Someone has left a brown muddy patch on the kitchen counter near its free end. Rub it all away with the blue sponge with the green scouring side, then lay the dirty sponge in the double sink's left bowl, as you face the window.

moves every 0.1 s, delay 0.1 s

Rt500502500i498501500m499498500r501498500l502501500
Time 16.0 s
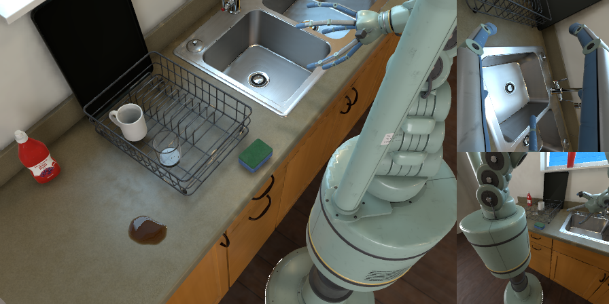C558 R561731491417550525521488597182t500400692i595469692m559581692r441581692l405469692e632651439

Rt500499499i494502501m497495501r503495501l506502501
Rt500520507i480506506m491488504r512483506l514505504
Rt500523507i480507505m491487504r512483505l515505504
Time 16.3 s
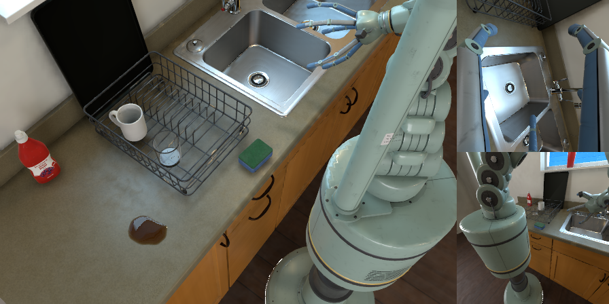C558 R561731491417550525521488597182t500401691i592470692m557579692r443579692l408470692e632651439

Rt500523506i480507504m492489502r512483504l513504502
Rt500519504i480507503m495493501r513483503l508503501
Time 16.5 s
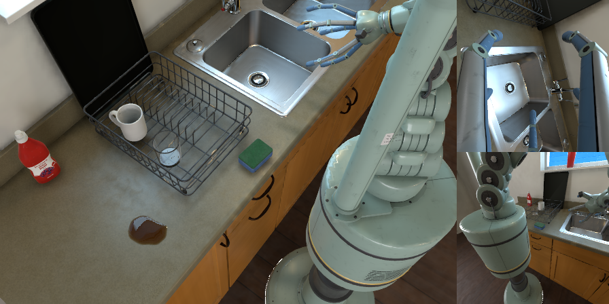C558 R561731491417550525522488597156t500417697i578475696m551570695r451567696l418473695e632651439

Rt500517502i480507502m496494500r513483502l507502500
Rt500514501i480507501m495494500r513483501l507502500
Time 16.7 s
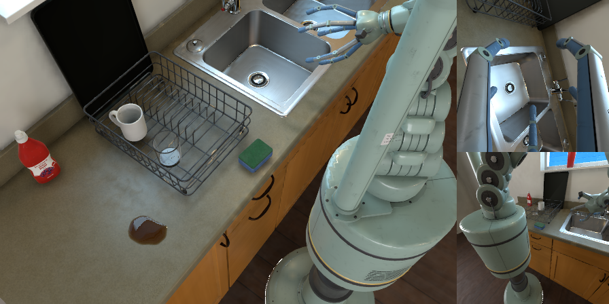C558 R561731491417550525522488597136t500428699i567478698m547565695r458558698l424475695e632651439

Rt500508500i483505500r512483500l507502500
Rt500507499i487504499m496495499r512483499l506502499
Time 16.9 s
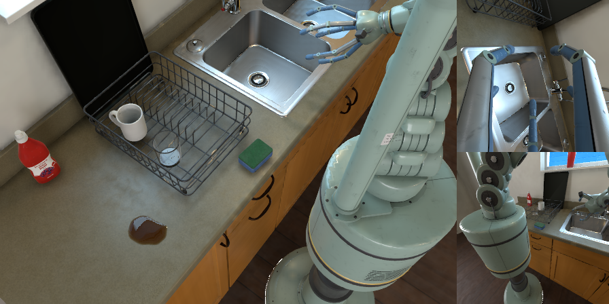C558 R561731491417550525522488597116t500440700i554483699m544561695r467546699l428477695e632651439

Rt500507499i491503498m496495499r512483498l506502499
Rt500508498i494502498m496495499r512483497l506502499
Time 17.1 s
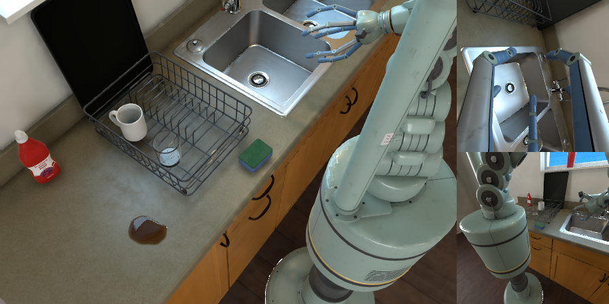C558 R561731491417550525522488597102t500443700i544486699m542558695r474535699l432478695e632651439

Rt500509498i494502498m496494499r512484496l506502499
Rt500510497i494502497m496495498r512484494l506502498
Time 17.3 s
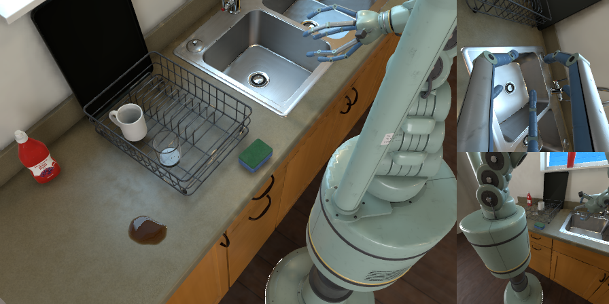C558 R561731491417550525522488597087t500449699i539487697m539554694r482525697l436479694e632651439

R500503500t500510497i494502497m496495498r512484494l506502498
R500509500t500510496i495502497m496495498r511484493l506502498e500509500
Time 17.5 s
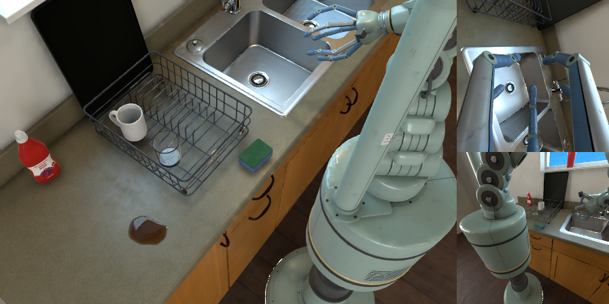C558 R561731491417550525522488597070t500455697i536488696m537550694r490514694l441481694e632651439

R500518500t500510496i495502497r511485492e500517500
R500525500t500508496r509487492l503501499e500524501
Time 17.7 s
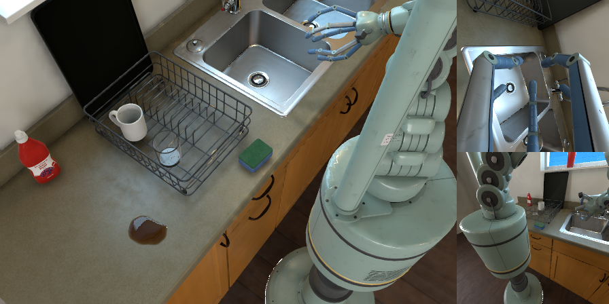C558 R561732491417550525522488597055t500462695i532490694m534547692r497504690l444482692e632652439

R500526500r507491493e500526500
R500525500r504494494e500525500
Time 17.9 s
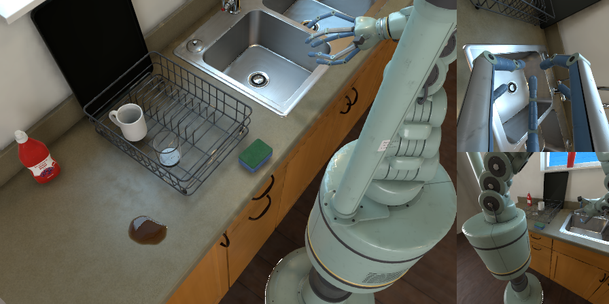C558 R561737491417550525521488597050t500468692i528491692m533545692r504495684l446483692e632657439

R500522500r503496494e500522500
R500519500r503497495e500519499
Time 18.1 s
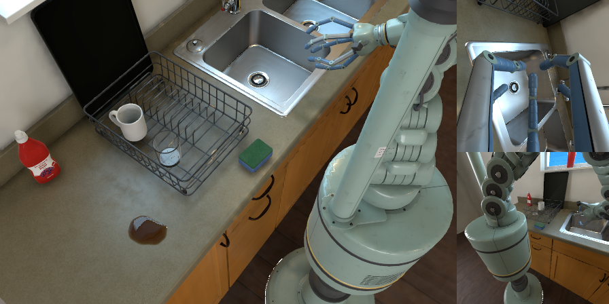C558 R561743491417550525521488597053t500470691i528491691m533545692r507490680l447483691e632663439

R500514500r502497494e501514497
Rr502497494e501507499
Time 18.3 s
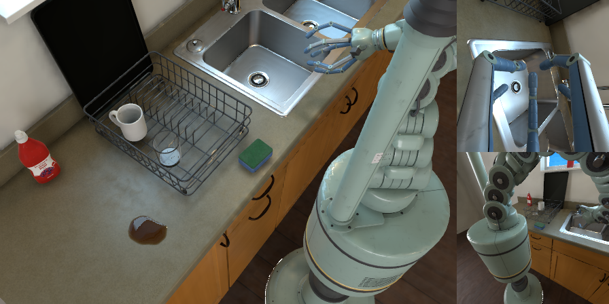C558 R561747491417550525521488597055t500470691i528491691m533545692r509488676l447483691e632667439

hold
hold
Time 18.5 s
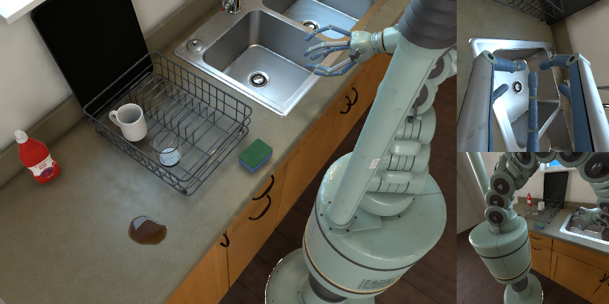C558 R561749491417550525522488597056t500470691i528491691m533545692r510486672l447483691e632669439

hold
hold
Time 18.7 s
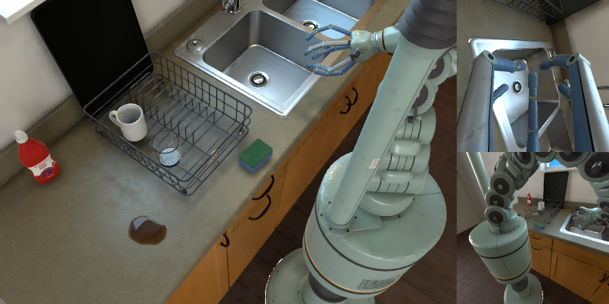C558 R561748491417550525522488597057t500470691i528491691m533545692r511485670l447483691e632669439

R493499490495498499500
R485499480489496498500
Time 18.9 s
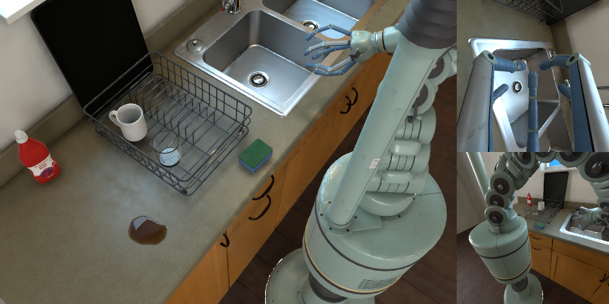C558 R561749491417550525522488597057t500470691i528491691m533545692r511485670l447483691e632669439

R476498468484495496500
R471499460481494494500
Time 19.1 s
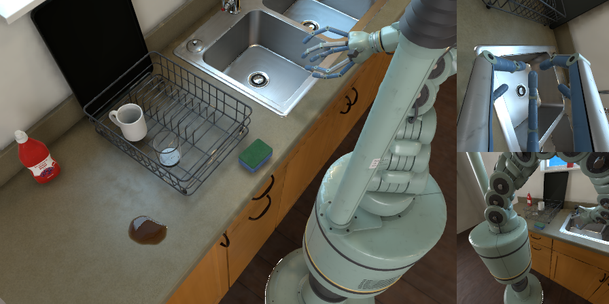C558 R558748486417553519519495598057t500470691i528491691m533545692r511485670l447483691e630666440

R468501453479494491500
R468504450478495489500
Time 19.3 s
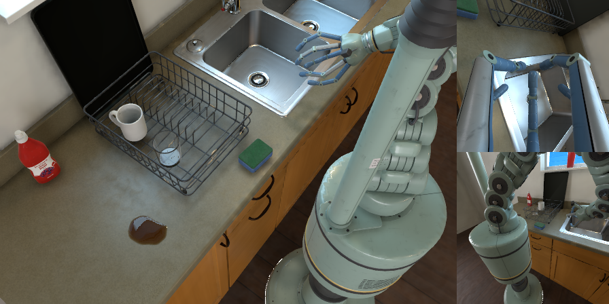C558 R552748478419558508515507599057t500470691i528491691m533545692r511485670l447483691e625661441

R468506448479496488500
R468508448481496488500
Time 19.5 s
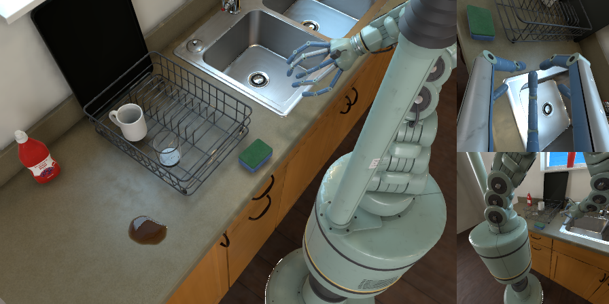C558 R545750467424564496513521597057t500470691i528491691m533545692r511485670l447483691e616655443

R470510449483497487500
R472512449486498486500
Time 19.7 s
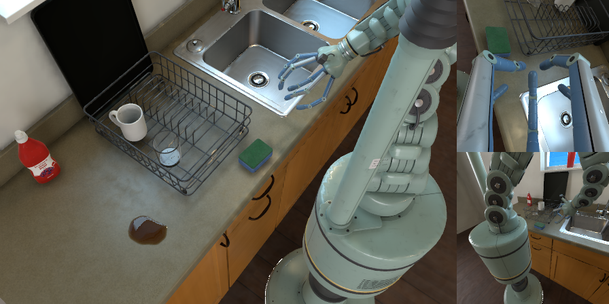C558 R539752455430570485514533593057t500470691i528491691m533545692r511485670l447483691e605651443

R475511453489499486500
R478511457490500488500
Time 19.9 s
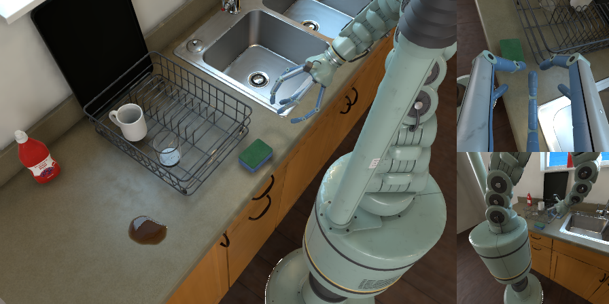C558 R533754444437574477517541589057t500470691i528491691m533545692r511485670l447483691e594649442

R484510468493501490500
R489508476495501493500
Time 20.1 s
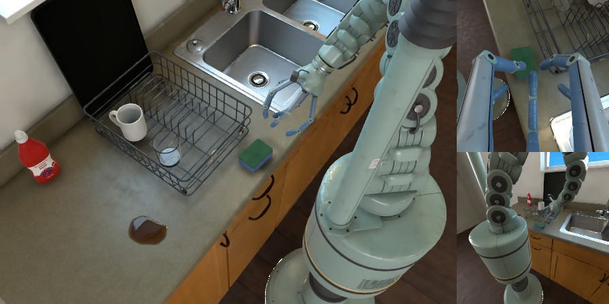C558 R529757435444578472521546586057t500470691i528491691m533545692r511485670l447483691e584647440

R493504486498500496500
hold
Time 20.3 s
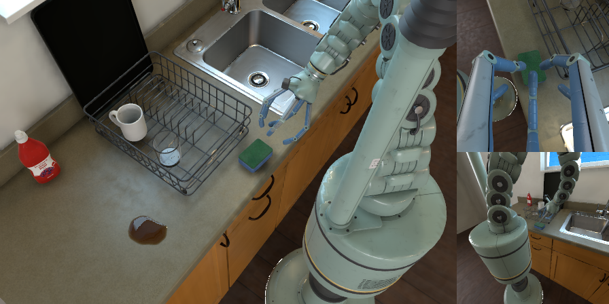C558 R526759429448580470525548584057t500470691i528491691m533545692r511485670l447483691e578647439

R500500500
hold
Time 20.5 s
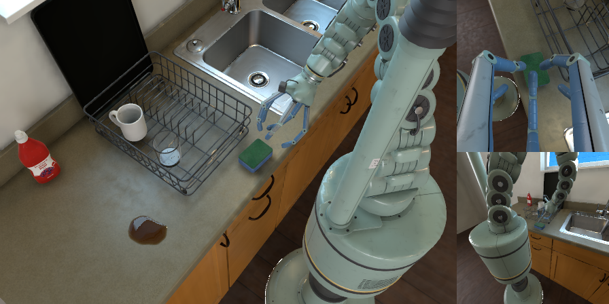C558 R526759428449581469525548584057t500470691i528491691m533545692r511485670l447483691e576646438

R499502500
R494510497
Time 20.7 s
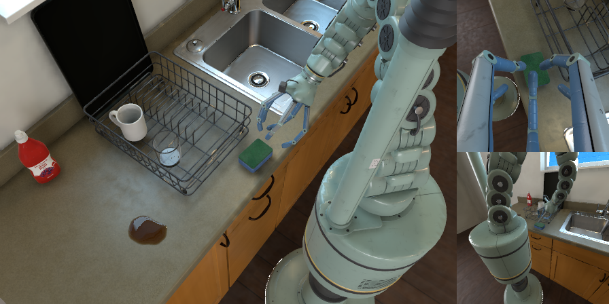C558 R526759428449581469525548584057t500470691i528491691m533545692r511485670l447483691e577646438

R488519494
R484527492
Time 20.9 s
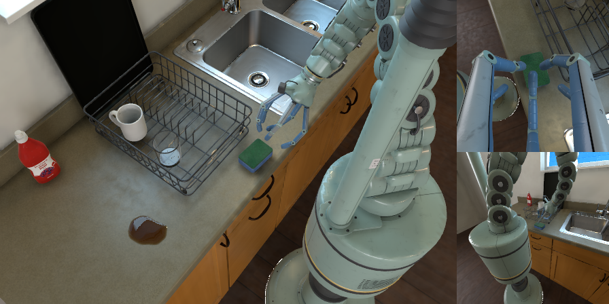C558 R525761427449581469525548584057t500470691i528491691m533545692r511485670l447483691e576648439

R483531490499500501500
R484532491
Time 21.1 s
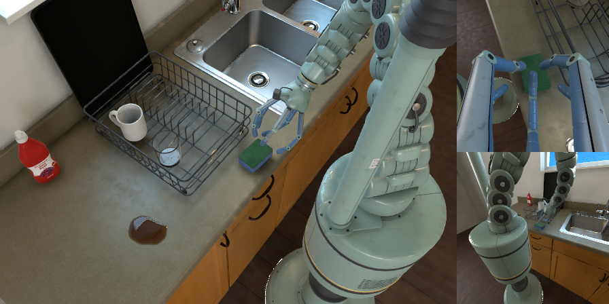C558 R521767425449580469524548584057t500470691i528491691m533545692r511485670l447483691e574653442

R487530493
R491525496
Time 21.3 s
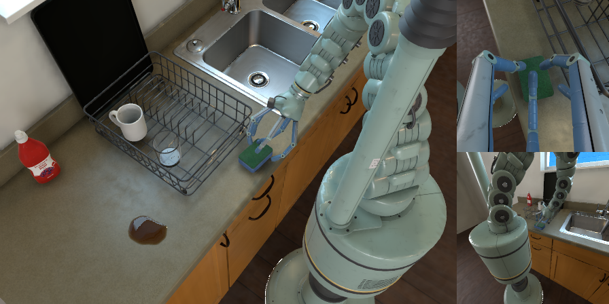C558 R518773423449579467524550583057t500470691i528491691m533545692r511485670l447483691e573661445

R495517497501501500500
R499509498
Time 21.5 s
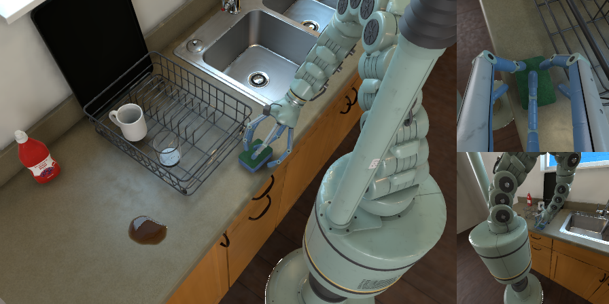C558 R516779422449579467524550583057t500470691i528491691m533545692r511485670l447483691e572666447

hold
hold
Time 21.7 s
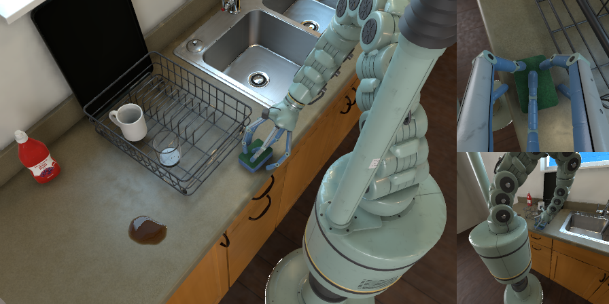C558 R515781422449580468524549584057t500470691i528491691m533545692r511485670l447483691e572669448

Rm493490500l513504500
Rm491487500l514505500
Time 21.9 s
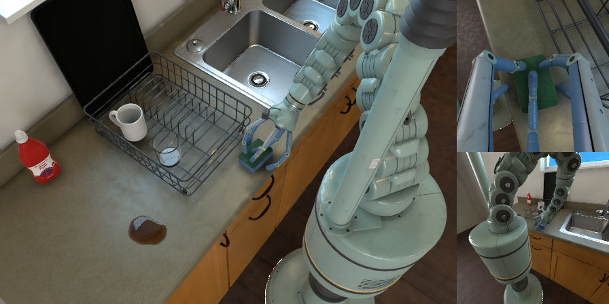C558 R515781422449580468525549584057t500470691i528491691m533545692r511485670l447483691e573669448

Rm491488500l514504500
Rm492489500l513504500
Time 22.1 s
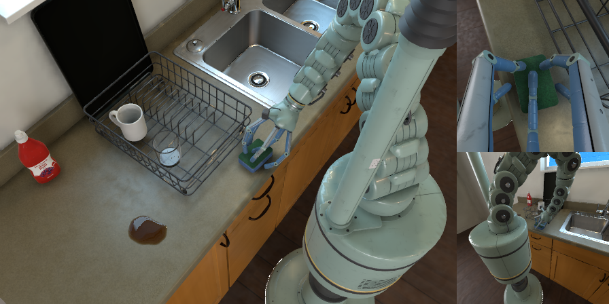C558 R515781422449580469525549584051t500470691i528491691m527538692r511485670l457486691e573669448

Rm493490500l511504500
hold
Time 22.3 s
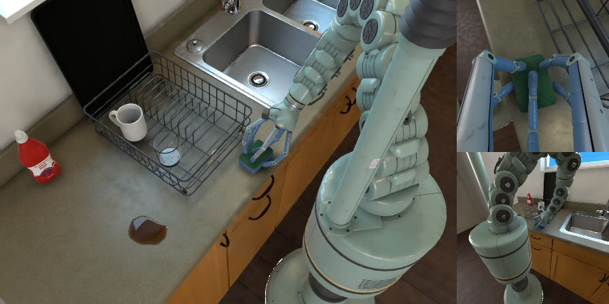C558 R515781422449580469525549584046t500470691i528491691m524532692r511485670l462488692e573669448

hold
hold
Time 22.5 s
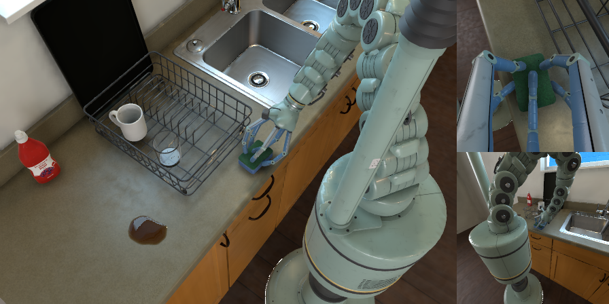C558 R515781422449580469525549584044t500470691i528491691m521529693r511485670l466489692e573669448

hold
R498490498500499500500
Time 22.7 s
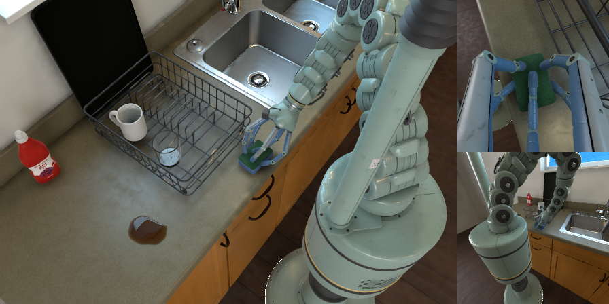C558 R515781422449580469525549584043t500470691i528491691m521529693r511485670l467489692e573669448

R496479495500497501500
R490470485499493502500
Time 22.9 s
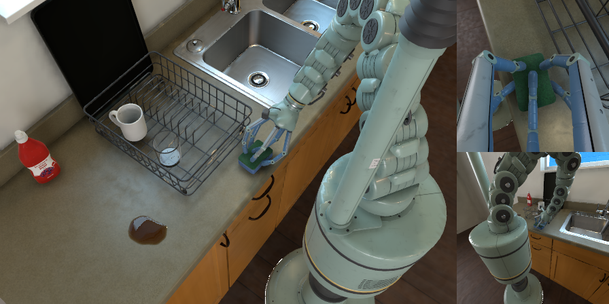C558 R515780422449580468524549584043t500470691i528491691m521528693r511485670l467489692e572667447

R485466476498488503500
R478466466496483504500
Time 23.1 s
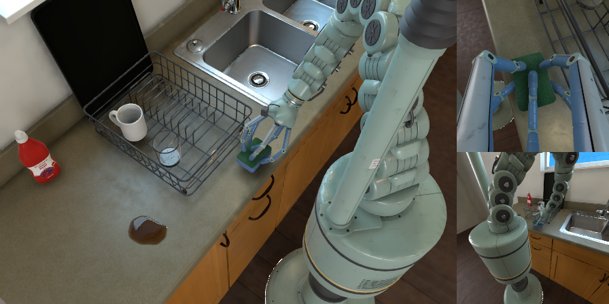C558 R513774419449579466520549585043t500470691i528491691m521528693r511485670l467489692e570661444

R474469460495479504500
R469471458495478504500
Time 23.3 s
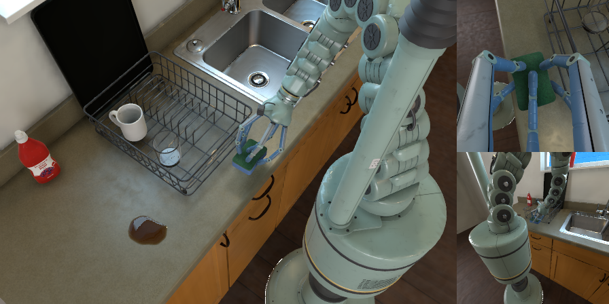C558 R509766412452578459509551586043t500470691i528491691m521528693r511485670l467489692e563655440

R467471458495477503500
R465472458496476503500
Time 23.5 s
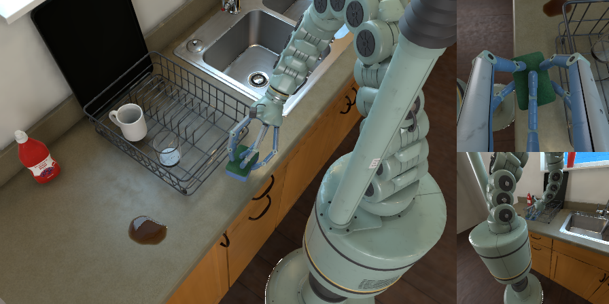C558 R503760403458575450494553584043t500470691i528491691m521528693r511485670l467489692e553651436

R463473460497476502500
R463474462498478501500
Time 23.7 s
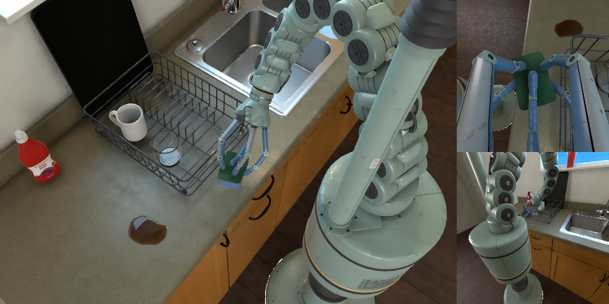C558 R496753394466574441479555581043t500470691i528491691m521528693r511485670l467489692e541647429

R463476466499479501500
R465480469499480501500
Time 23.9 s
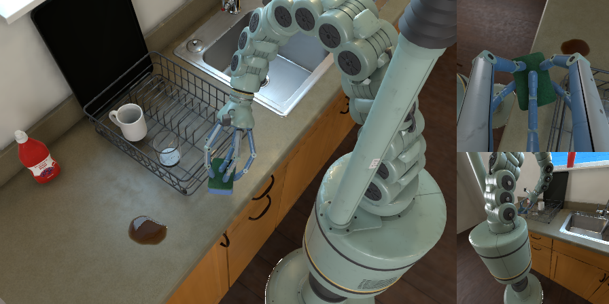C558 R489748386477573436466556576043t500470691i528491691m521528693r511485670l467489692e530645422

R466485471499482501500
R466494472500485501500
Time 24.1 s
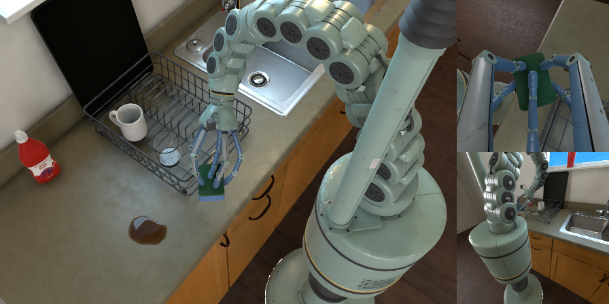C558 R482743379487574434455555570043t500470691i528491691m521528693r511485670l467489692e520644416

R467505473501486501500
R466515475502488502500
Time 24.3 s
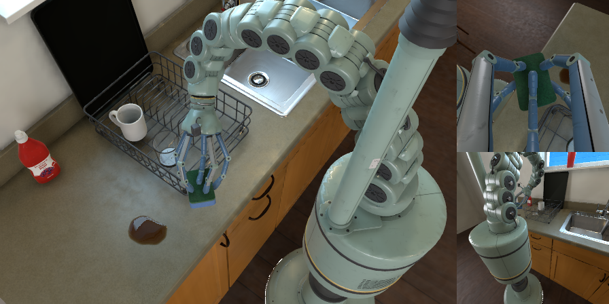C558 R476741373495574433447555565043t500470691i528491691m521528693r511485670l467489692e512646411

R466524476502489502500
R467531477503491501500
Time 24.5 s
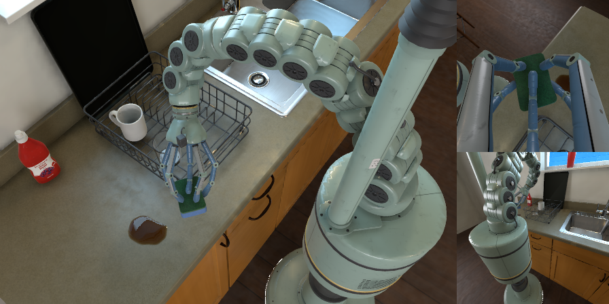C558 R469744368502575434441554560043t500470691i528491691m521528693r511485670l467489692e504650407

R468538478503492501500
R470542481503494502500
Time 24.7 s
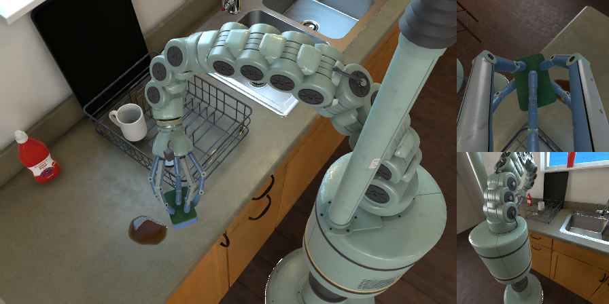C558 R463750364507577436437553557043t500470691i528491691m521528693r511485670l467489692e497658404

R472543483503496503500
R476540487503498503500
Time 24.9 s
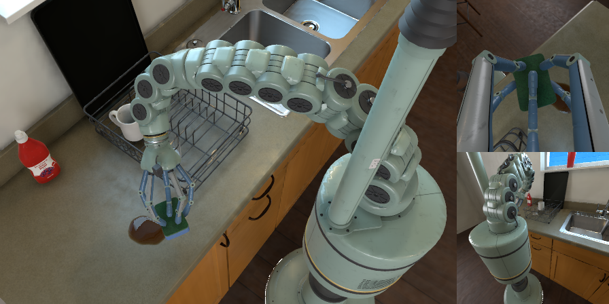C558 R457759360511578439433552554043t500470691i528491691m521528693r511485670l467489692e490667402

R480536489503499502500
R486530492503499502500
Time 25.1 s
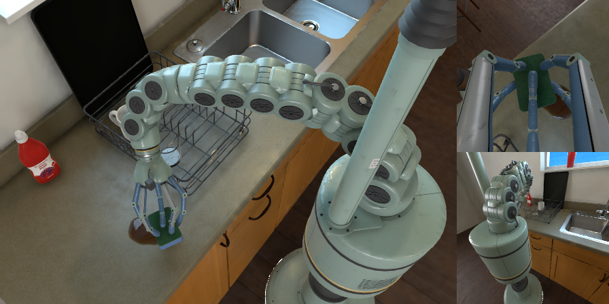C558 R451767357512580441431550553043t500470691i528491691m521528693r511485670l467489692e486676401

R489522494
R494513496
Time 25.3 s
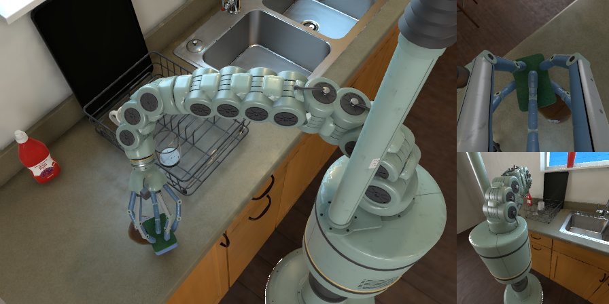C558 R448773356512581443430548553043t500470691i528491691m521528693r511485670l467489692e483683399

hold
hold
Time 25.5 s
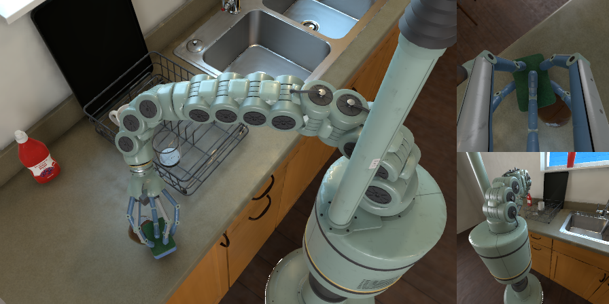C558 R447777355512581443430548553043t500470691i528491691m521528693r511485670l467489692e482686399

hold
R498510503501502501500
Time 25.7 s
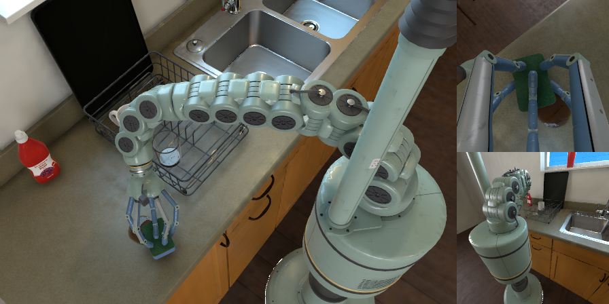C558 R447777355511581443430547554043t500470691i528491691m521528693r511485670l467489692e482686399

R497518504501504501500
R495516504501505500500
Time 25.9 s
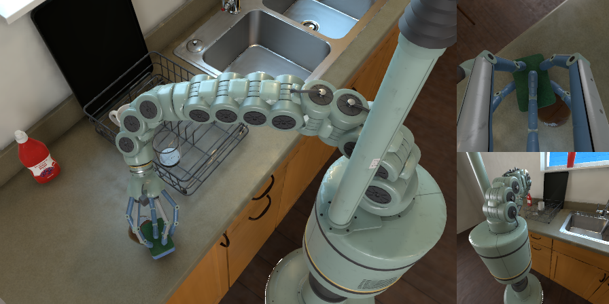C558 R446778355510582443430546555043t500470691i528491691m521528693r511485670l467489692e483686399

R491509505501507500500
R482505507501510501500
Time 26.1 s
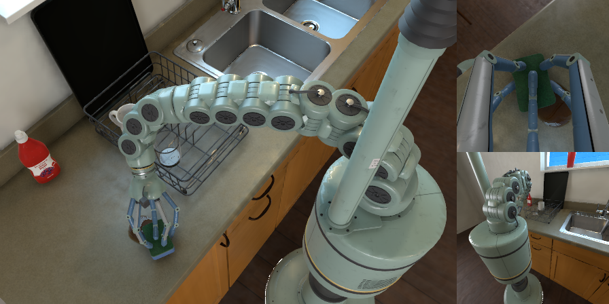C558 R445782356508582443432546557043t500470691i528491691m520528693r511485670l467489692e482689399

R472503511500513501500
R466502515500516501500
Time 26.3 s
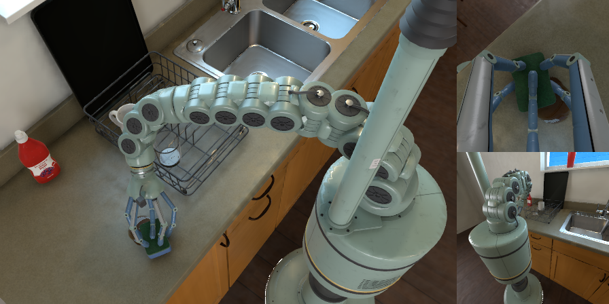C558 R442782357504582443436546562043t500469691i528491691m520527692r511485670l467489692e482690400

R467502518500517501500
R476501520501514501500
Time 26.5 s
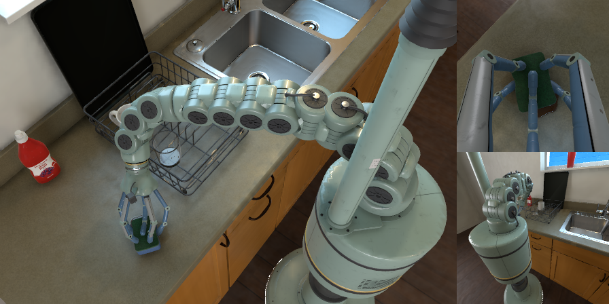C558 R435782360498582443443546568043t500469691i528491691m520527692r511485670l467489692e481693402

R487502520501510500500
R502502516500504500500
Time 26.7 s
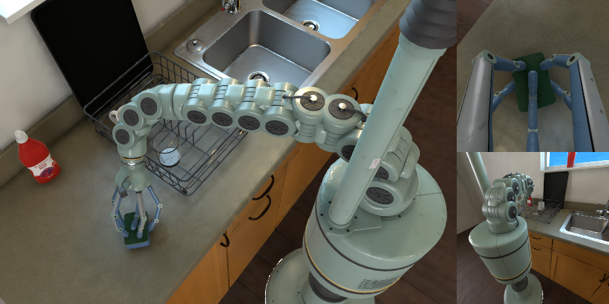C558 R429782364492582444451546574043t500469691i528491691m520527692r511485670l467489692e481694404

R515502511500498500500
R528502501500491500500
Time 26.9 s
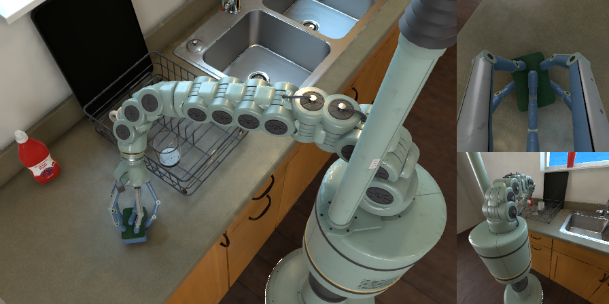C558 R428782368490582444453546576043t500469691i529491691m520527692r511485670l467489692e482694406

R535502490501485500500
R536502483501483500500
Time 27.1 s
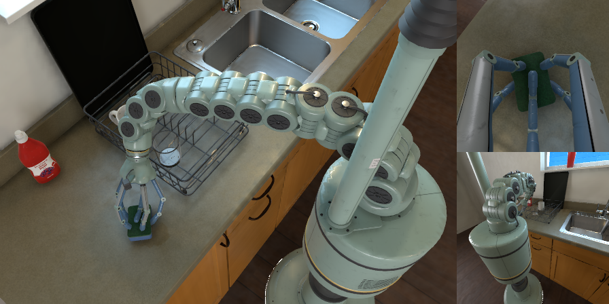C558 R433782369492582443449546573043t500470691i529491691m520528692r511485670l468489692e484691407

R532502482500484499500
R523502483500487498500
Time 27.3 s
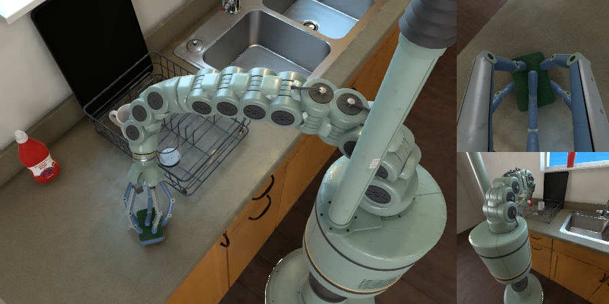C558 R441782365498582443441545567043t500470691i529491691m520528692r511485670l468490692e485688405

R512502486500492499500
R497502492500499499500
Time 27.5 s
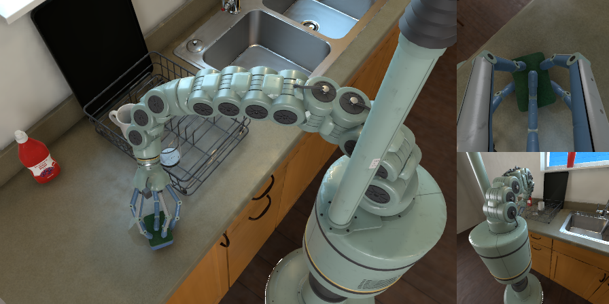C558 R446782362504582444435545561043t500470691i529491691m520528692r511485670l468490692e485687403

R484502500500506499500
R472502509500512500500
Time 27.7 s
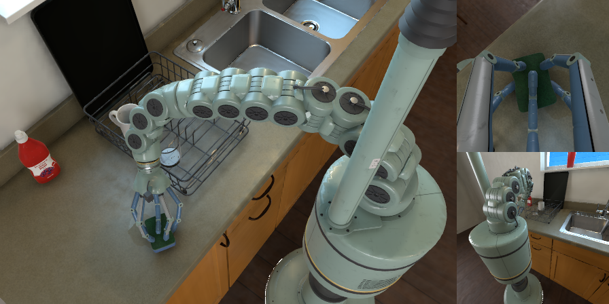C558 R446782360505582444435545560043t500470691i528491691m520528692r511485670l467489692e484687402

R467502514500515500500
R469502516500515500500
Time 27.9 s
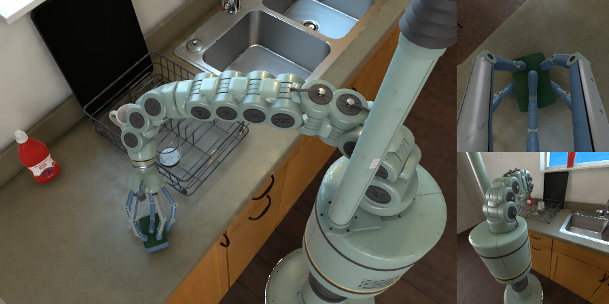C558 R440782362501582443440546565043t500470691i528491691m520527692r511485670l467489692e483689403

R473500513500513501500
R483491509500509501500
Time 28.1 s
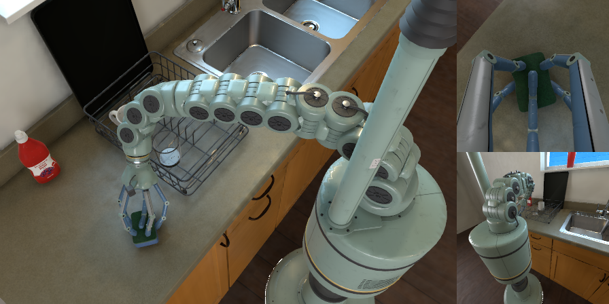C558 R434782365496582443447546571043t500470691i528491691m520527692r511485670l467489692e482693405

R493479505500505501500
R499463504500503501500
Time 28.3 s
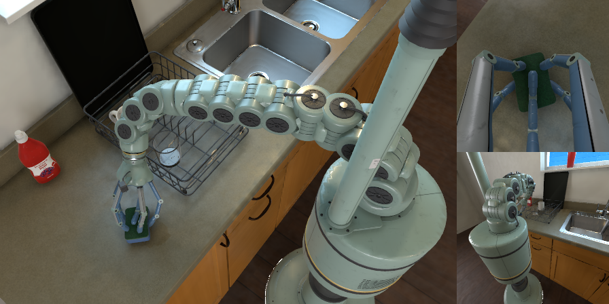C558 R429781368491582444452546575043t500470691i528491691m520528693r511485670l467489692e482693406

R502451508499503500500
R506450514498505500500
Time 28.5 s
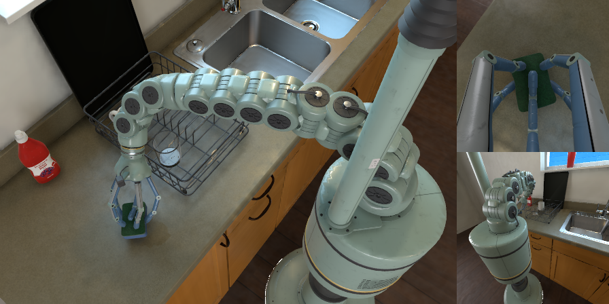C558 R429774368489582444454545576043t500470691i528491691m520528693r511485670l467489692e483686406

R506453519497506500500
R507462521496507500500
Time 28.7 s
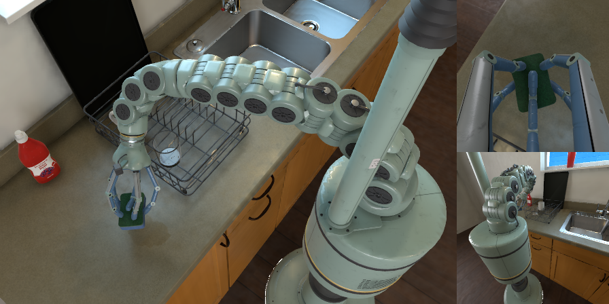C558 R430763371486582444456546577043t500470691i528491691m520528693r511485670l467489692e486676407

R506474519496506500500
R504486512
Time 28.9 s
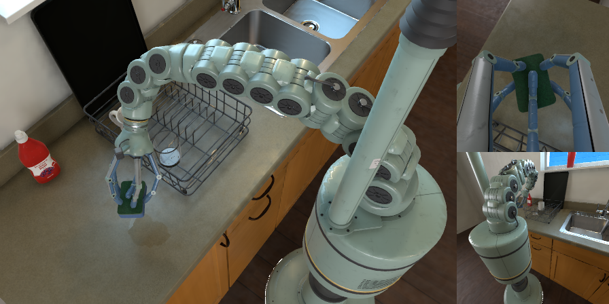C558 R431755375483580442460548578043t500470691i528491691m520528693r511485670l467489692e490669410

R502495504499501499500
hold
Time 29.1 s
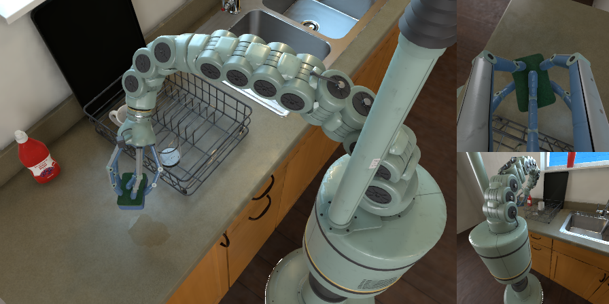C558 R432751378481579442462549579043t500470691i528491691m520528693r511485670l467489692e492666412

hold
hold
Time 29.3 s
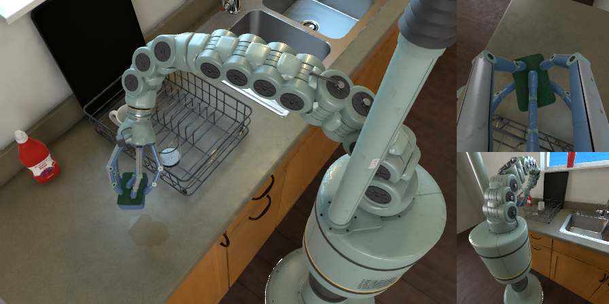C558 R432751378481579441463550579043t500470691i528491691m520528693r511485670l467489692e492666412

hold
R504491513498504501500
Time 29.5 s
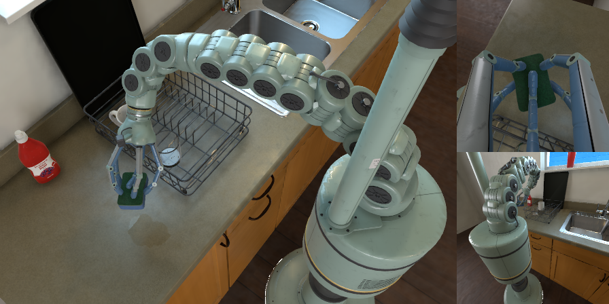C558 R432751378481579441463550579043t500470691i528491691m520528693r511485670l467489692e492666412

R510482528496510502500
R517478542495515502500
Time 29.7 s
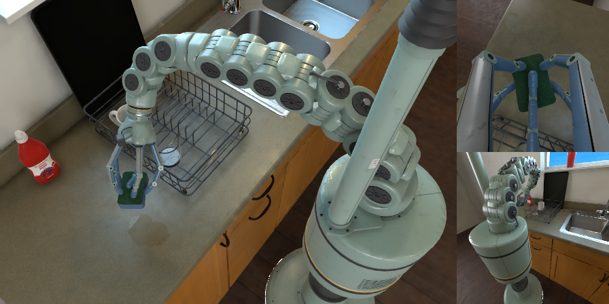C558 R432750380480578441464550579043t500470691i528491691m520528693r511485670l467489692e493665413

R522478549495517502500
R528481551496518501500
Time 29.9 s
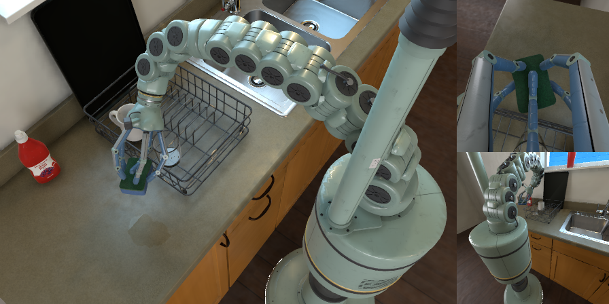C558 R435745388471575441472552580043t500470691i528491691m520528693r511485670l467489692e500660418

R533483552498518501500
R536487549499517500500
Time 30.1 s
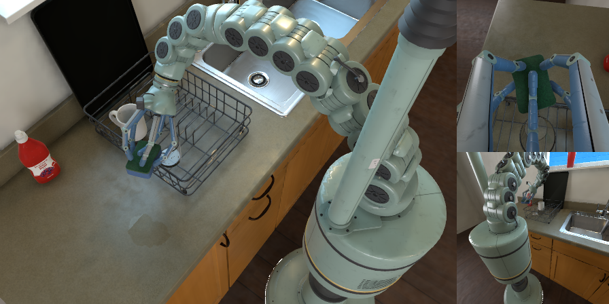C558 R440741399462573443482555582043t500470691i528491691m520528693r511485670l467489692e509655424

R537488549500517499500
R539491548501517498500
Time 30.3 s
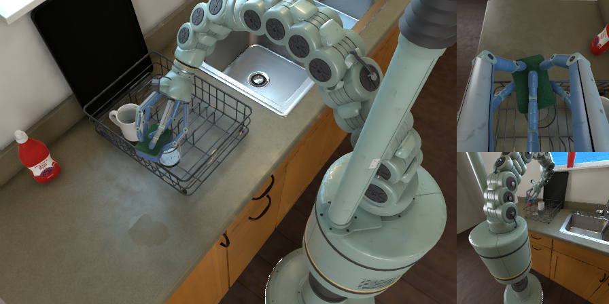C558 R447738410454572448493556583043t500470691i528491691m520528693r511485670l467489692e519650429

R540491547501517498500
R541493547502517497500
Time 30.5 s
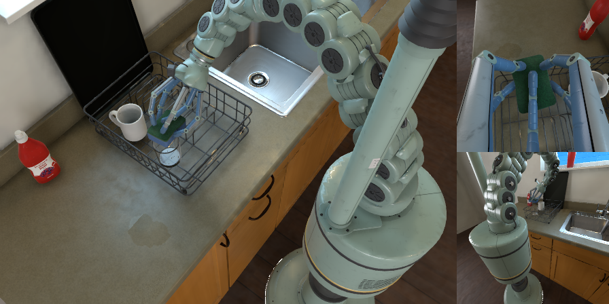C558 R455736420448572454504556583043t500470691i528491691m520528693r511485670l467489692e530646433

R541495547501517496500
R540498548502518496500
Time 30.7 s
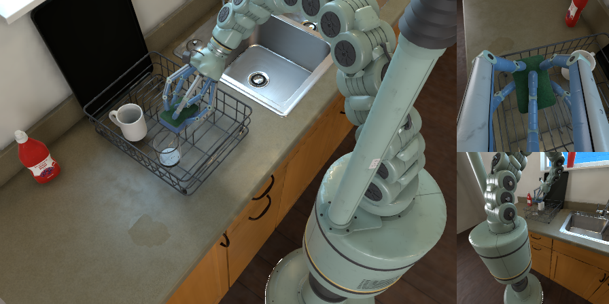C558 R464734430443573462515555582043t500470691i528491691m520528693r511485670l467489692e540643435

R539501549502519497500
R537504548501520497500
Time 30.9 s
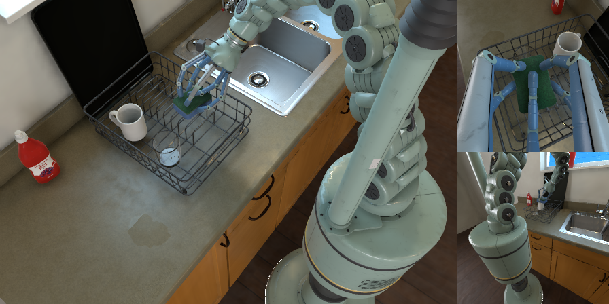C558 R472734441440574470527554580043t500470691i528491691m520528693r511485670l467489692e548641437

R535507549501521497500
R533511550500522497500
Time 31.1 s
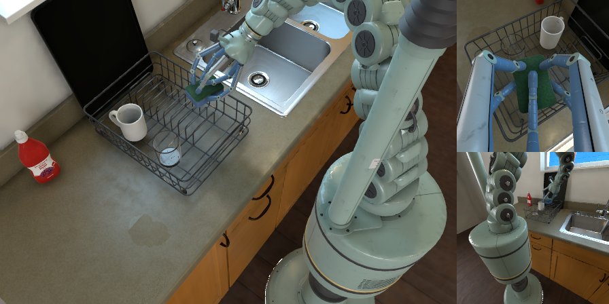C558 R480734451437575479539553575043t500470691i528491691m520528693r511485670l467489692e556640439

R531514550500523497500
R529518550501524497500
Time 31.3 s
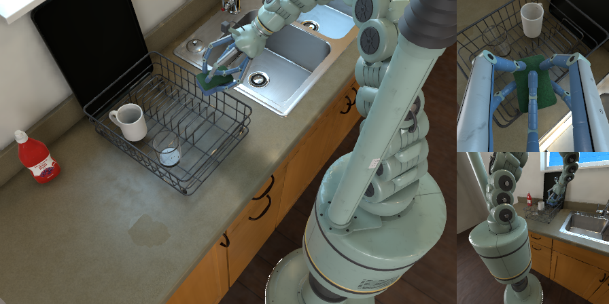C558 R487737462436576489551553568043t500470691i528491691m520528693r511485670l467489692e562641441

R526520549501525498500
R525522549501526498500
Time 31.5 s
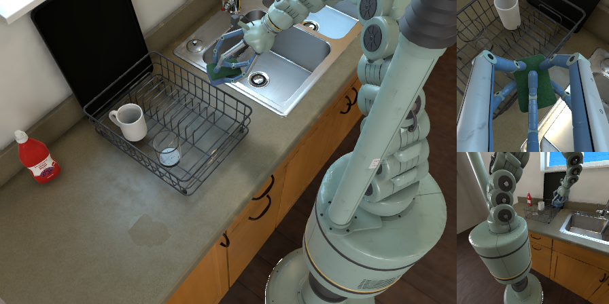C558 R494740474436577500563552558043t500470691i528491691m520528693r511485670l467489692e566643443

R523524549500526498500
R520527548500526498500
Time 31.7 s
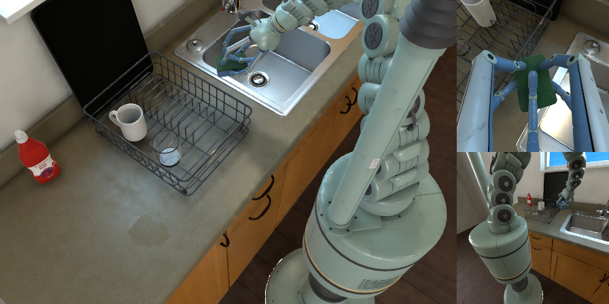C558 R500745485438578512573551545043t500470691i528491691m520528693r511485670l467489692e569646445

R519529549501527498500
R518531548501527498500
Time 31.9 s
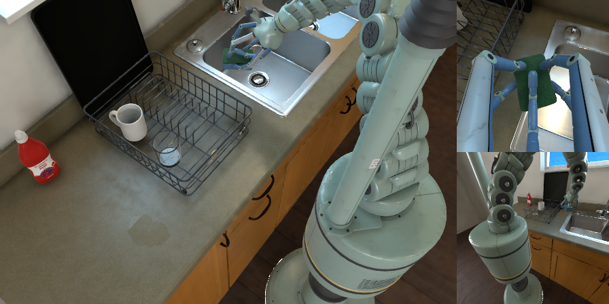C558 R504750496442578522580551531043t500470691i528491691m520528693r511485670l467489692e569650448

R516531547501526498500
R516534547501525498500
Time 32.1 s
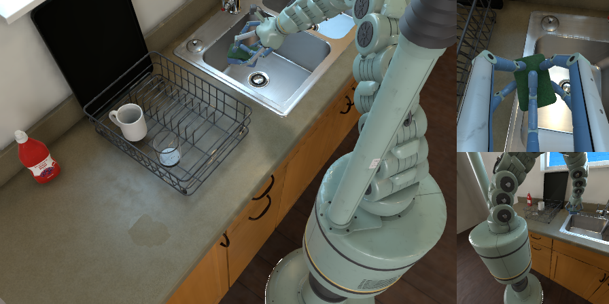C558 R509757507448579532585550515043t500470691i528491691m520528693r511485670l467489692e567655451

R515536546501524499500
R515541543501523499500
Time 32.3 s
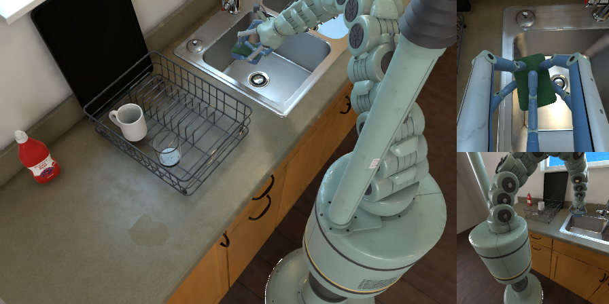C558 R513764517455580540587549499043t500470691i528491691m520528693r511485670l467489692e564661455

R514542541501521499500
R511546533501516499500
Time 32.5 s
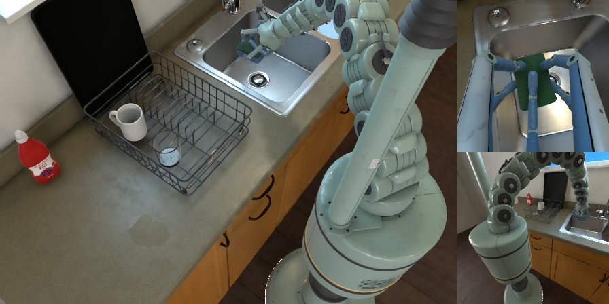C558 R517772527462580546586549485043t500470691i528491691m520528693r511485670l467489692e560669459

R507548526502510500500
R503552518502505500500
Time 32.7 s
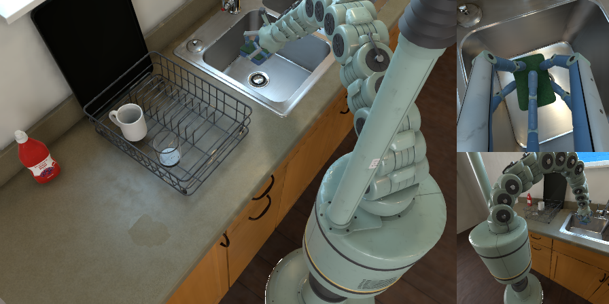C558 R520782534469581550584548474043t500470691i528491691m520528693r511485670l467489692e556678463

R501554513
R500557508
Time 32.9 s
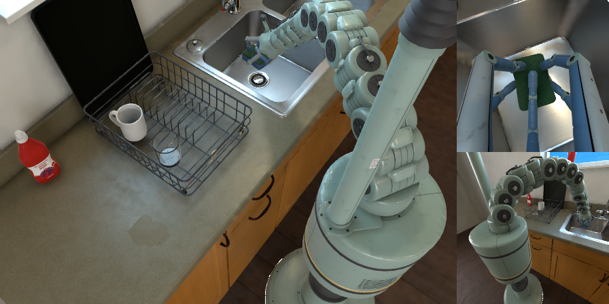C558 R522793538471581551583548471043t500470691i528491691m520528693r511485670l467489692e555689465

R500555507
R500546506
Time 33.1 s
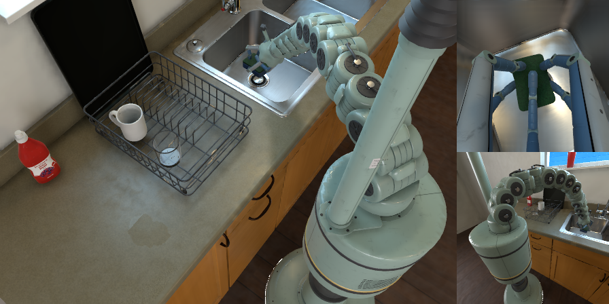C558 R523806539471581551583548471043t500470691i528491691m520528693r511485670l467489692e553701466

R498538504
R496526504
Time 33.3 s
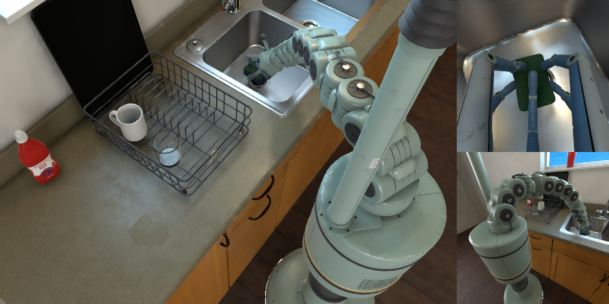C558 R524816540472581551583548471043t500470691i528491691m520528693r511485670l467489692e552712466

R497519502
R497508502
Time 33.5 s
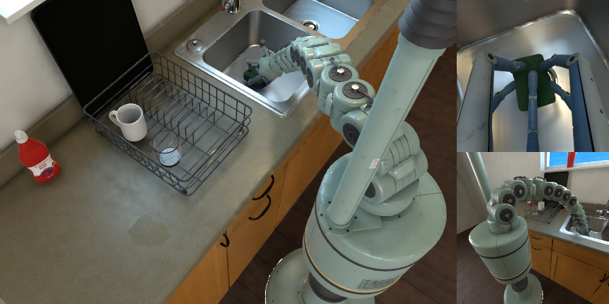C558 R524822540472581552583548471043t500470691i528491691m520528693r511485670l467489692e552719465

hold
R498501500
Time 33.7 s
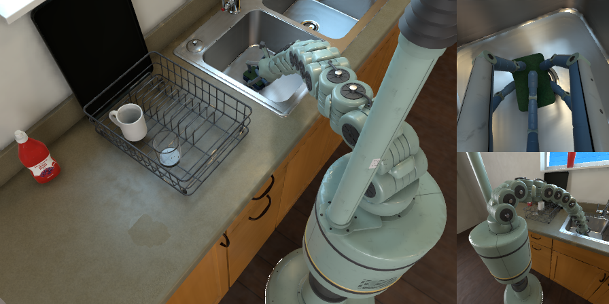C558 R523824541471580552583548471043t500470691i528491691m520528693r511485670l467489692e551722465

hold
hold
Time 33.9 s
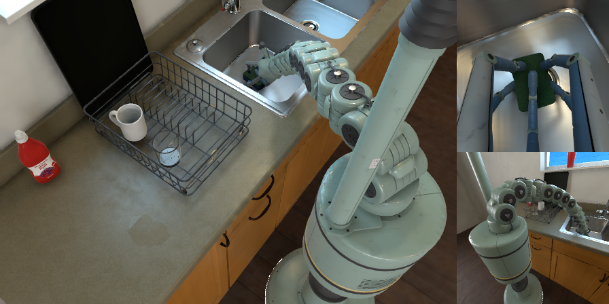C558 R523824541471580552583548471043t500470691i528491691m520528693r511485670l467489692e551722465

R500500500
Rt500480501i515495501m509512500l485495500
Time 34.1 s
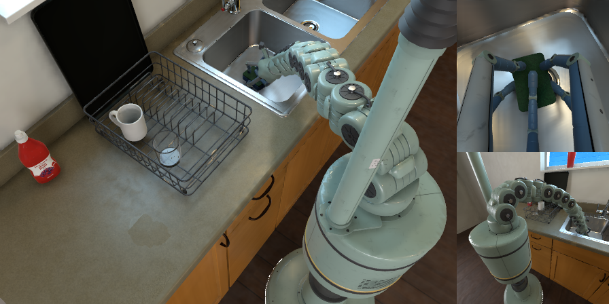C558 R523824541471580552583548471043t500470691i528491691m520528693r511485670l467489692e551722465

Ri516495501
Rt500480501i516495501m509512500l485495500
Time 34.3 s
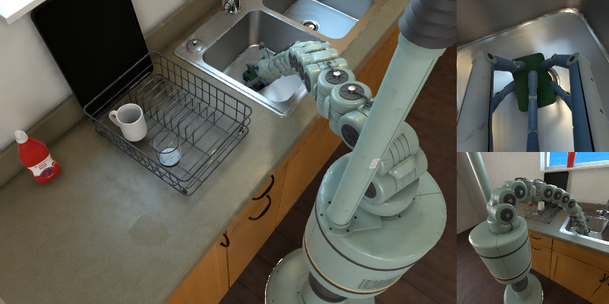C558 R523824541471580552583548472047t500466692i531490692m522530693r511485670l464488692e551722465

Rt500486499i515495500m509512499l486495499
Rt500490499i514495499
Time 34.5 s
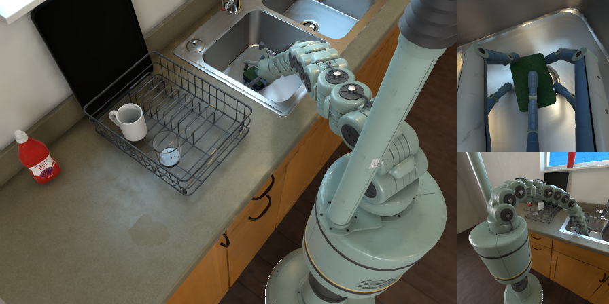C558 R523824541471580552583548472066t500450692i543486692m529539693r511485670l453485692e551722465

hold
hold
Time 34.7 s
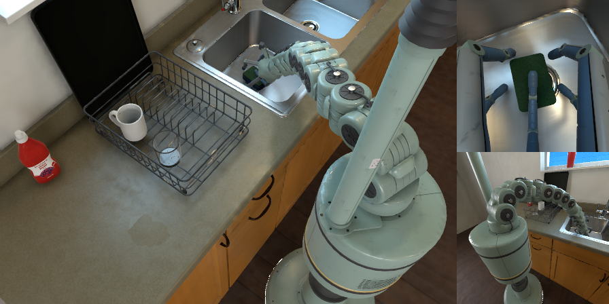C558 R523824541471580552583548472077t500441692i552483692m534546692r511485670l445482692e551722465

hold
hold
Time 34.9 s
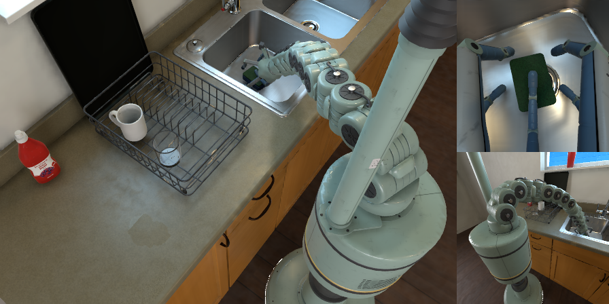C558 R523824541471580552583548472079t500440691i557481691m535548692r511485670l443481691e551722465

hold
R500487500
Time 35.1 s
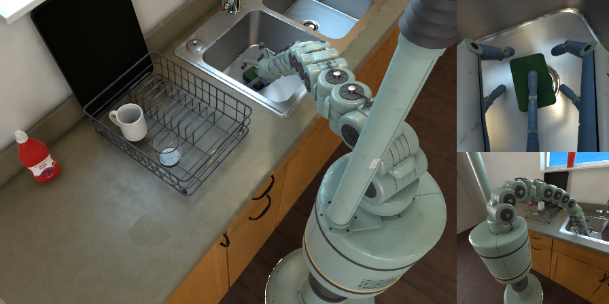C558 R523824541471580552583548472080t500440691i557481691m535548692r511485670l443481691e551722465

R500472500501500500500
R500458499502499501500
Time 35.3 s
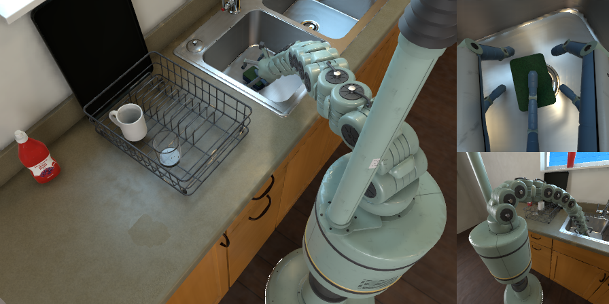C558 R523822541471580553583549471080t500440691i557481691m535548692r511485670l443481691e551720465

R500450500502499501500
R500447499503498502500
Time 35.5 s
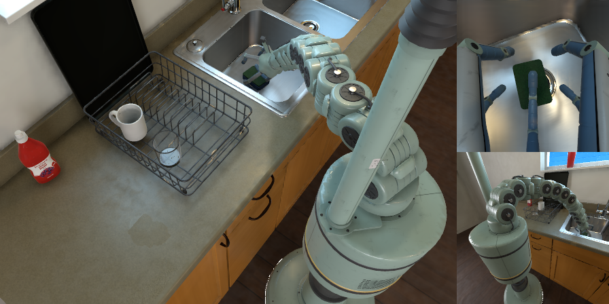C558 R523814541470579554582550473080t500440691i557481691m535548692r511485670l443481691e551713464

R501445499504497503500
R500446498505497503500
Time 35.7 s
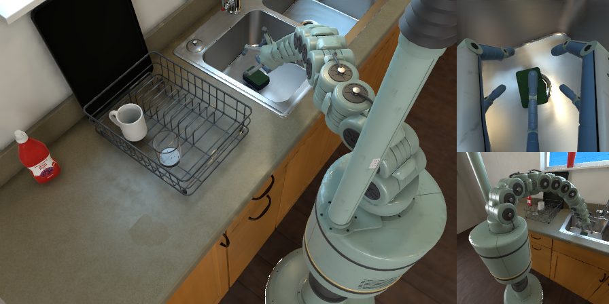C558 R523803541468577556582552475080t500440691i557481691m535548692r511485670l443481691e553703463

R501449499505496503500
R500454500505496503500
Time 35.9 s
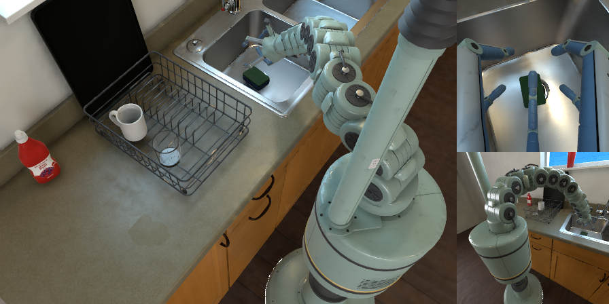C558 R523791541466574558581555479080t500440691i557481691m535548692r511485670l443481691e556694460

R500460500505497504500
R500469499504497503500
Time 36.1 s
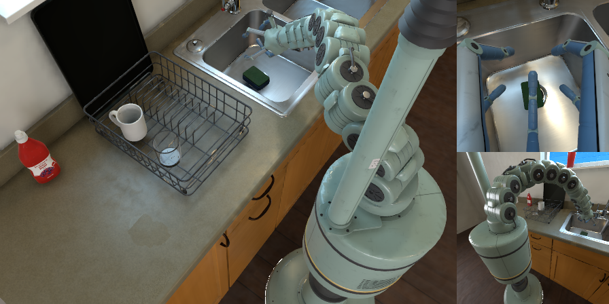C558 R523781541462570560580557483080t500440691i557481691m535548692r511485670l443481691e561688458

R499476499503497503500
R501487500
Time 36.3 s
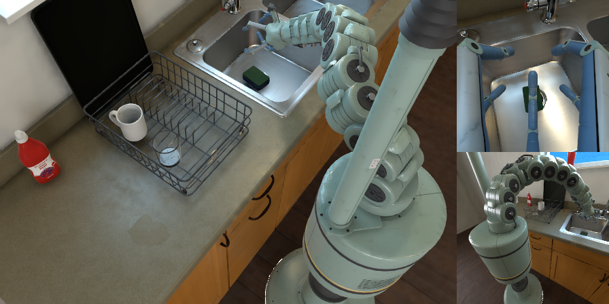C558 R523774541460567562579560486080t500440691i557481691m535548692r511485670l443481691e564684456

hold
hold
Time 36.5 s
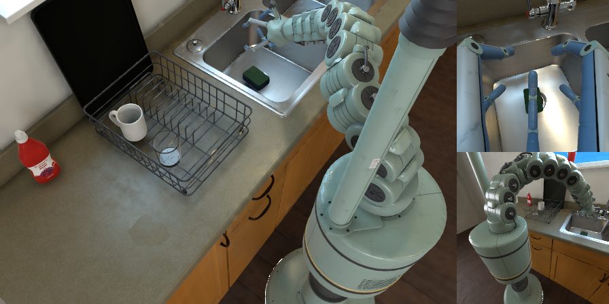C558 R523771541458566562578561488080t500440691i557481691m535548692r511485670l443481691e566682455

hold
hold
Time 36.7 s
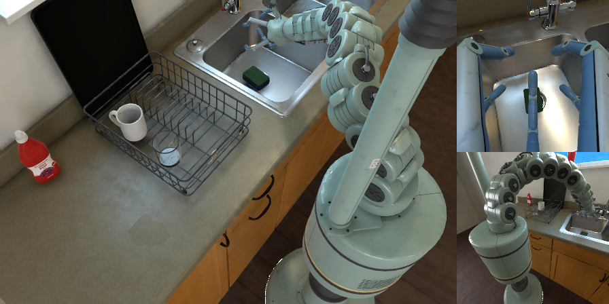C558 R523770541458566562578561488080t500440691i557481691m535548692r511485670l443481691e567682456

hold
hold
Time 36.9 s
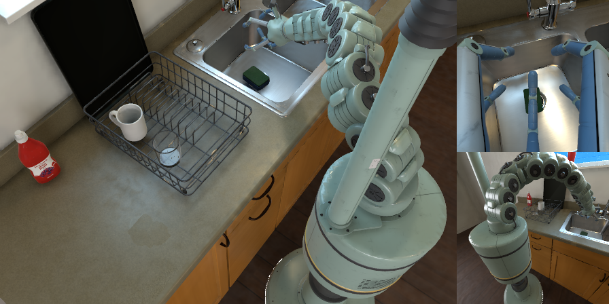C558 R523770541458566562578561488080t500440691i557481691m535548692r511485670l443481691e567682456

hold
hold
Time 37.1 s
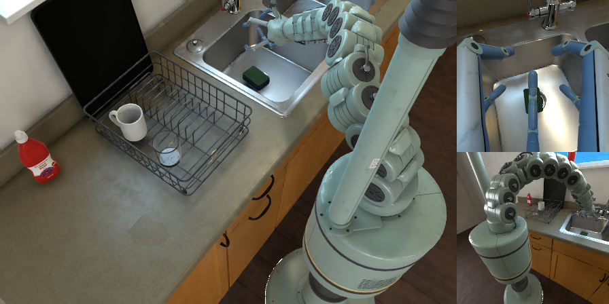C558 R523770541458566562578561488080t500440691i557481691m535548692r511485670l443481691e567682456

hold
hold
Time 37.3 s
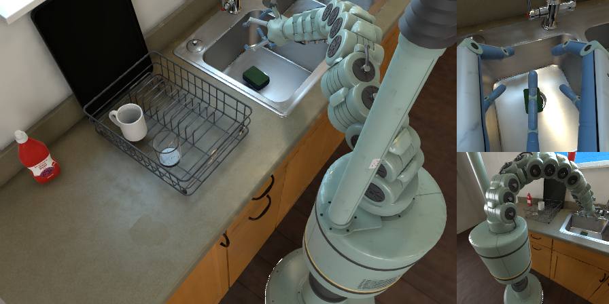C558 R523770541458566562578561488080t500440691i557481691m535548692r511485670l443481691e567682456

hold
hold
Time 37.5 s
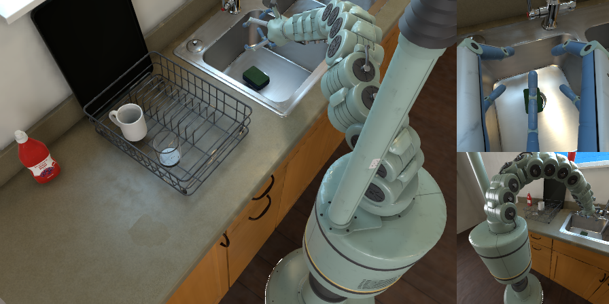C558 R523770541458566562578561488080t500440691i557481691m535548692r511485670l443481691e567682456

hold
hold
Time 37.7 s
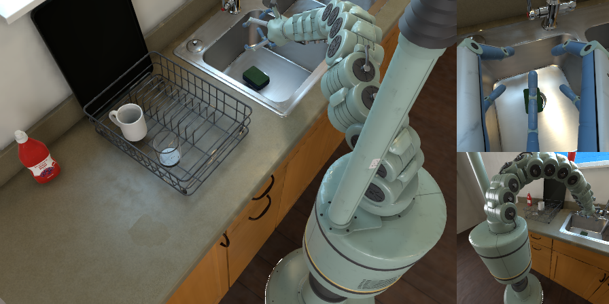C558 R523770541458566562578561488080t500440691i557481691m535548692r511485670l443481691e567682456

hold
hold
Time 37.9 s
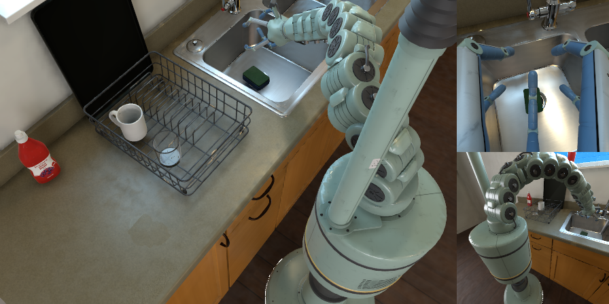C558 R523770541458566562578561488080t500440691i557481691m535548692r511485670l443481691e567682456

hold
hold
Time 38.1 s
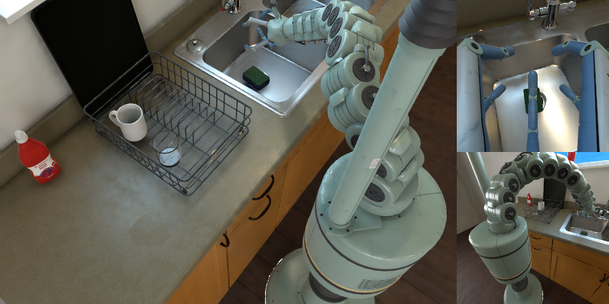C558 R523770541458566562578561488080t500440691i557481691m535548692r511485670l443481691e567682456

done
